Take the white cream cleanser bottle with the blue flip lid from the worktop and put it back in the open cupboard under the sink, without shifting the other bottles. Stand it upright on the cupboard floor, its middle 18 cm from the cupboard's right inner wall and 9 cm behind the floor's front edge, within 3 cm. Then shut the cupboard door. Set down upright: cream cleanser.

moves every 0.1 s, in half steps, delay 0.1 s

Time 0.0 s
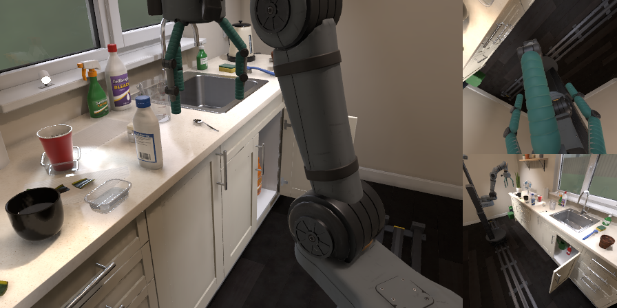C527 R483553409500600500543500590128e518512375

hold
R500506500e500506500
R500520500e500520500
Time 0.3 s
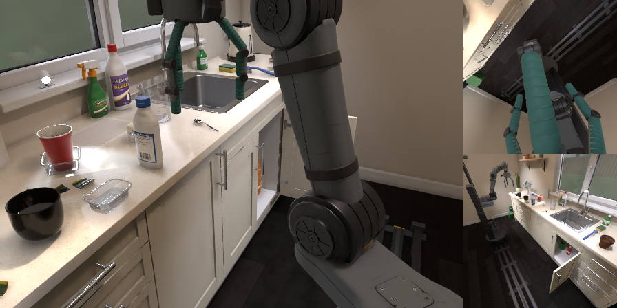C527 R483553409500600500543500590128e518512375

R500534500e500534500
R500542500e500540500
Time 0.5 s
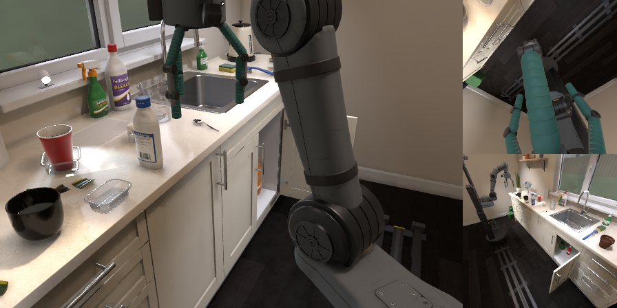C527 R483556409500600500543500590128e518513375

R500538500e500538500
R500522500e500524500
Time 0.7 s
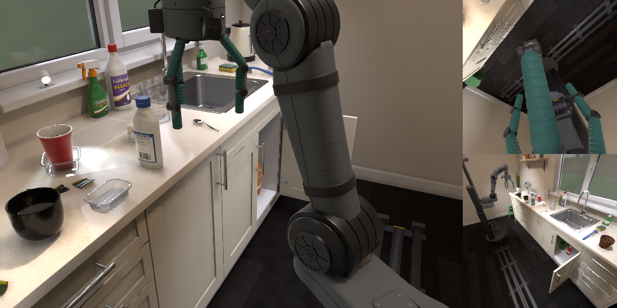C527 R483560409500600500543500590128e518518375

hold
hold
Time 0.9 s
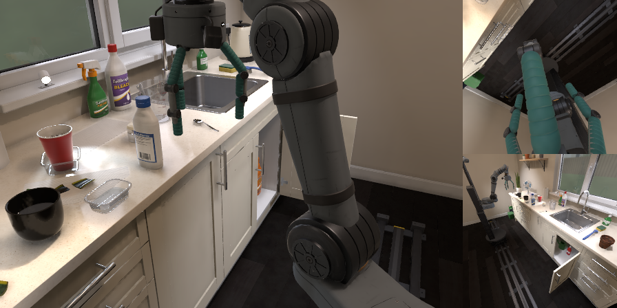C527 R483562409500600500543500590128e518521375

hold
hold
R498504508501502503500
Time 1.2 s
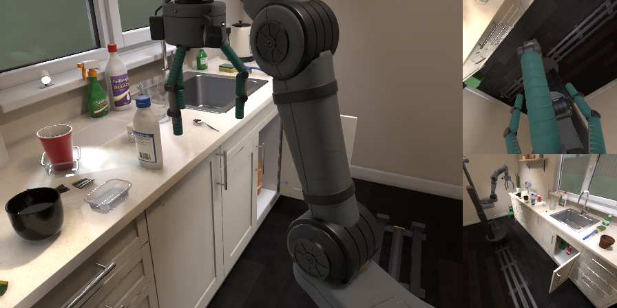C527 R483562409500600500543500590128e518521375

R495508516500506507500
R489514531498512515500
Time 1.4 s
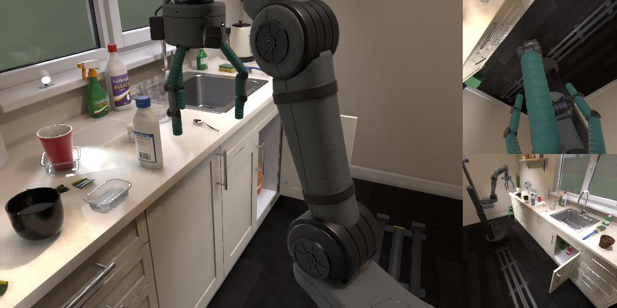C527 R483562410500600500544500590128e518521375

R484520544497518521500
R478524552498522527500
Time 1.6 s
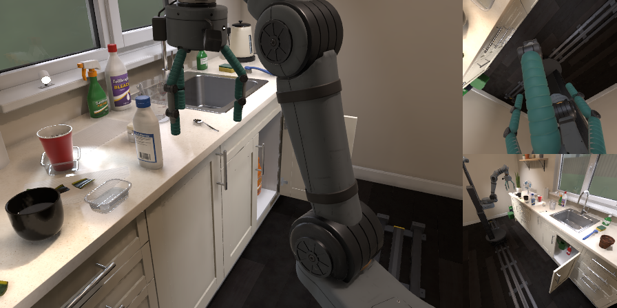C527 R482564412495600500547503588128e520521377

R476522556499524530500
R476520556501526531500
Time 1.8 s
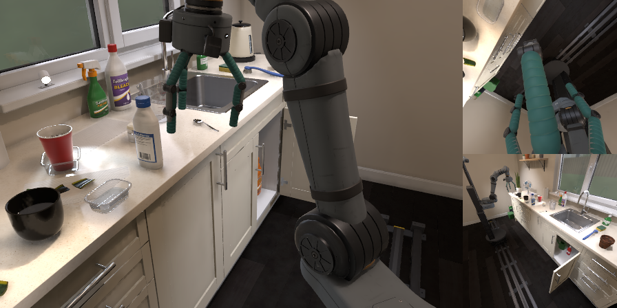C527 R479567418486599499554508584128e523521379

R478522557501526531500
R478522557501524531500
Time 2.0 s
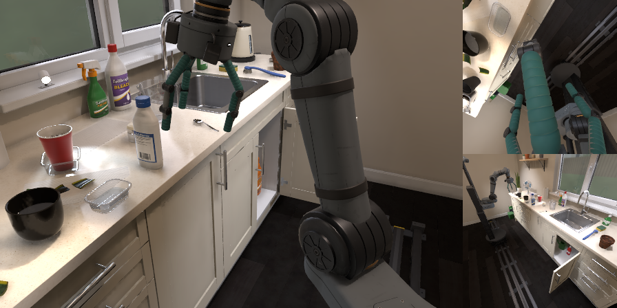C527 R477569424476597500560515578128e526521380

R478520557501524531500
R478520557501526531500
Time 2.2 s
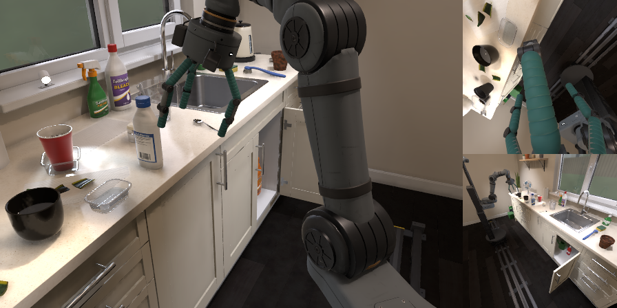C527 R474572430466594502565522572128e529521381

R481522556499526530500
R481522556499524530500
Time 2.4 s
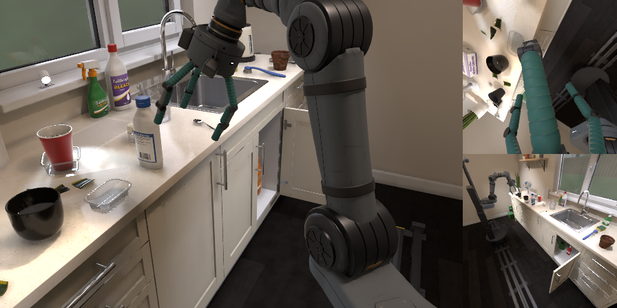C527 R472575436456590505569530566128e531521381

R479522555501524531500
R479522555501526531500
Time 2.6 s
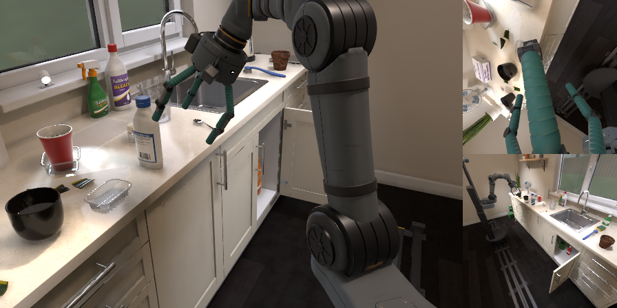C527 R469577442447585508571538559128e532521383

R481520556500526528500
R483522557500526528500
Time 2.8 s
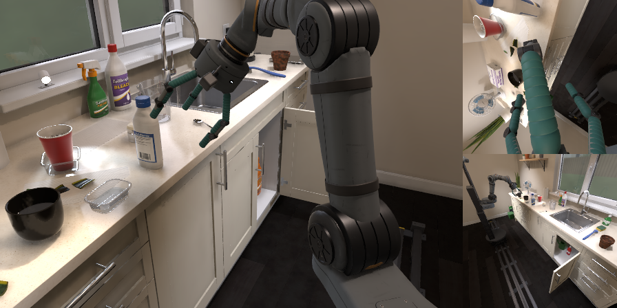C527 R467580447439578513571547552128e534521384

R482524559501524531500
R480524558501524531500
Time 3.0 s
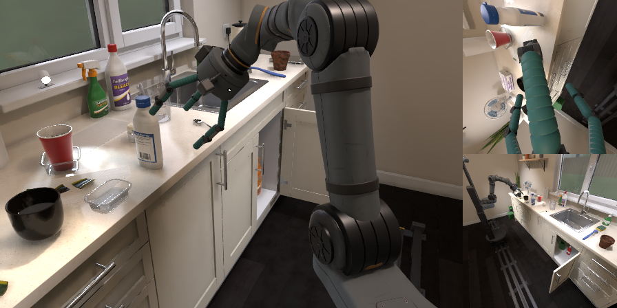C527 R464582454433572519571554545128e534522386

R482522559500526528500
R484522555499524525500
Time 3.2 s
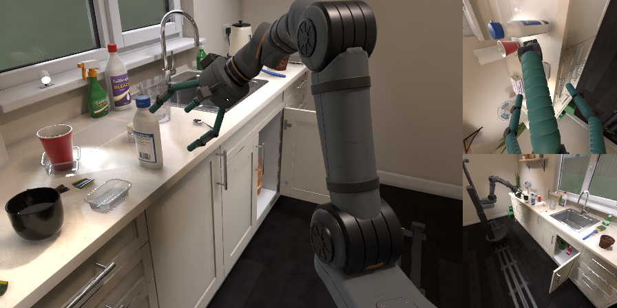C527 R462585460427564524568563539128e534523389

R485520549500520523500
R489514538502516517500
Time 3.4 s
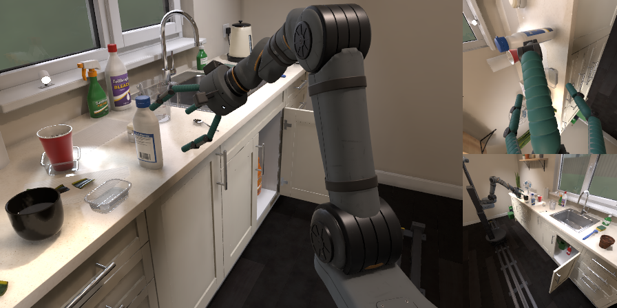C527 R460587466424557530565569532128e533524392

R493508524501510510500
R497504510501506505500
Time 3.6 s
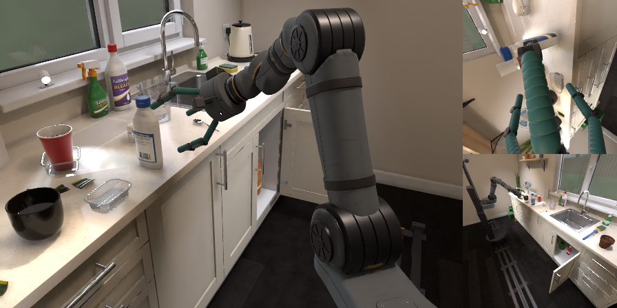C527 R459589470422552535561574528128e533526394

hold
hold
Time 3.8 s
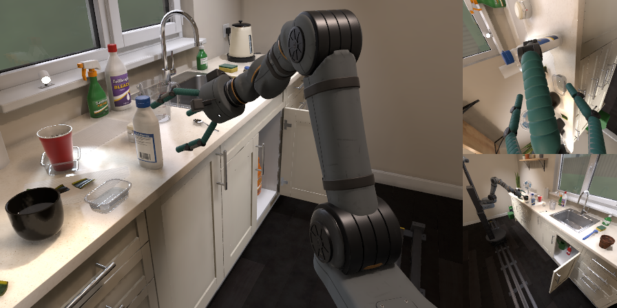C527 R458590472422550537560575527128e532526395

hold
R491506507
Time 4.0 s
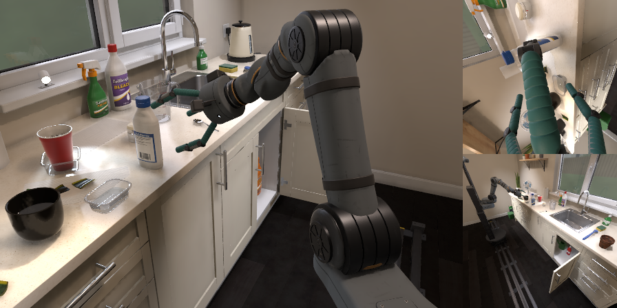C527 R458590472422550537560575527128e532526395

R481514517
R466524534
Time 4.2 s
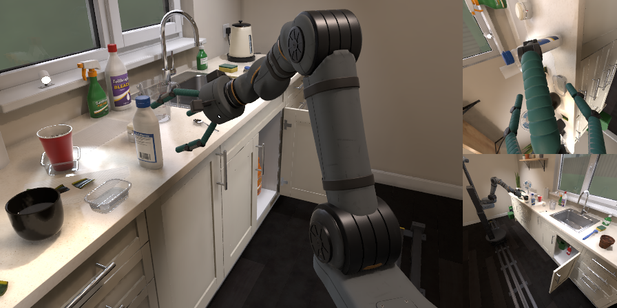C527 R458590472422550537560575527128e532526396

R454534547500500500497
R445540551
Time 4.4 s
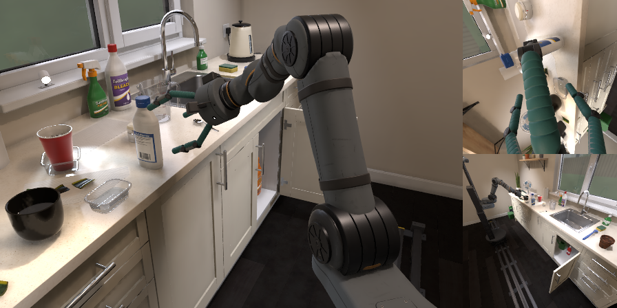C527 R454592475422550537560575527128e529529399

R441542549500500500493
R442540543
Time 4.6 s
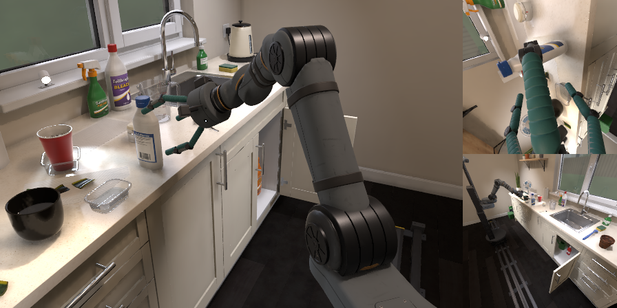C527 R448597481421550536560575527125e525534405

R446536536502502501493
R449532531
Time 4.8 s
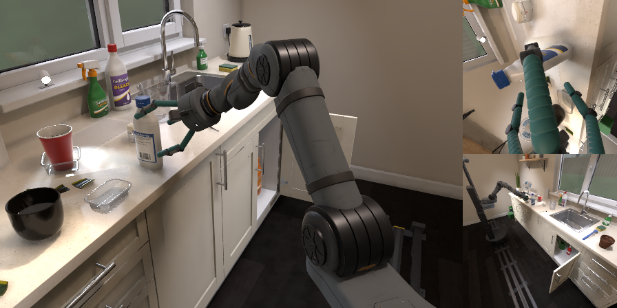C527 R442602486421551536561575527120e520540410

R453528525502502501495
R462522522
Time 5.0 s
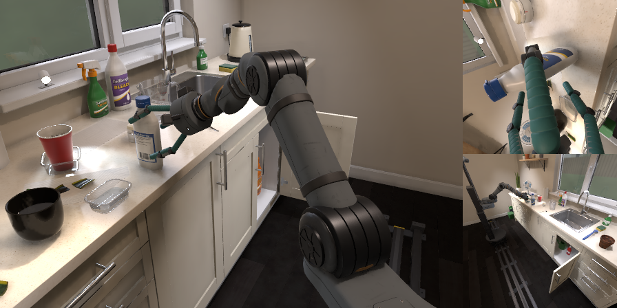C527 R436605489421551536560575527115e516545413

R475516515
R489506507
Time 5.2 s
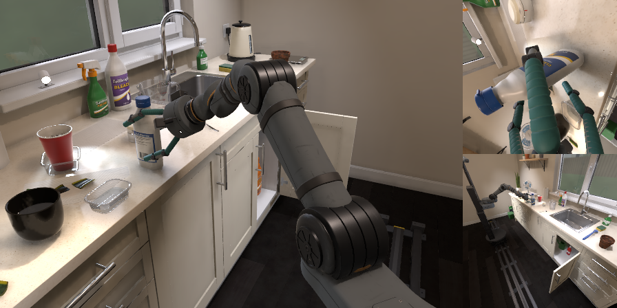C527 R431608491422550536561575527112e513549415

R496500502
hold
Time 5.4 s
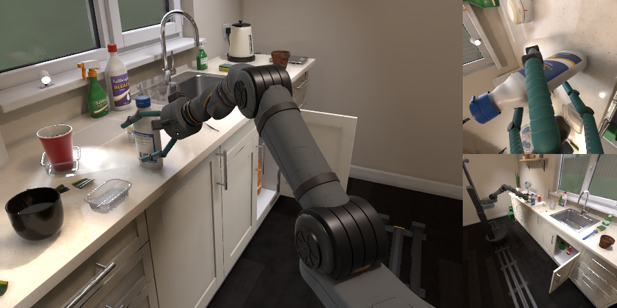C527 R430609492422550536561575527112e512551416

R500500500500500500460
R500500500500500500460
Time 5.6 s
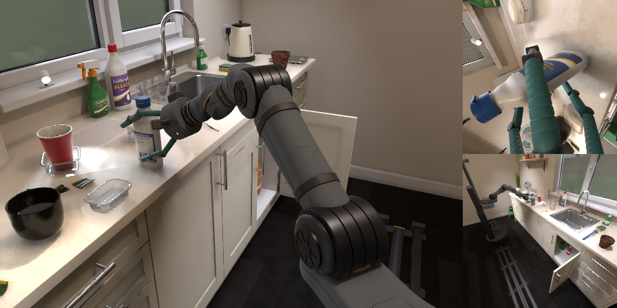C527 R430609492422550537560575527112e512551416

R500500500500500500460
R500500500500500500460
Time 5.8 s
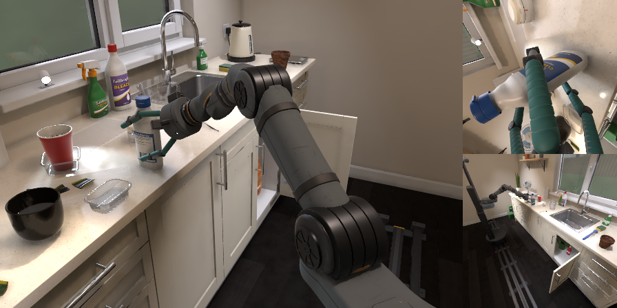C527 R430609492422550537560575527104e512551416

R500500500500500500460
R500500500500500500460
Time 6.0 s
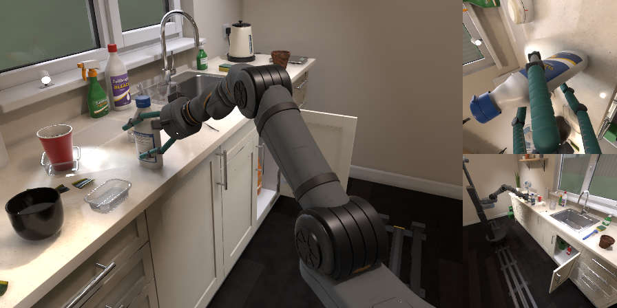C527 R430609492422550537560575527087e512551416

R500500500500500500467
hold
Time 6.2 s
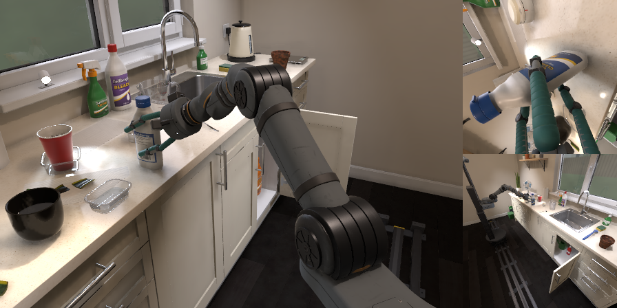C527 R430609492422550537560575527070e512551416

hold
hold
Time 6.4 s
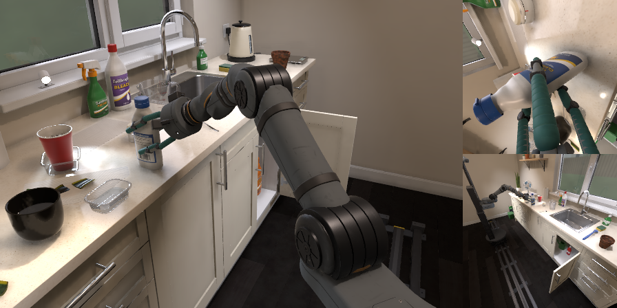C527 R430609493422550537560575527064e512551416

hold
hold
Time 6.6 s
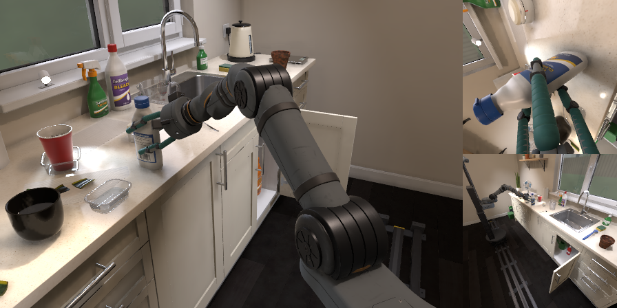C527 R430609493422550537560575527064e512551416

R501492498
R505478496
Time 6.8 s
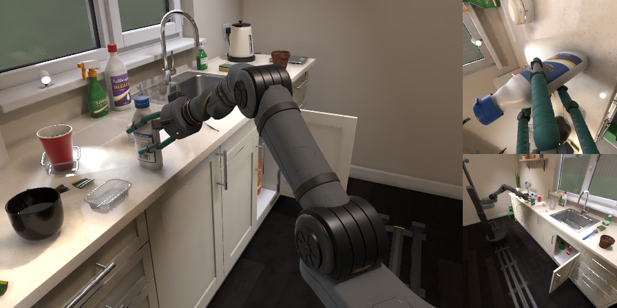C527 R430609493422550537561575527063e512551416

R517452494
R536430486
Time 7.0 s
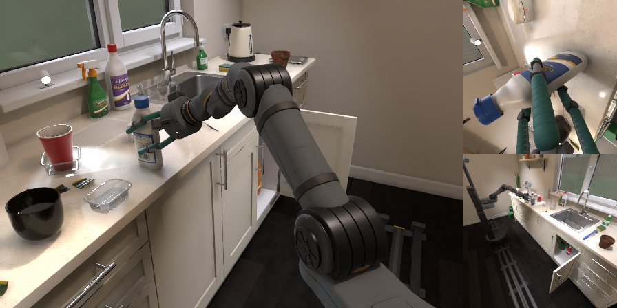C527 R430608492422551536561575526063e512550415

R562434474
R578450462
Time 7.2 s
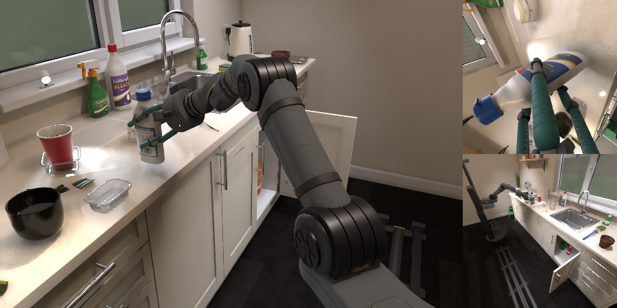C527 R434601491422550537561575526063e515545413

R585464455
R581472445e561448455
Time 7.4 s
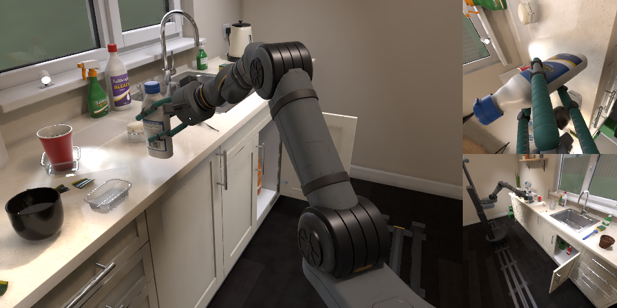C527 R442596487422550537561575526063e520538408

R562476430e553450445
R542478413
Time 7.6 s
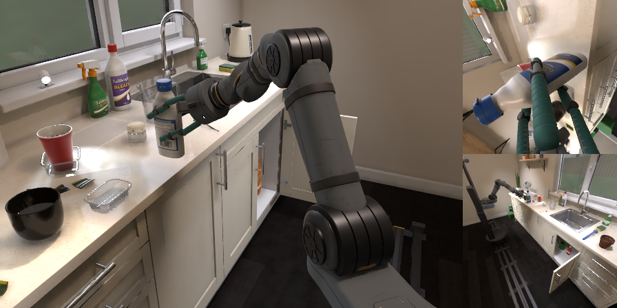C527 R451594481422550538561575526063e527532403

R516482402
R496486400
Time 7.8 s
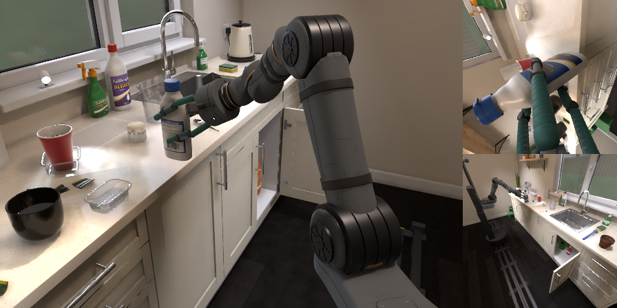C527 R456592472422550538560575526063e531527396

R485490399
R483490399
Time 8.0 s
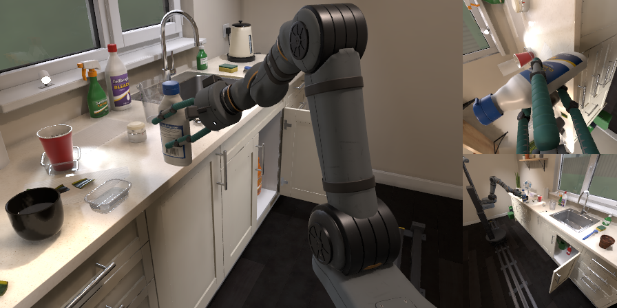C527 R456590461422550537560575526063e532523387

R481490398
R483490399
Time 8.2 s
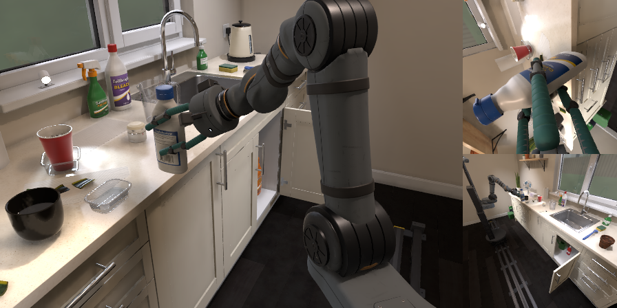C527 R454590450422550537561575526063e532520379

R485492408
R487492420
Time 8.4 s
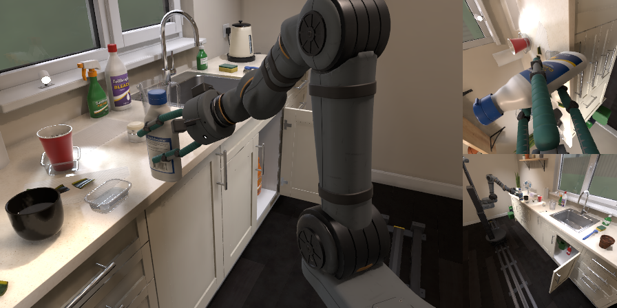C527 R453589440422550537561575526063e532518370

R490494443
R494496466
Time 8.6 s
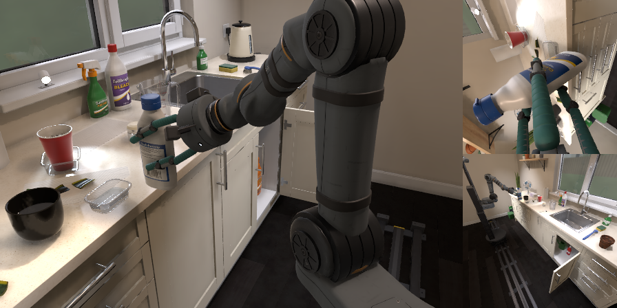C527 R451589431422550537561575526063e533517362

R497496485
hold
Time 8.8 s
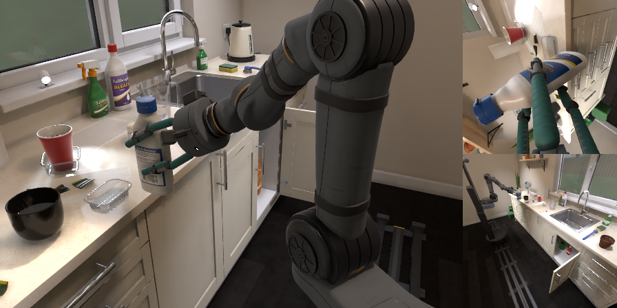C527 R450589427422550537561575526063e533517359

hold
hold
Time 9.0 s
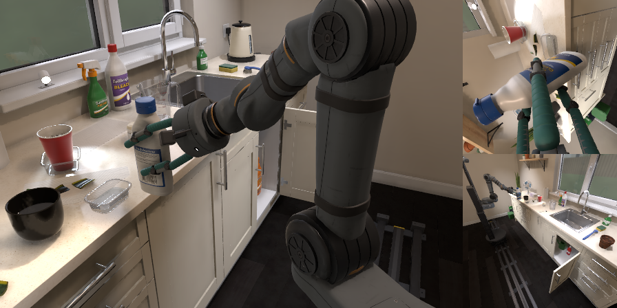C527 R450589426422550537561575527063e533517359

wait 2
B500498500
B500494500
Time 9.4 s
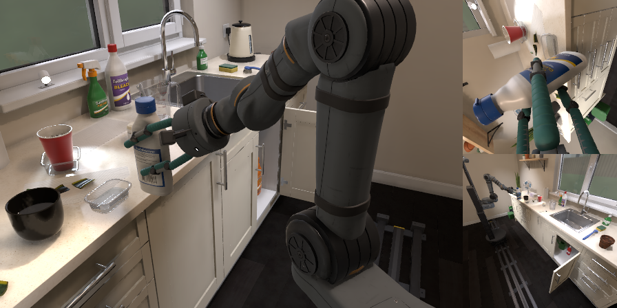C527 R450588426422550536560575527063e533517359

B500490500
B500485500
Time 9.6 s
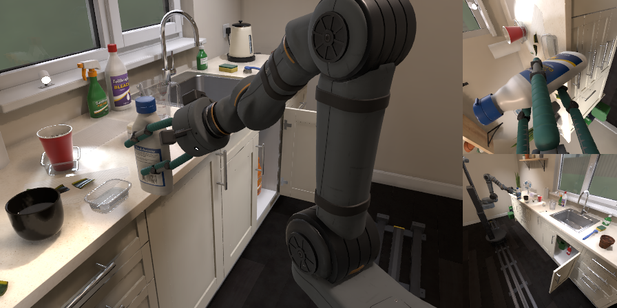C527 R451588427422550537560575527063e534517360

B500481500
B500477500
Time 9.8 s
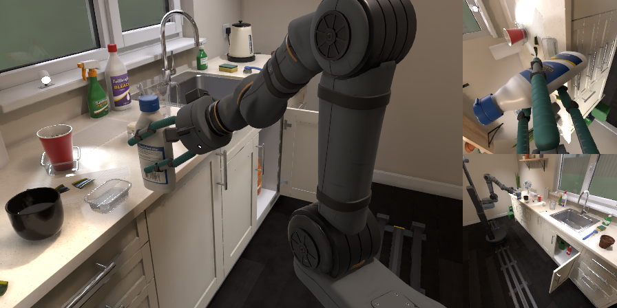C527 R452588430422550537560575527063e535517362

B500473500
B500469500
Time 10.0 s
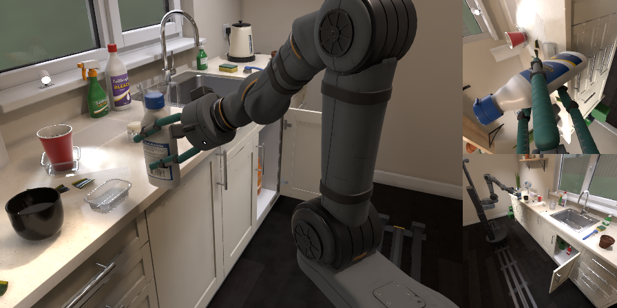C527 R454588434422550537560575527063e537517367

B500466500
B500462500
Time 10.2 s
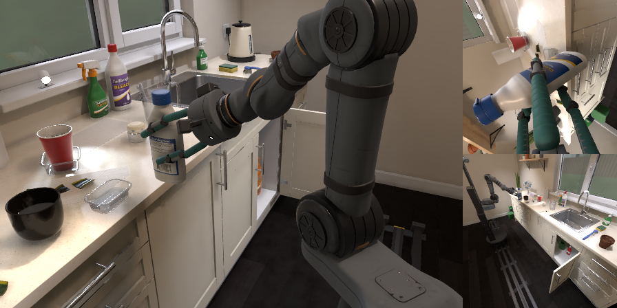C527 R457588440422550537560575527063e540517373

B500458500
B500455500
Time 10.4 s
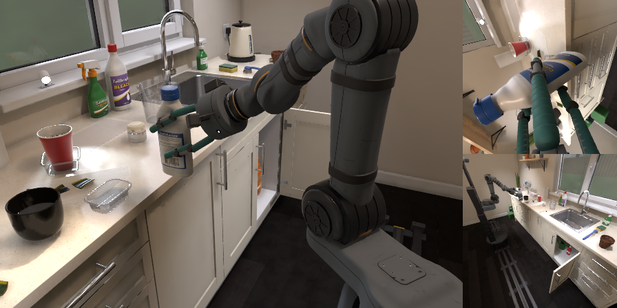C527 R460588448422550537560575527063e544517380

B500452500
B500448500
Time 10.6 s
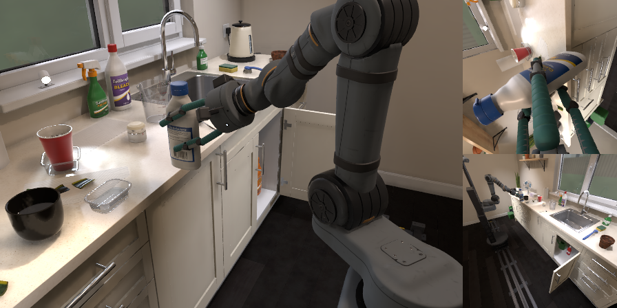C527 R465588457422550537560575527063e548517389

B500445500
B500443500
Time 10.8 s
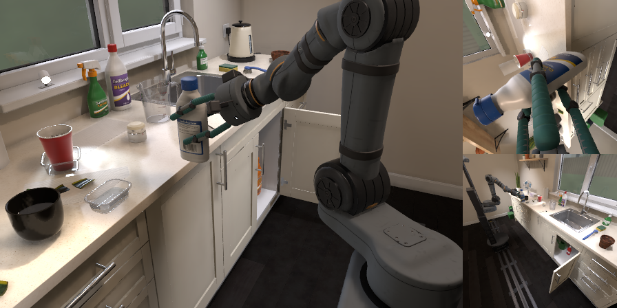C527 R469588467422550537560575527063e553517400

B500440500
B500438500
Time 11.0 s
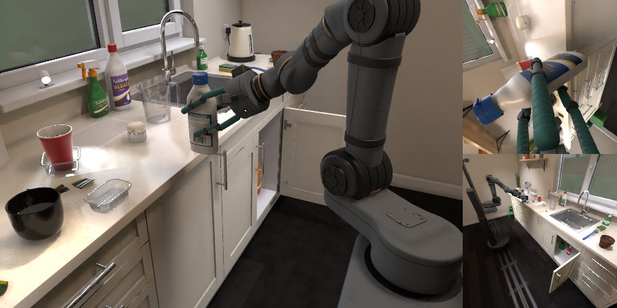C527 R475588478422550537560575527063e558517411

B500435500
B500433500
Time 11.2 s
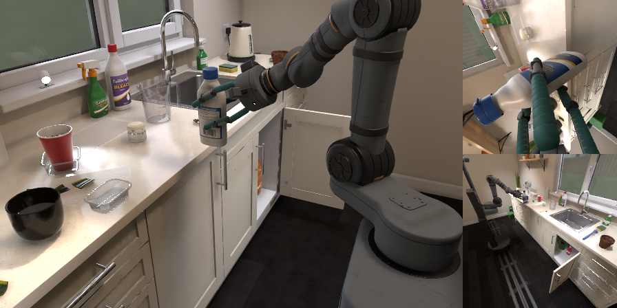C527 R481588491422550537560575527063e564517423

B500431500
B500430500
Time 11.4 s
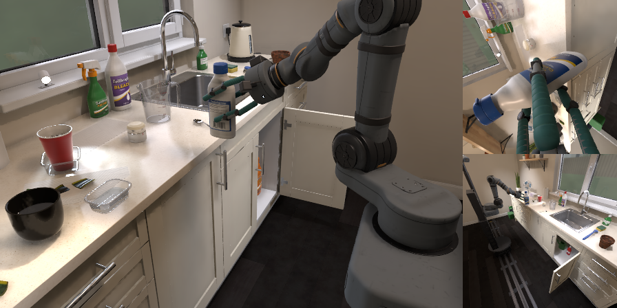C527 R487588504422550537560575527063e570517437

B500429500
B500427500
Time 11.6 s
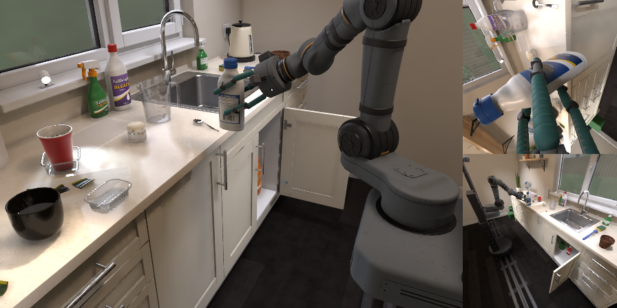C527 R494588518422550536560575527063e577517451

B500426500
B500426500
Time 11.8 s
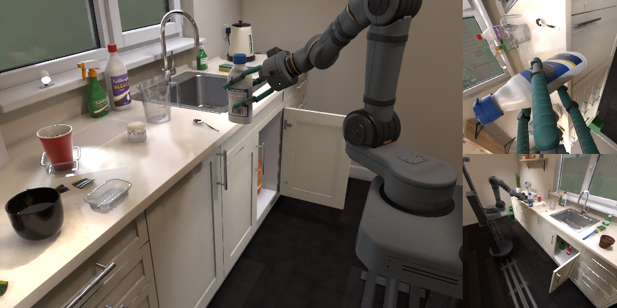C527 R501588532422550537560575527063e584517465

B500426500
B500425500
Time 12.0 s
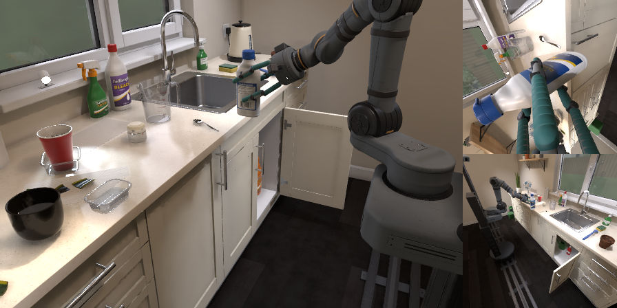C527 R508588548422550536560575526063e591517480

B500425500
B500425500
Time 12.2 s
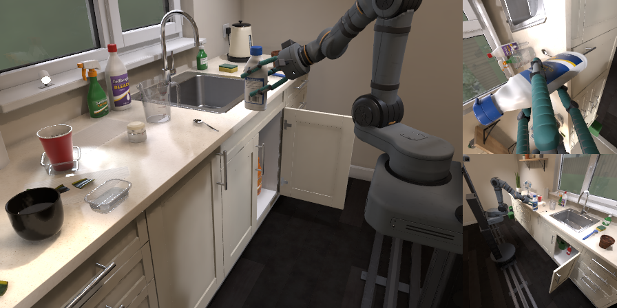C527 R515588562422550537560575527063e598517495

B500426500
B500427500
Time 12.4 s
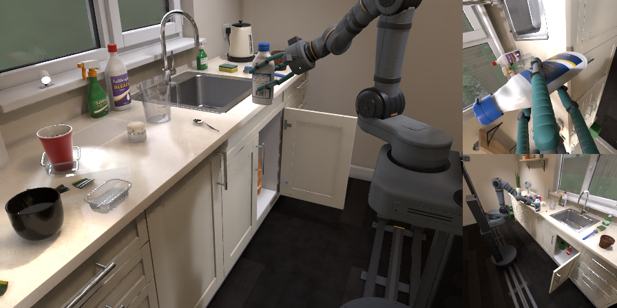C527 R522588577422550536560575527063e605517510

B500428500
B500429499
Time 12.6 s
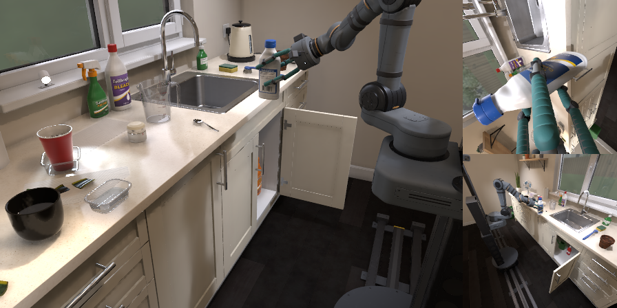C527 R529588592422550536560575527063e612517525

B500431499
B500433500
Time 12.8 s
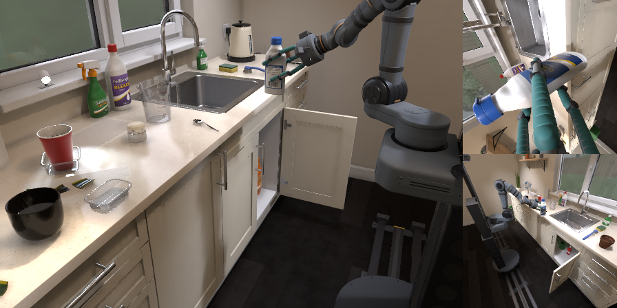C527 R536588606422550537560575526063e619517539

B500434501
B500436500
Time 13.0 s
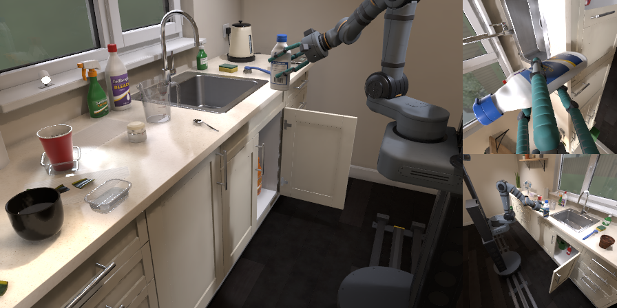C527 R542588620422550537560575526063e625517552

B500439500
B500442500
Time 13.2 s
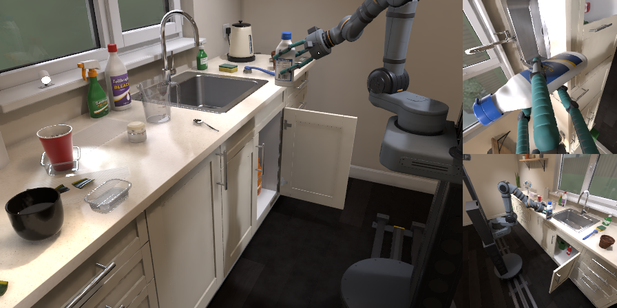C527 R548588633422550537560575527063e631517565

B500444500
B500446500
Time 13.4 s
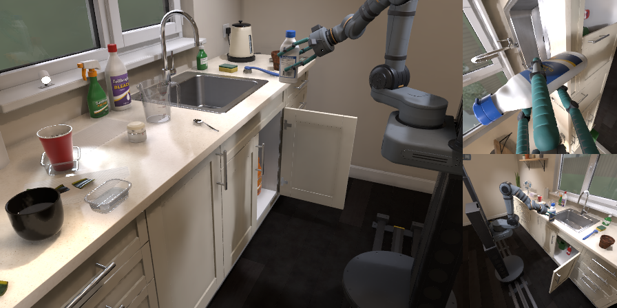C527 R554588644422550536560575526063e637517577

B500450500
B500453500
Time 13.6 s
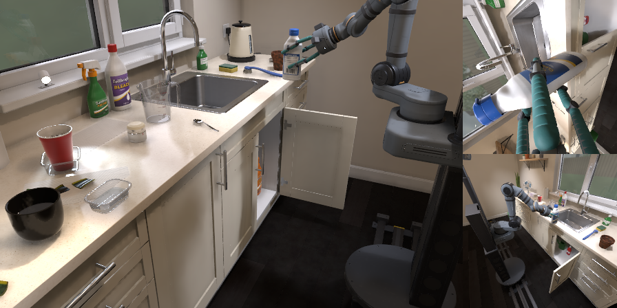C527 R559588655422550537560575527063e642517588

B500457500
B500460500
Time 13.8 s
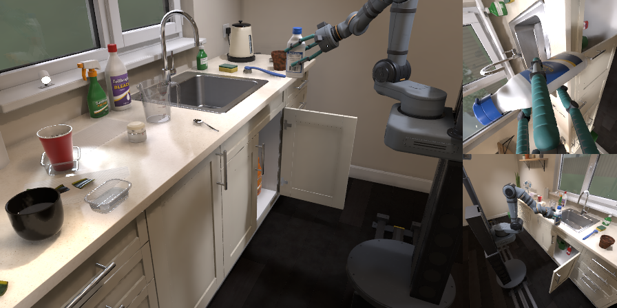C527 R563588665422550536560575526063e646517597

B500464500
B500468500
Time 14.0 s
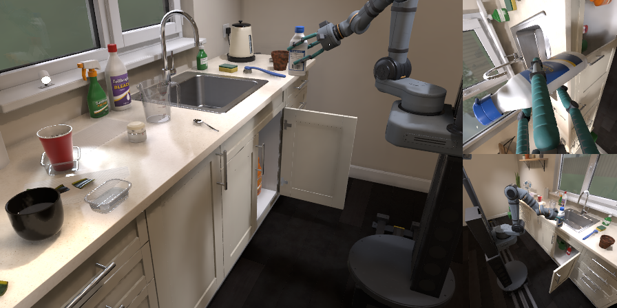C527 R567588673422550536560575526063e650517605

B500472500
B500475500
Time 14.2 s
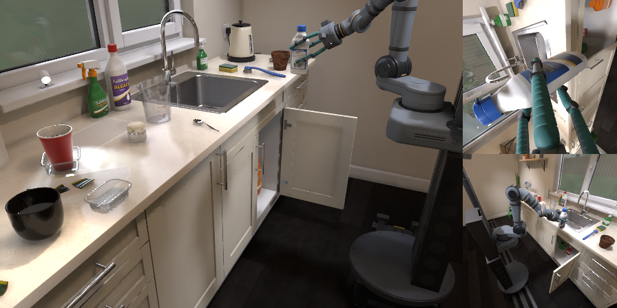C527 R570588679422550536560575526063e653517612

B500479500
B500484500
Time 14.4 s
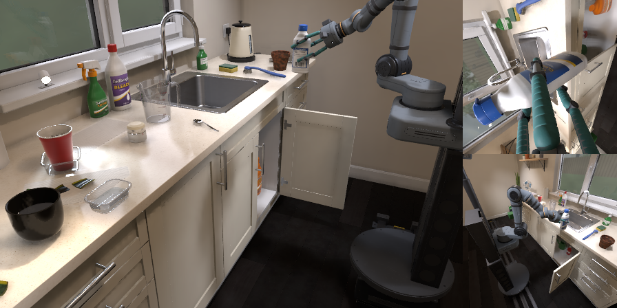C527 R573588684422550536560575526063e656517617

B500488500
B500492500
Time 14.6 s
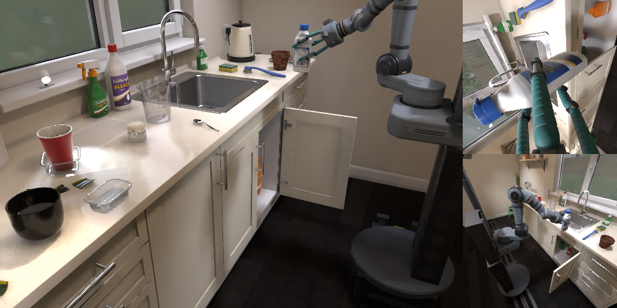C527 R574589688422550536560575526063e657517620

hold
hold
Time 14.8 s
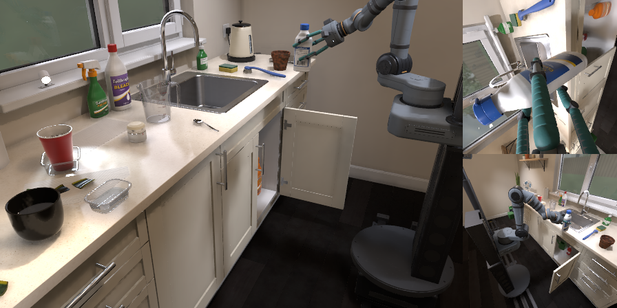C527 R575588690422550536560575527063e658517622

hold
hold
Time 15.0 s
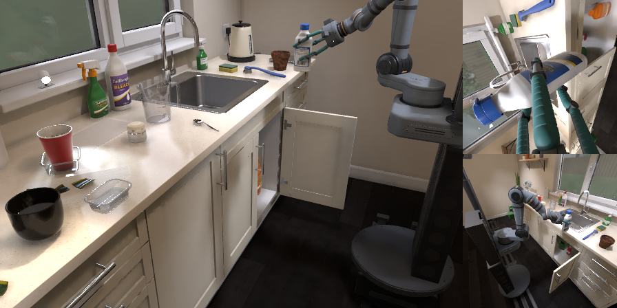C527 R575588690422550536560575526063e658517622

hold
hold
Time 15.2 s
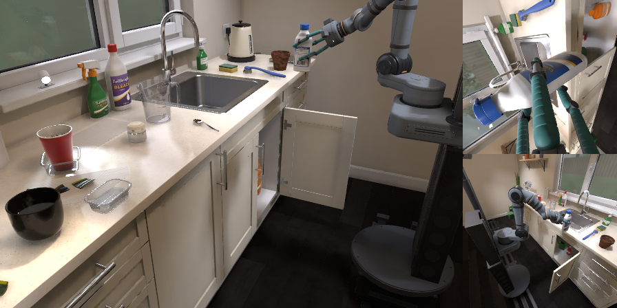C527 R575588689422550537560575527063e658517622

hold
hold
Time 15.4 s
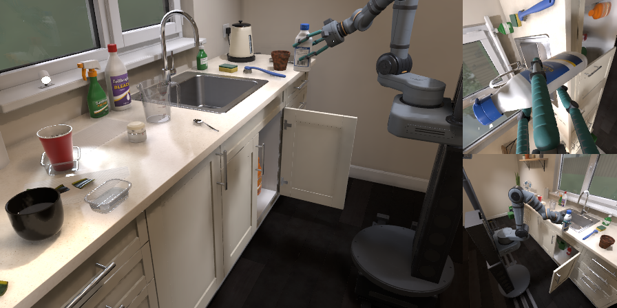C527 R575588689422550537560575527063e658517622

R503498499
R503504499e501508498
R501512498e501516498
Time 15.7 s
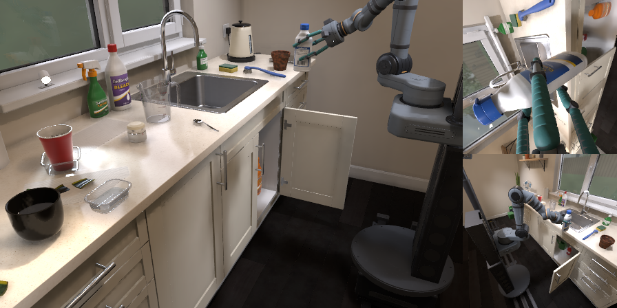C527 R575588690422550537560575527063e658517622

R501518498e502522497
R501524498e504528498
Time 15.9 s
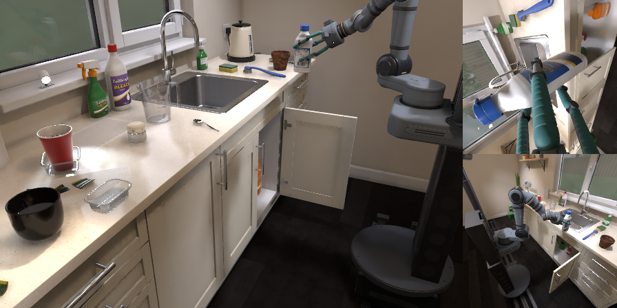C527 R575590690422550537560575526063e658519622

R501530498e503534499
R501536498e500538500
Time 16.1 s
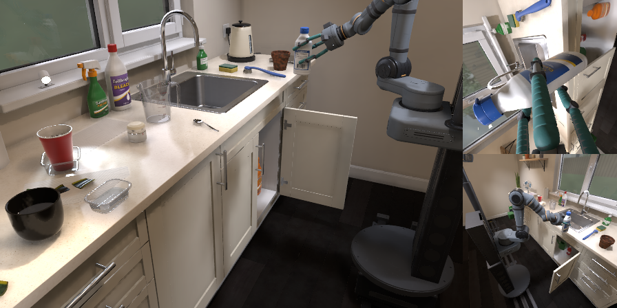C527 R575593689422550537560575526063e658522622

R501542498e497540501
R503548499e495540504
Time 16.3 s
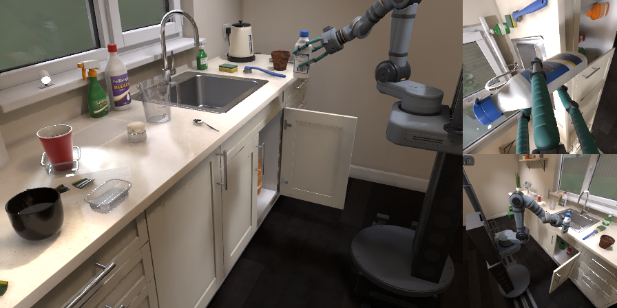C527 R575597689422550537560575527063e658526622

R503542499e497540501
R501538498e501540498
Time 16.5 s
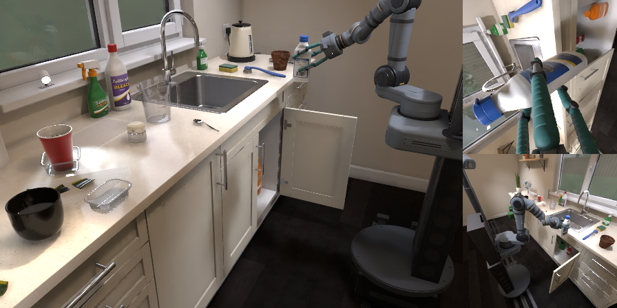C527 R575603689422550537560575527063e658530623

R501534498e502540497
R501534498e502540497
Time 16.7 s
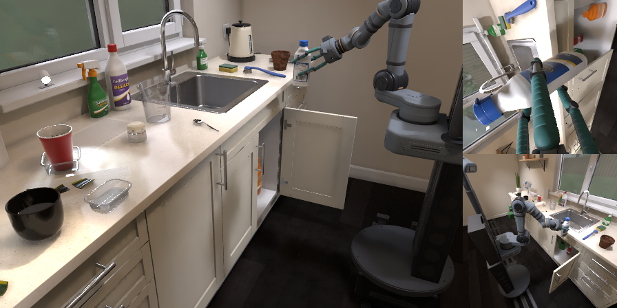C527 R575608689422550536560575526063e657535623

R500536500e501540498
R501538498e501540498
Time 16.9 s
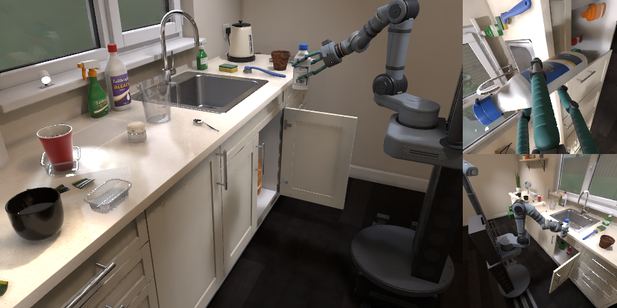C527 R575612689422550537560575526063e657539623

R501536498e504540498
R503536499e501540498
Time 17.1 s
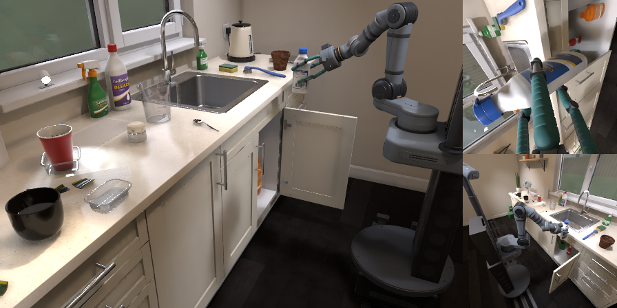C527 R575617689422550537560575526063e657544623

R503536499e501540498
R501536498e502540497
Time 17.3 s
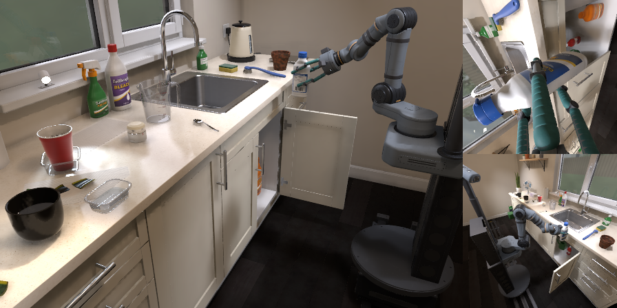C527 R575621689422550537560575527063e657548623

R501538498e501540498
R501538498e501540498
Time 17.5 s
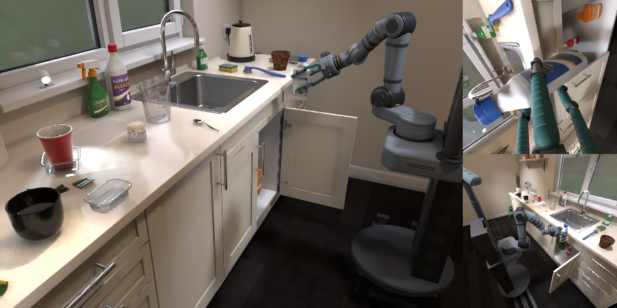C527 R575625689422550537560575526063e657552623

R501536498e503540499
R503534499e504540498
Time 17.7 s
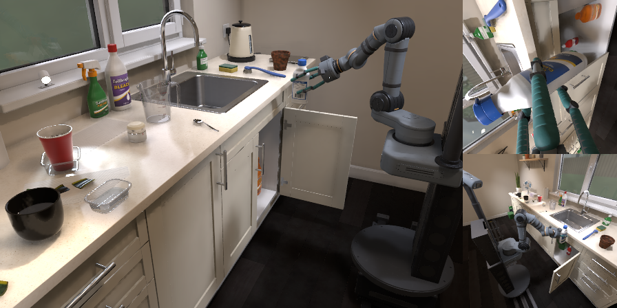C527 R575630689422550537560575527063e657557623

R502534501e502540497
R502536501e502542497
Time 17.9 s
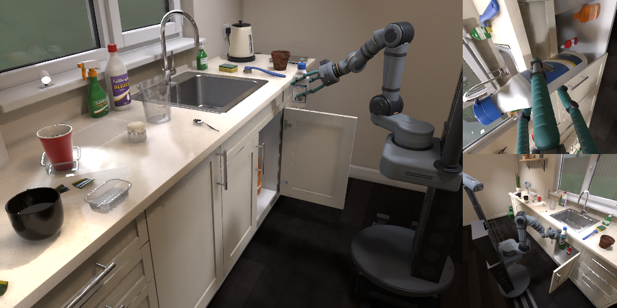C527 R575634689422550536560575527063e657561623

R501540498e501542498
R501538498e501540498
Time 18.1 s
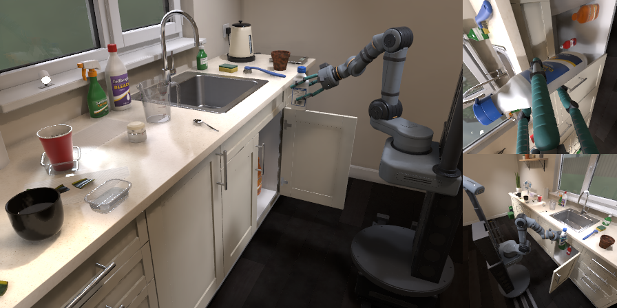C527 R575638690422550537560575526063e657566623

R501536498e501540498
R501538498e501540498
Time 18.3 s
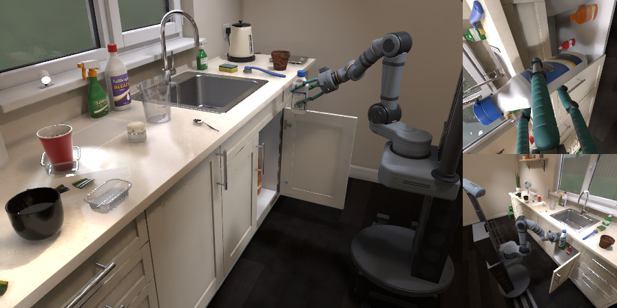C527 R575643690422550537560575527063e657570623

R501538498e501540498
R501536498e502540497
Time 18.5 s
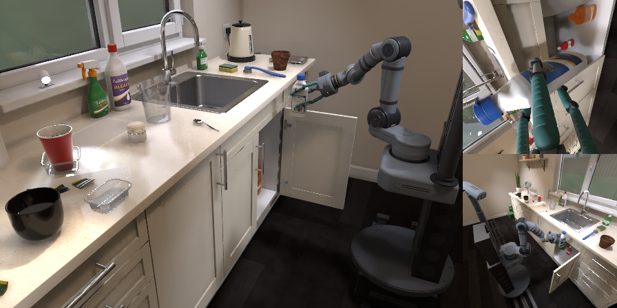C527 R575648689422550537560575527063e657575623

R503536499e502540497
R503534499e504540498
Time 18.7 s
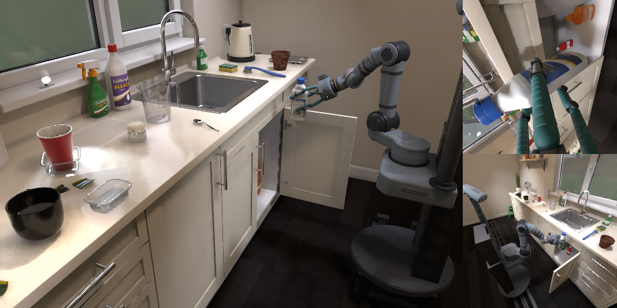C527 R575652689422550537560575526063e657579623

R501536498e503540499
R501538498e501540498
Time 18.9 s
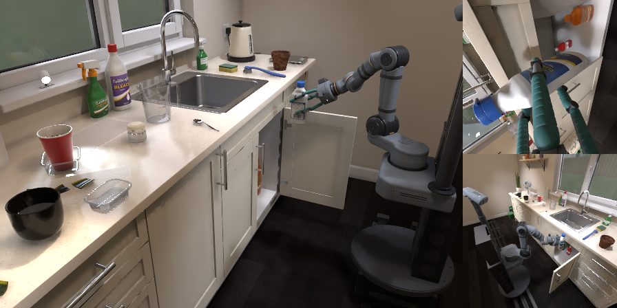C527 R575656689422550537560575526063e657583623

R501538498e501540498
R500536500e501540498
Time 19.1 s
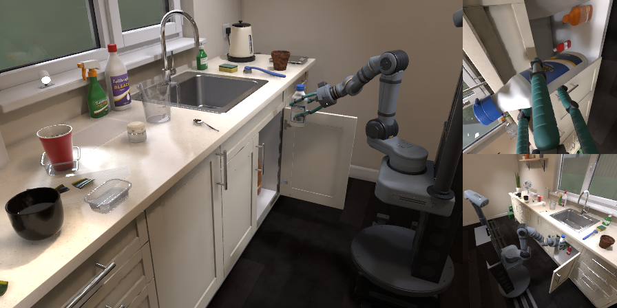C527 R575661689422550536560575527063e657588623

R502536501e501540498
R503538499e501540498
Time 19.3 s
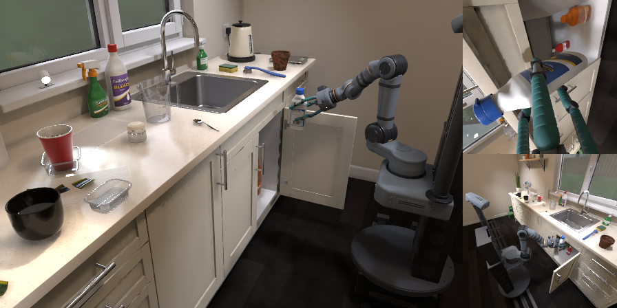C527 R575665689422550537560575527063e657592623

R501536498e502540497
R501536498e502540497
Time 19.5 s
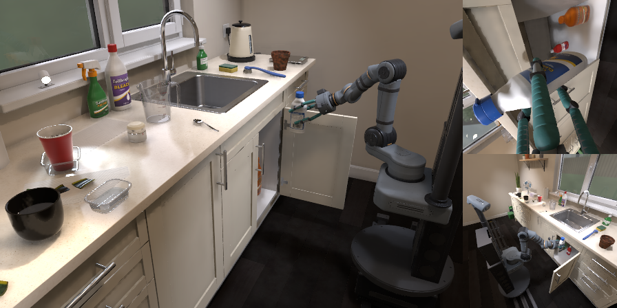C527 R575670690422550536560575527063e657597623

R501538498e501540498
R501536498e501540498
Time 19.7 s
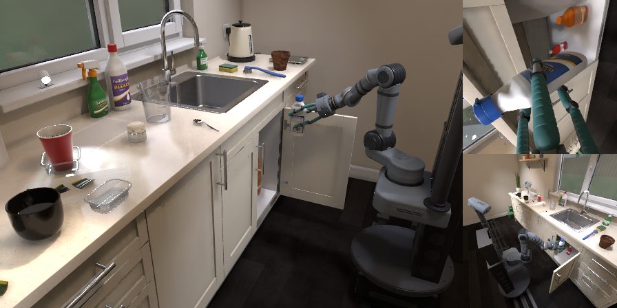C527 R575674689422550537560575526063e657601623

R500532500e504540498
R500526500e509540493
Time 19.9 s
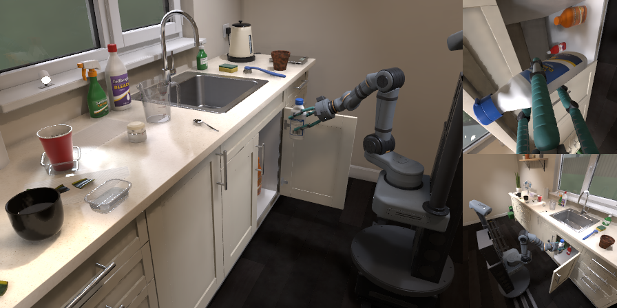C527 R575678689422550537560575526063e657606623

R503522499e509536493
R503514499e502522497
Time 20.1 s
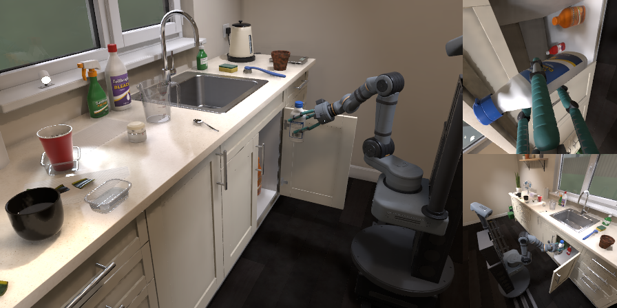C527 R575682689422550536560575526063e658610622

R503506499e500510500
Re500504500
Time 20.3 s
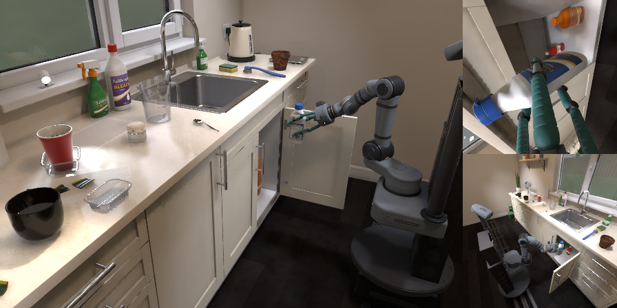C527 R575684690421550537560575527063e658613622

hold
hold
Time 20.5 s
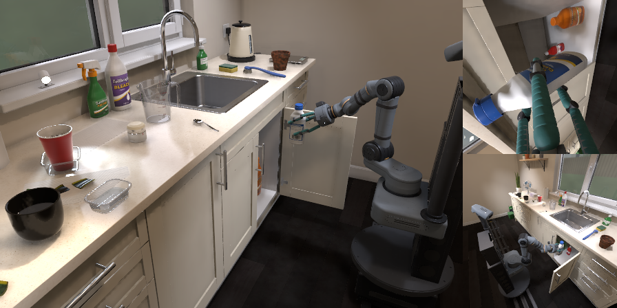C527 R575684689422550536560575527063e658613622

R497512501
R492530502
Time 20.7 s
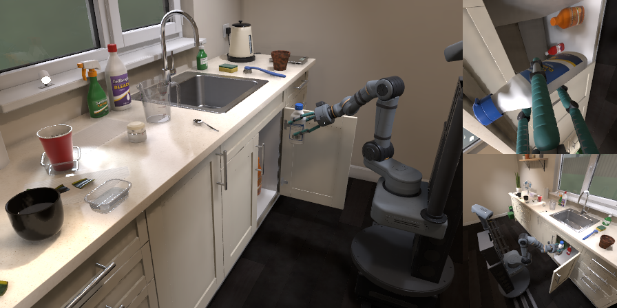C527 R575684690421550537560575527063e658613622

R484556504
R478574506
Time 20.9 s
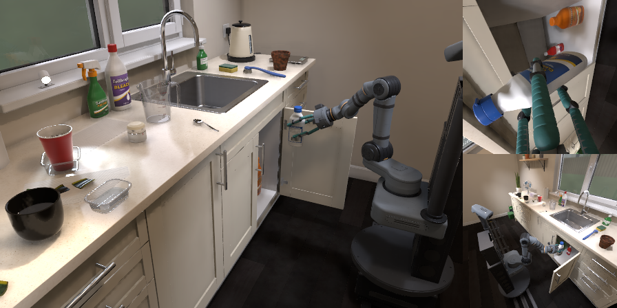C527 R574689690421550537560575527063e656613624

R480578507
R484570504e435522552
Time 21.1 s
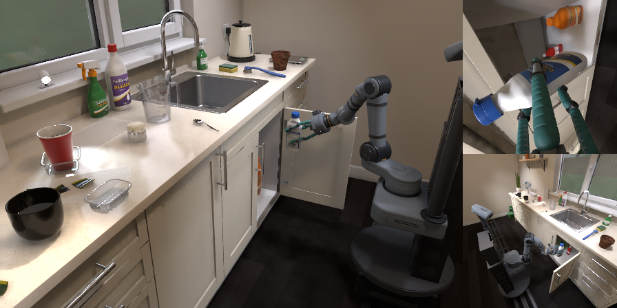C527 R571698691421550536560575527063e649614631

R485564503e438528547
R477576503
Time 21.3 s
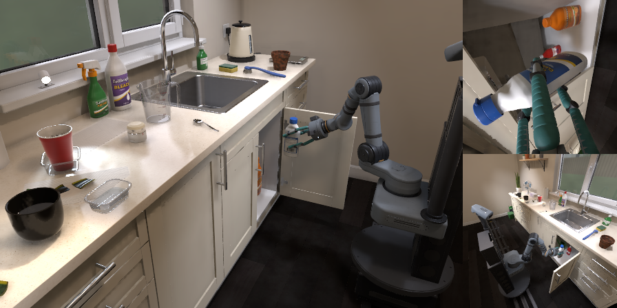C527 R569705691421549536560576527063e642617638

R474592508
R473604507
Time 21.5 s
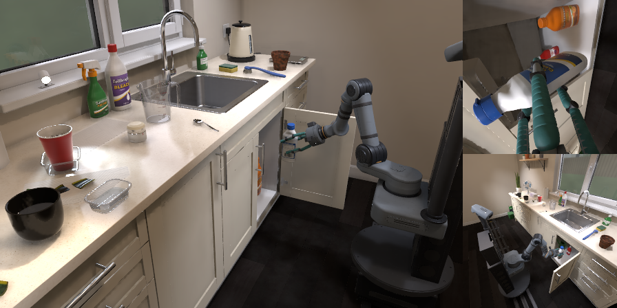C527 R566714692421549537560575527063e635621645

R471606506
R471604506
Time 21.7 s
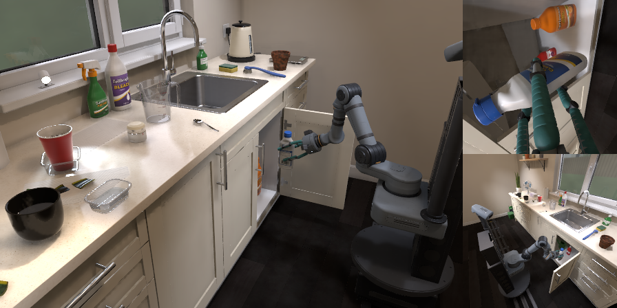C527 R563726693421549537560576527063e628629655

R471604506
R472604504501502498500
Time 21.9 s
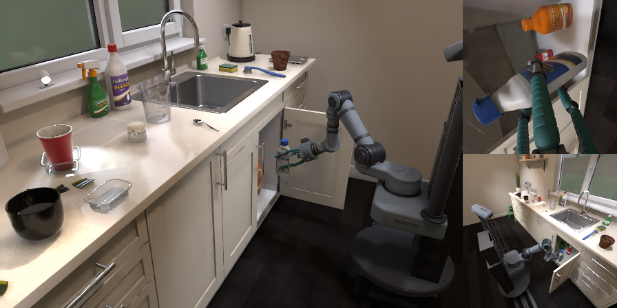C527 R559738695421549536560576527063e621640663

R472604504
R471602506
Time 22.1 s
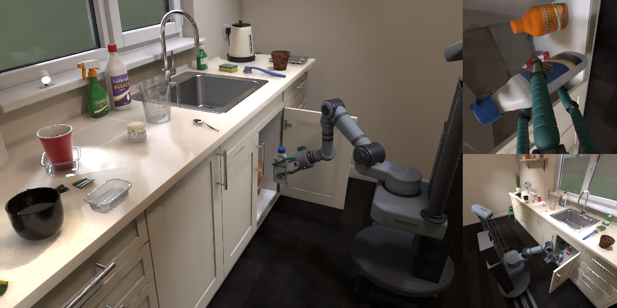C527 R556749695422549537560575527063e616652668

R470602508
R465596507
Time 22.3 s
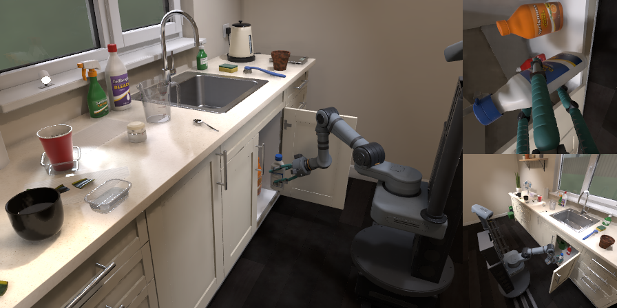C527 R553761697422549538560575527063e611663671

R460592509
R449578516
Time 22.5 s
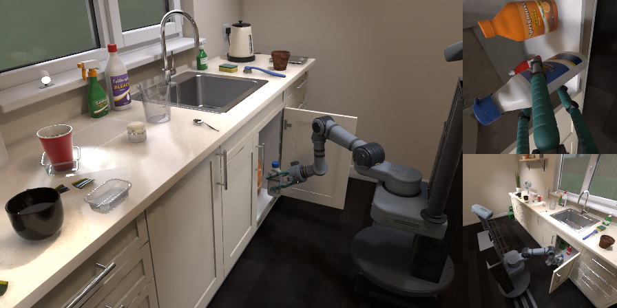C527 R549772698421549537560575527063e608675672

R437562524
R429540530
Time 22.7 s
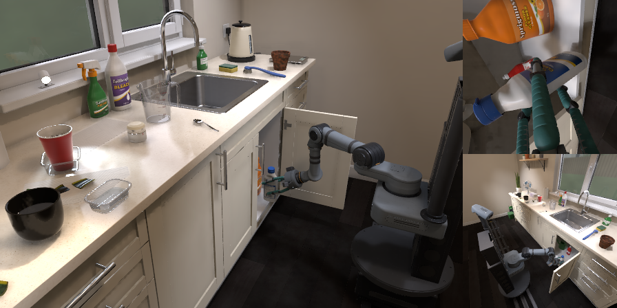C527 R542781700421550537560575527063e604685670

R425524533
R422514533
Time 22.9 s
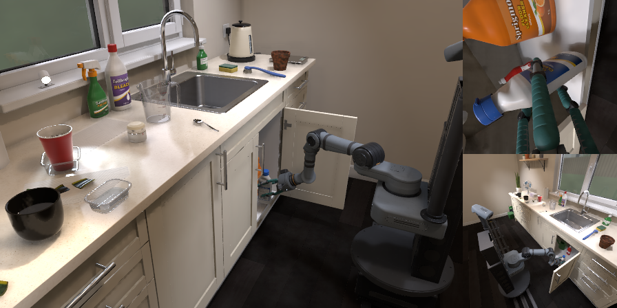C527 R535786704422550537560575527063e601691668

R424512534
R439514529
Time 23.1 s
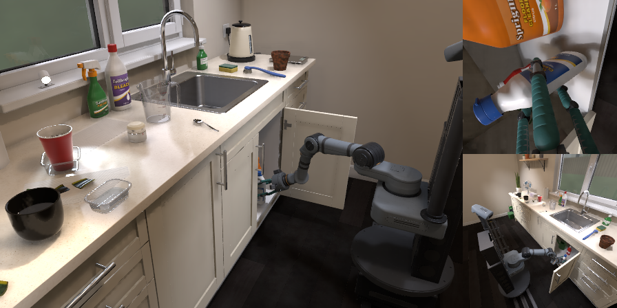C527 R526789708422550537561575527063e599696665

R457520521
R477522512
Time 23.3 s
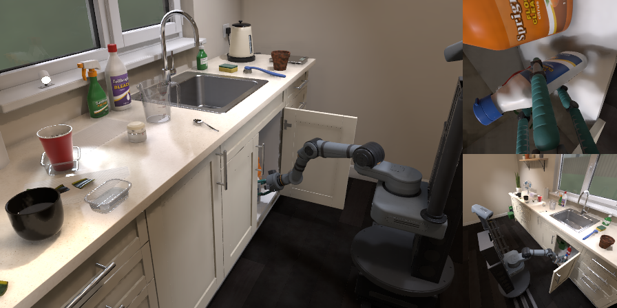C527 R520791710422550537561575527063e597701663

R491516504
R499506502
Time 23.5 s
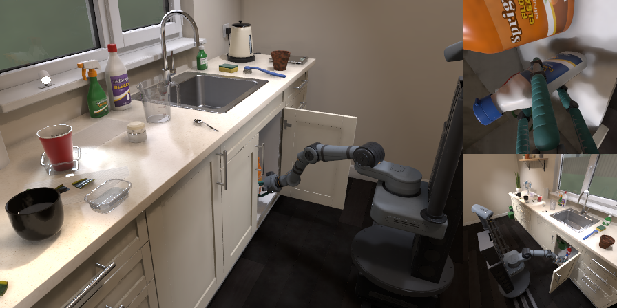C527 R518794712422550537561575527063e598707662

R501508498
hold
hold
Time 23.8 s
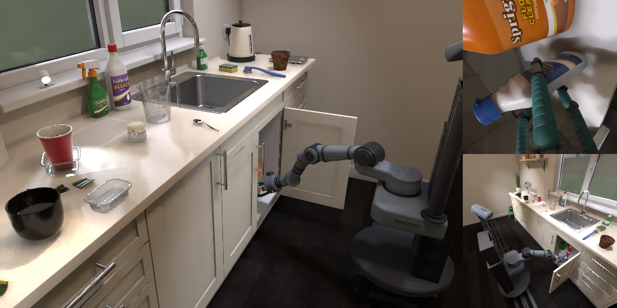C527 R518794712422550538560575526063e598708661

R498506499500500500523
R498502499
R498500496
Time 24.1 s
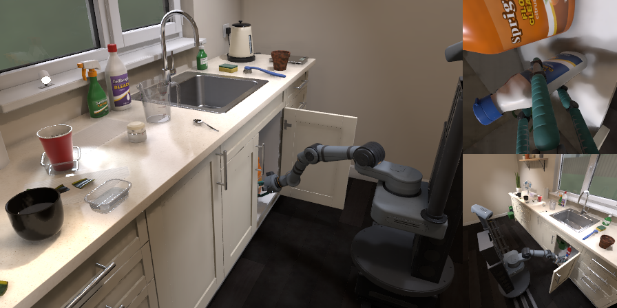C527 R518794712422550538561575526064e598708661

R499498495
R509496493
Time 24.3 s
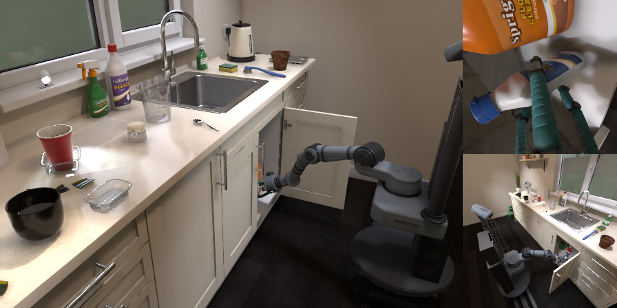C527 R518794711422550537561575526076e598708661

R525492489
R544484480
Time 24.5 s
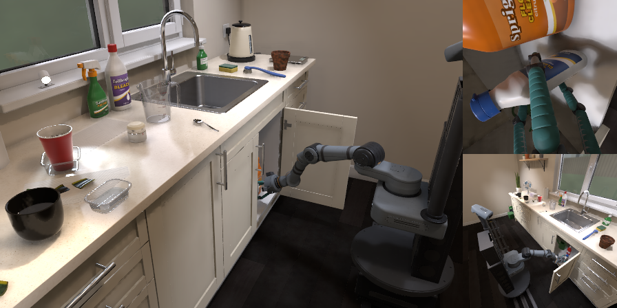C527 R518794711422550538561575526087e598707661

R564478470
R578470462
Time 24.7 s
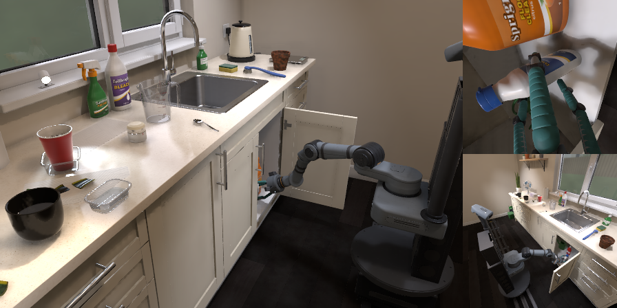C527 R523792709422550538561575526087e598702663

R583462461498498499500
R578450462
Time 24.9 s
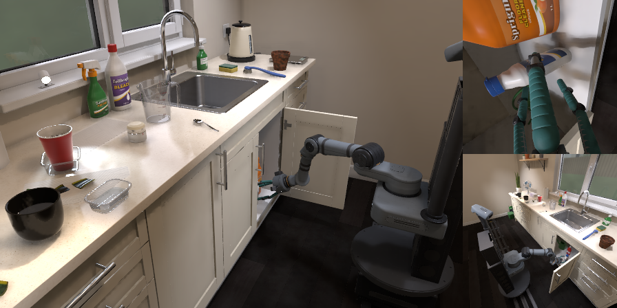C527 R532789705422550538561575526087e599695665

R571436470498498496500
R561422475496498495500
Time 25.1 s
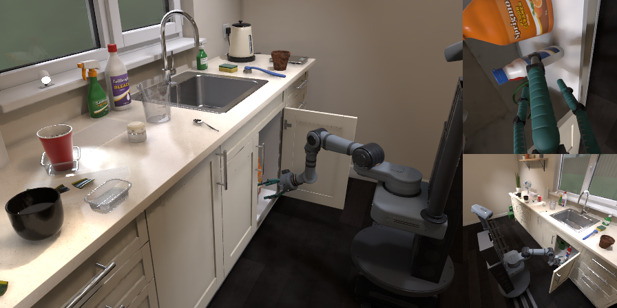C527 R541783700422551538561575526087e602688668

R552412482496498495500
R547410483497500494500
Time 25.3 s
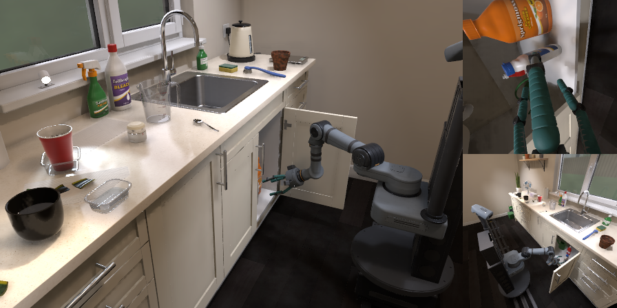C527 R548775698423553537563574525087e606678670

R543408486497500494500
R539414486496498495500
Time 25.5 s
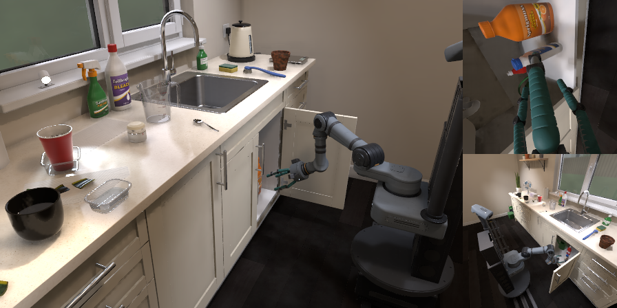C527 R554765696425555537565572524087e609666669

R536424491498498496500
R525446494498498496500
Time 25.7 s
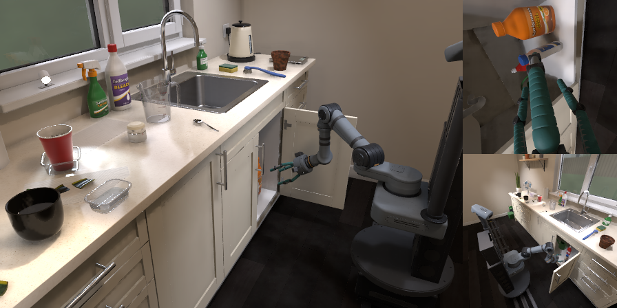C527 R558755694426557536566571524087e614655667

R515468495e517462494
R506486497e507482504
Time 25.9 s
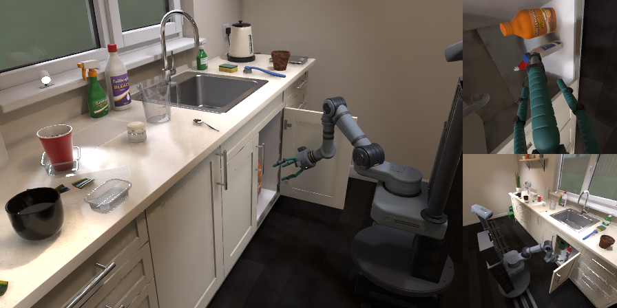C527 R561749693427558535567570523087e617647665

hold
hold
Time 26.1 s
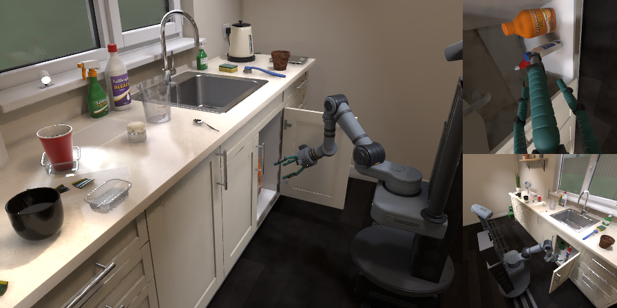C527 R562747693427559535568570523087e618645665

hold
R504488500500500500497
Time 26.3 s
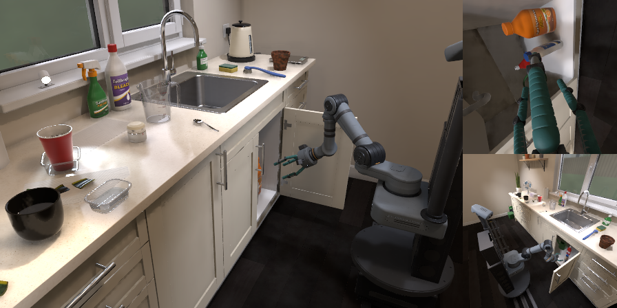C527 R562747693427559535567570523087e618645665

R512474500499500497488
R523452500498500496500
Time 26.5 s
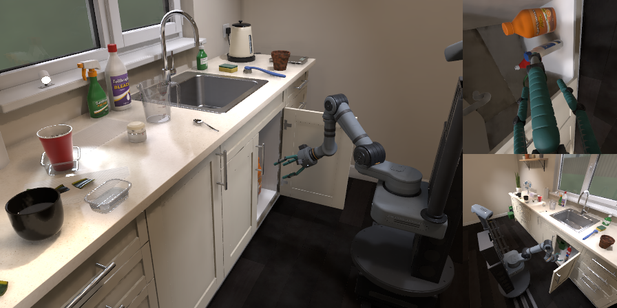C527 R562746693427559535567570523086e618644665

R533434499496500495484
R539418500495500492500
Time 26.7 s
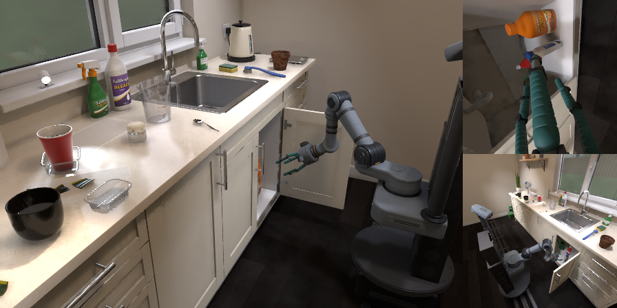C527 R565741693428560534569569523075e621639662

R542410499495498492483
R545406499495498492500
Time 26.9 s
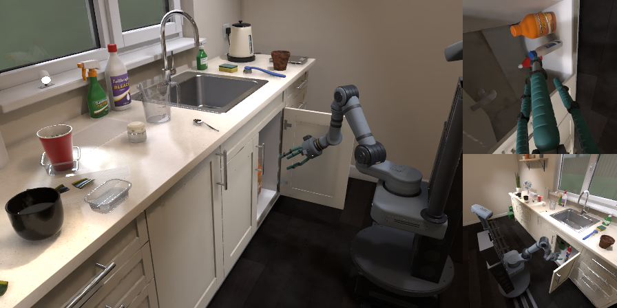C527 R569732693430563534570568521065e628630655

R545406499495500492485
R543410498496500491500
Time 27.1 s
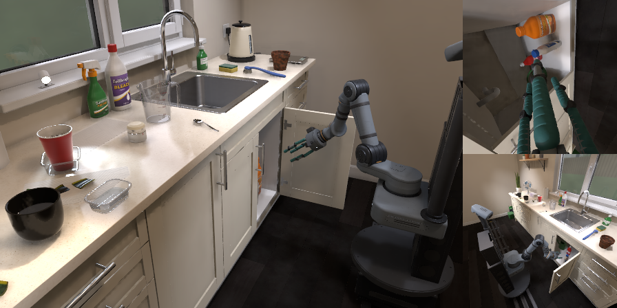C527 R574722692431565532572566521054e635621646

R542414499497500494482
R541414501497500494500
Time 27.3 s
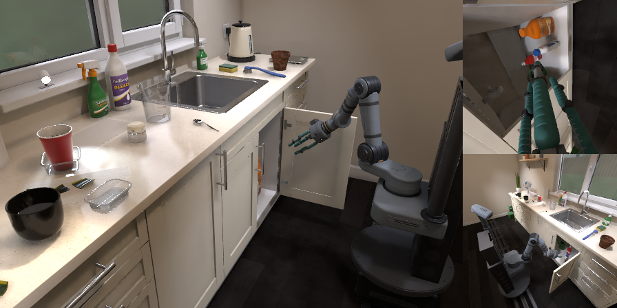C527 R579712692434568531575564520044e643616637

R539416500495498492500e573490450
R541416501495498492489e562496458
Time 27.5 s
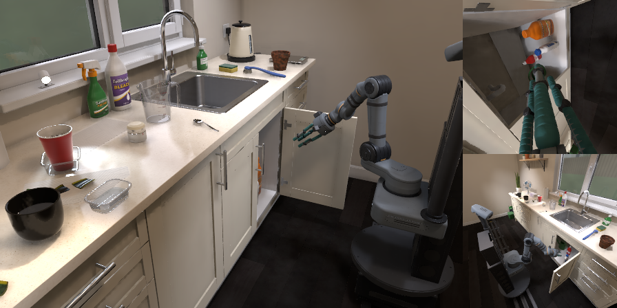C527 R584703692435570531576562519033e651614629

R547412500495498492500
R548408501495500492482
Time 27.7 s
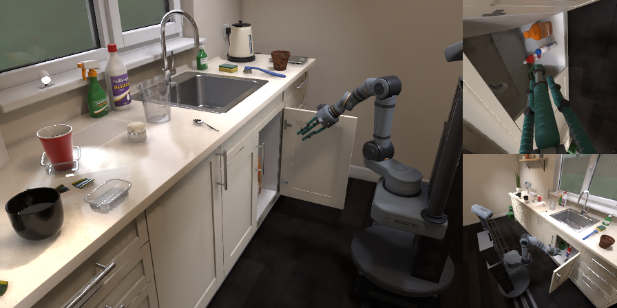C527 R588694692437572530578560519030e658613624

R553410505495500492500
R555416516495500492492
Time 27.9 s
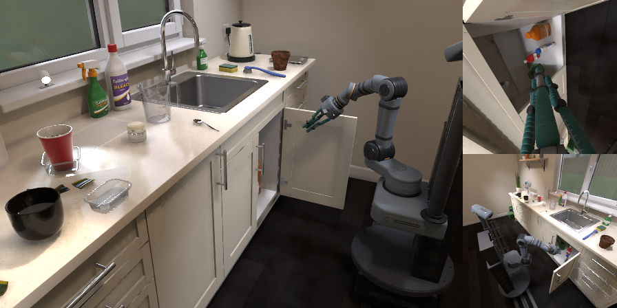C527 R593684692439574529579558518015e661613619

R561426531495500492500
R565440547495500492492
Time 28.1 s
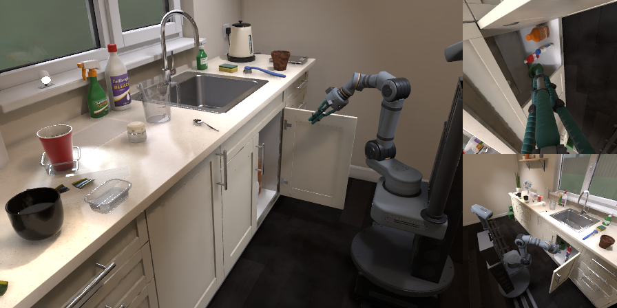C527 R600674694441576528581556517008e664613618

R565456564
R562474576
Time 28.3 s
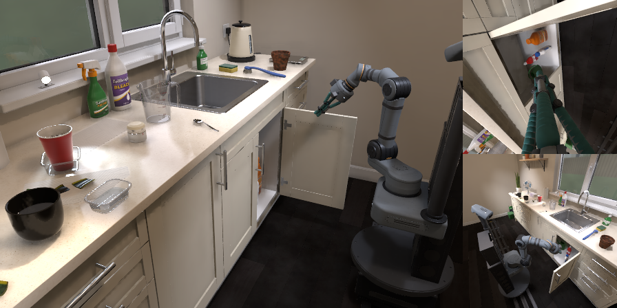C527 R607667698444578527583554516002e665613623

R562490583498498499500
R560502587
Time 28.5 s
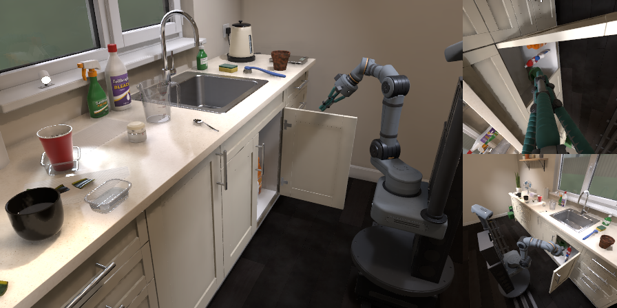C527 R613664706444579527583554516002e667613630

R558514587
R549536575
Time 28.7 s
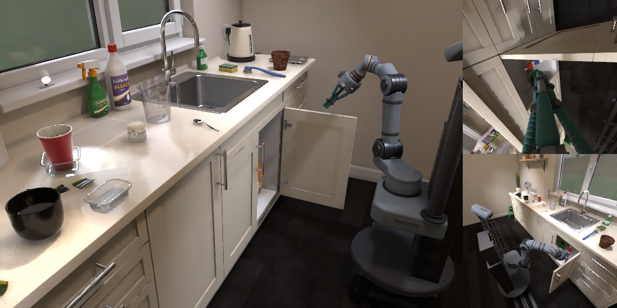C527 R620664716445579525583553516002e669615640

R536566556
R522584534
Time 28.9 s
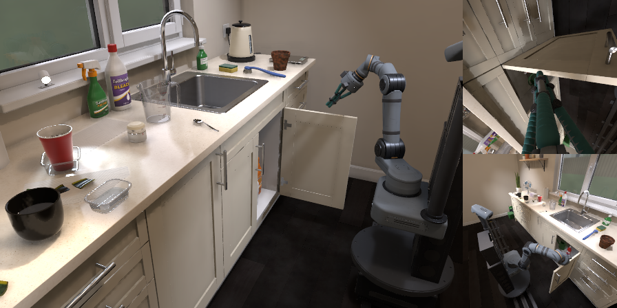C527 R626667724444579525583553516002e672617648

R510586515503502499500
R503572502
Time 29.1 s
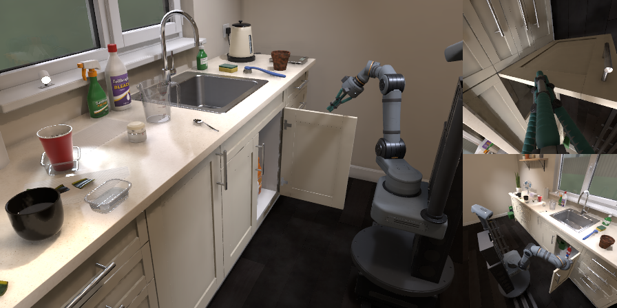C527 R628676728444579525583554516002e673618651

R499550497
R499528497
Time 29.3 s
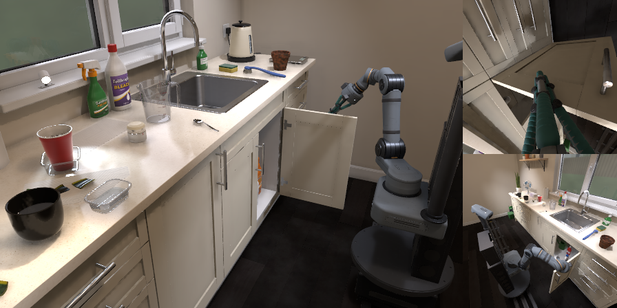C527 R629684729444579526583554516002e673618652

hold
R500502500
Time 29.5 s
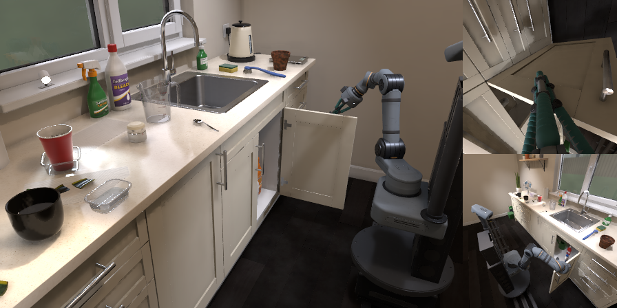C527 R628688729444579526583553516002e672618652

hold
hold
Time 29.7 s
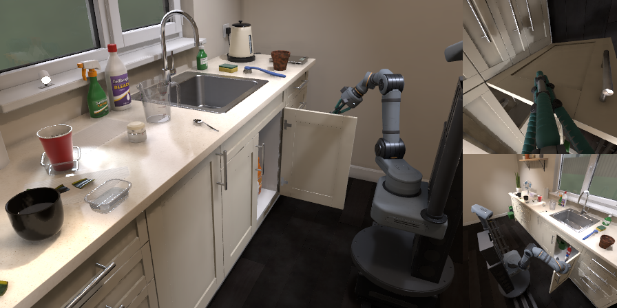C527 R629688729445579526583553516002e672618652

R494500487
R486500473
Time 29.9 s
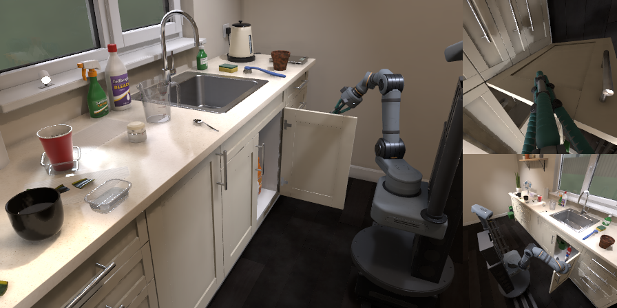C527 R628688728445579526583553516002e672618652

R477498456501500503500
R471498443501500503500
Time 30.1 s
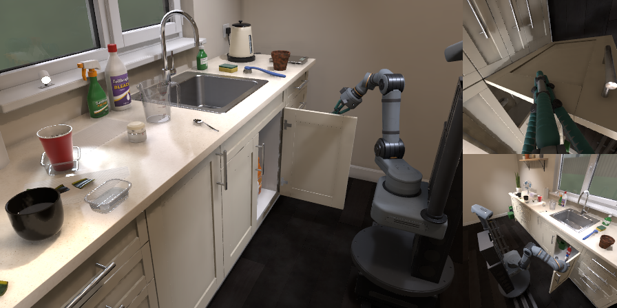C527 R626688725444579527583553516002e672617649

R461498428501500503500
R454498424501500505500
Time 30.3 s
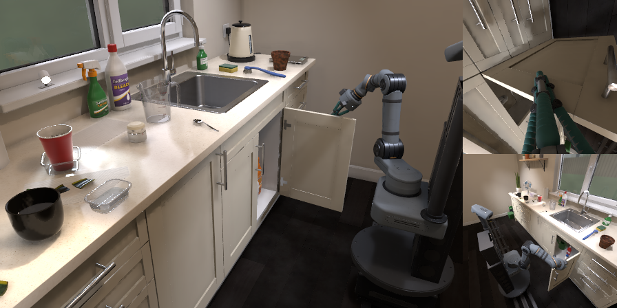C527 R623688718443578528582554516002e670615643

R449500426501498505500
R446500431501498505500
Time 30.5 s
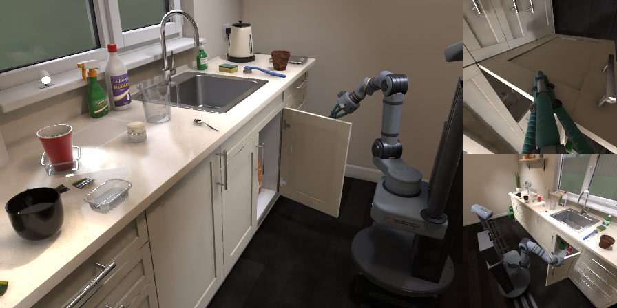C527 R618688709442576529581556516002e669614635

R438498436501498505500
R432498439501498505500
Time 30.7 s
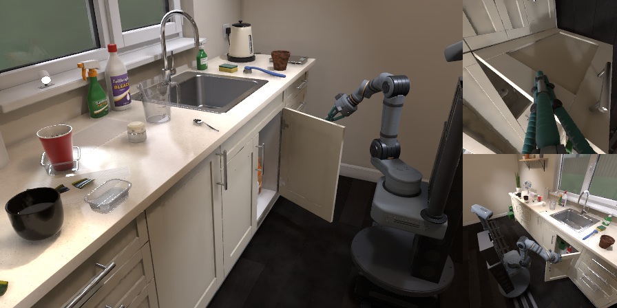C527 R611688702440574530580558517002e667613628

R428500446500498507500
R424500451500500507500
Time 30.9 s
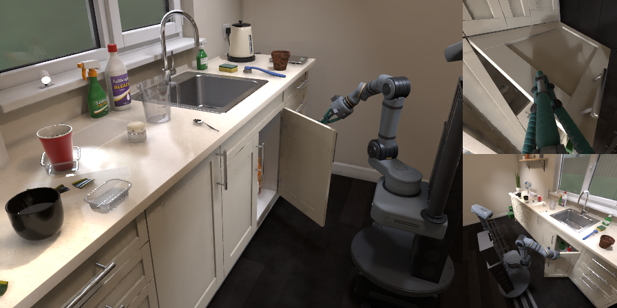C527 R604688696438573530579559518002e665613622

R421498456501500505500
R418498461503500506500
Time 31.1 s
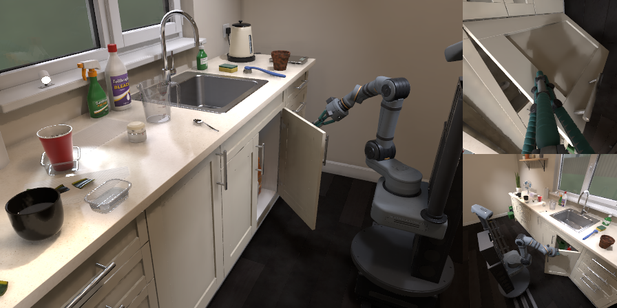C527 R595688691437571531577561518002e663613618

R419498468503498506500
R422498479503500506500
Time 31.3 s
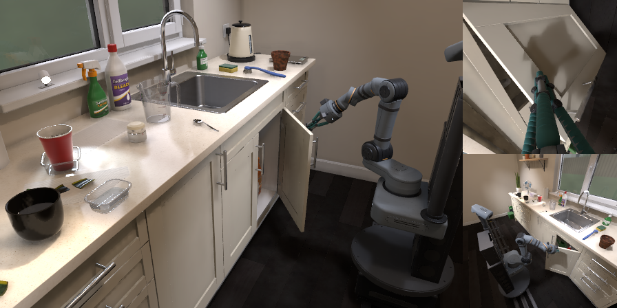C527 R586688687435569531576562519002e660613616

R423498485503500506500
R427498490
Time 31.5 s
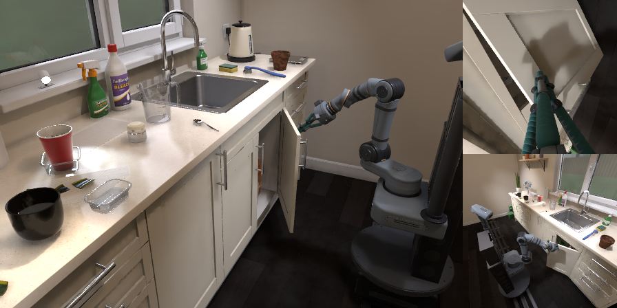C527 R578688685434568532575564520002e656613616

R433498495501500505500
R437498500503500506500
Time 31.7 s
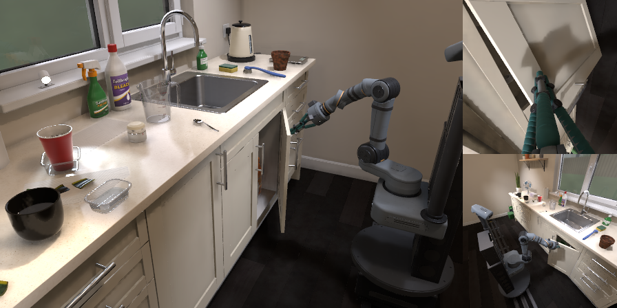C527 R570688683433567532574565520002e652613617

R442498503
R447498504502500504500
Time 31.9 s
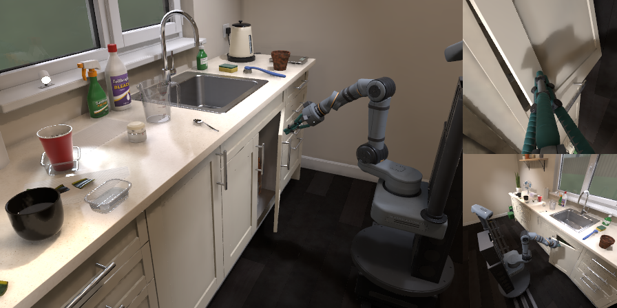C527 R563688684432565533572566521002e648613619

R452498507501500505500
R458496508
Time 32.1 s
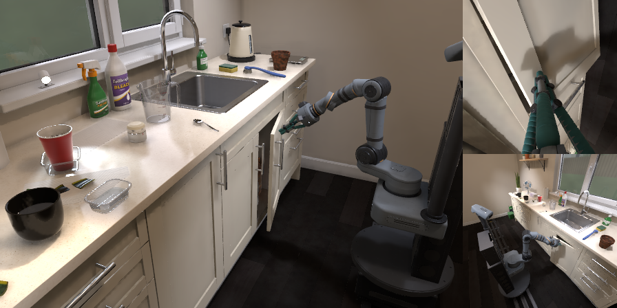C527 R558688684431564533572567521002e644613621

R463498508502500504500
R467498509
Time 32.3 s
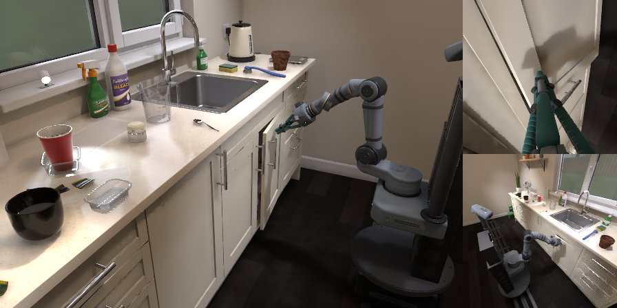C527 R553688685430563533571567521002e641614623

R472498509
R477498507501500503500
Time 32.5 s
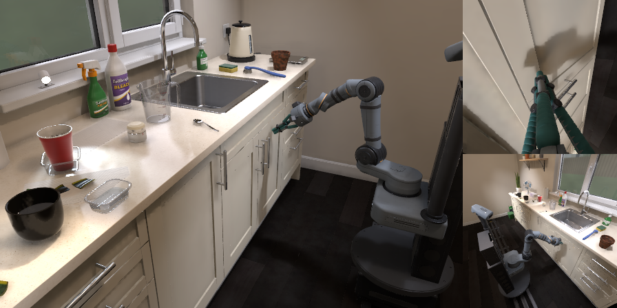C527 R550688686430563534570568522002e639614624

R486498504
hold
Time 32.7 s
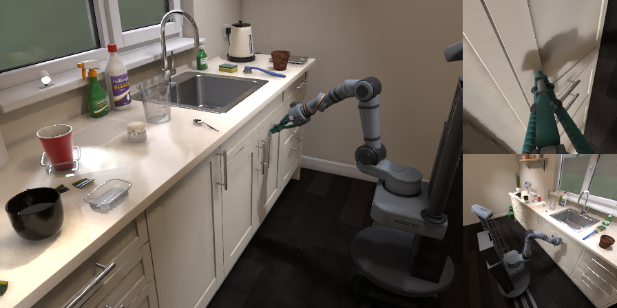C527 R547688686429562534570568522002e637615625

hold
hold
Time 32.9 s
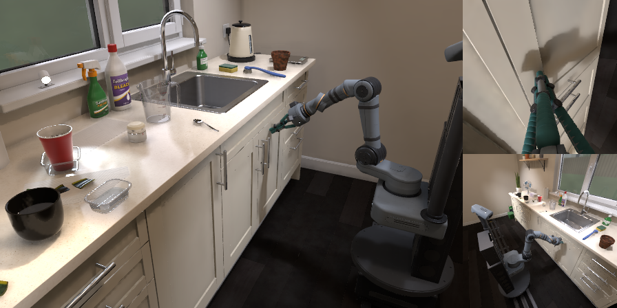C527 R547687686429562534570568522002e637615625

R509498496
R522496490500500500540
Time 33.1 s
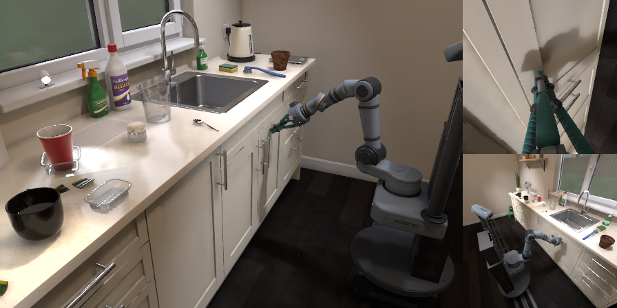C527 R547687686429562534570568522002e637615625

R542490480500500500540
R559486470500500500540
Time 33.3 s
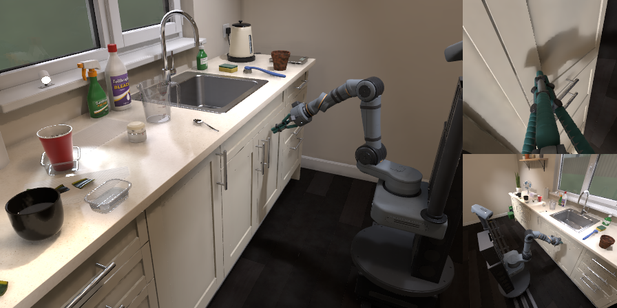C527 R551686685429561534570568522005e639614624

R577484464500500500540
R580486463500498500540
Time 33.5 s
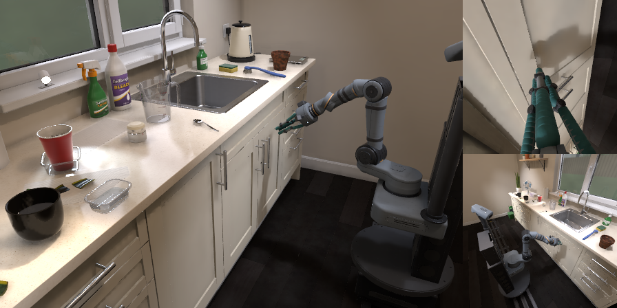C527 R558684681429561534569569522020e645613619

R557492473499498497540
R531498486499500497540
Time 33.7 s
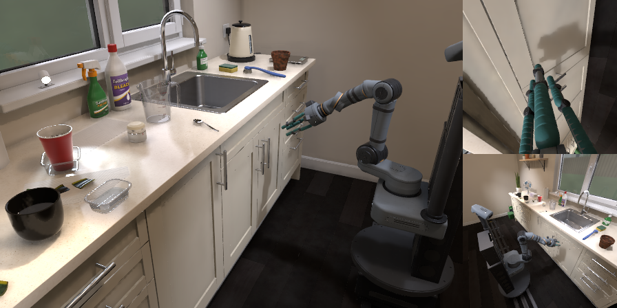C527 R566683677428560534569569523038e652613613

R517502491498500499540
R517498494498500499540
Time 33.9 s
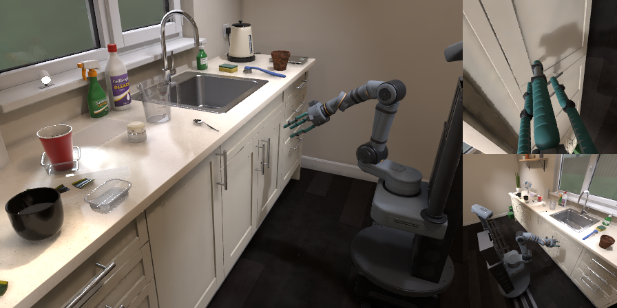C527 R569683676428561534569569523056e655614610

R517498494499500497540e516502493
R517502494499500497540e533502510
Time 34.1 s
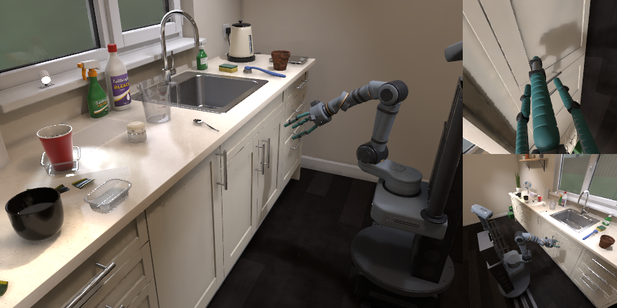C527 R571682675429561534569569522074e657614609

R517502494499500497540e553502531
R516496493500500500540e566500541
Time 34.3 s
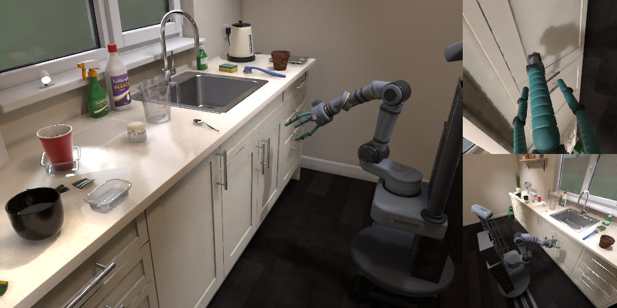C527 R573683675429562534570568522092e660614609

R518490490499500502500e561500534
R519492488e550500522
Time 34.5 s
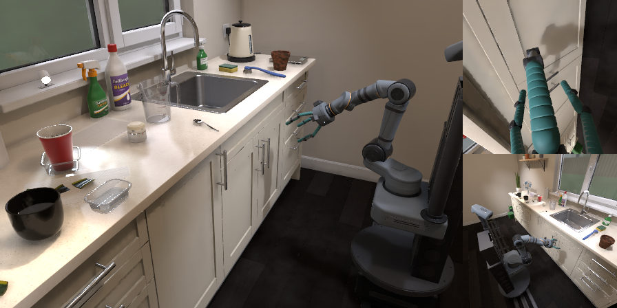C527 R574682674429562535570568522110e667614614

R512494491
hold
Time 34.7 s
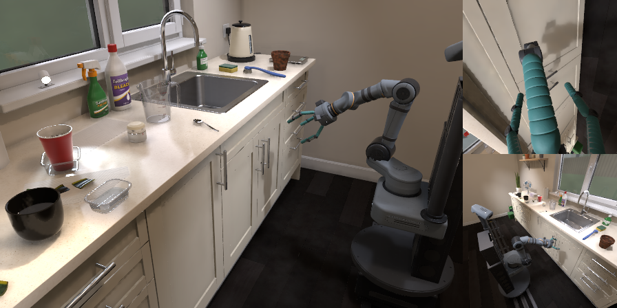C527 R576681673429562534570568522127e673614616

hold
hold
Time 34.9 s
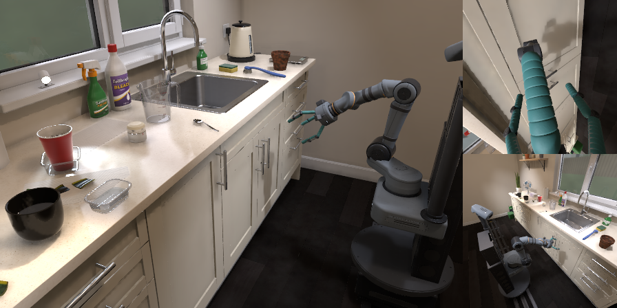C527 R577681673429562534570568522127e674614616

hold
hold
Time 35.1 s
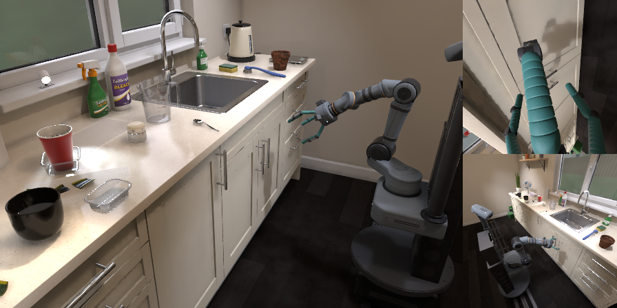C527 R577681673429562534570568522127e674614616

hold
hold
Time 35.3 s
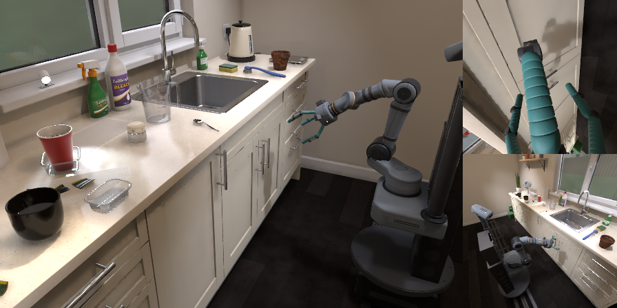C527 R577681672429562534570568522127e674614616

hold
hold
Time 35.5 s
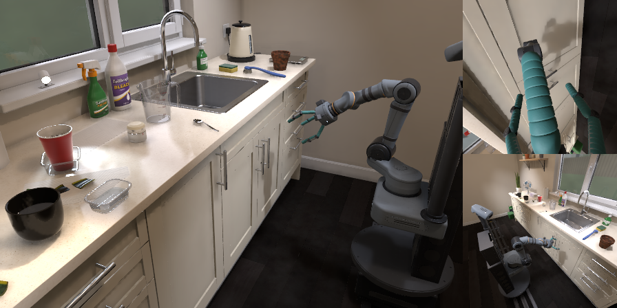C527 R577681673429562534570568522127e674614616

done
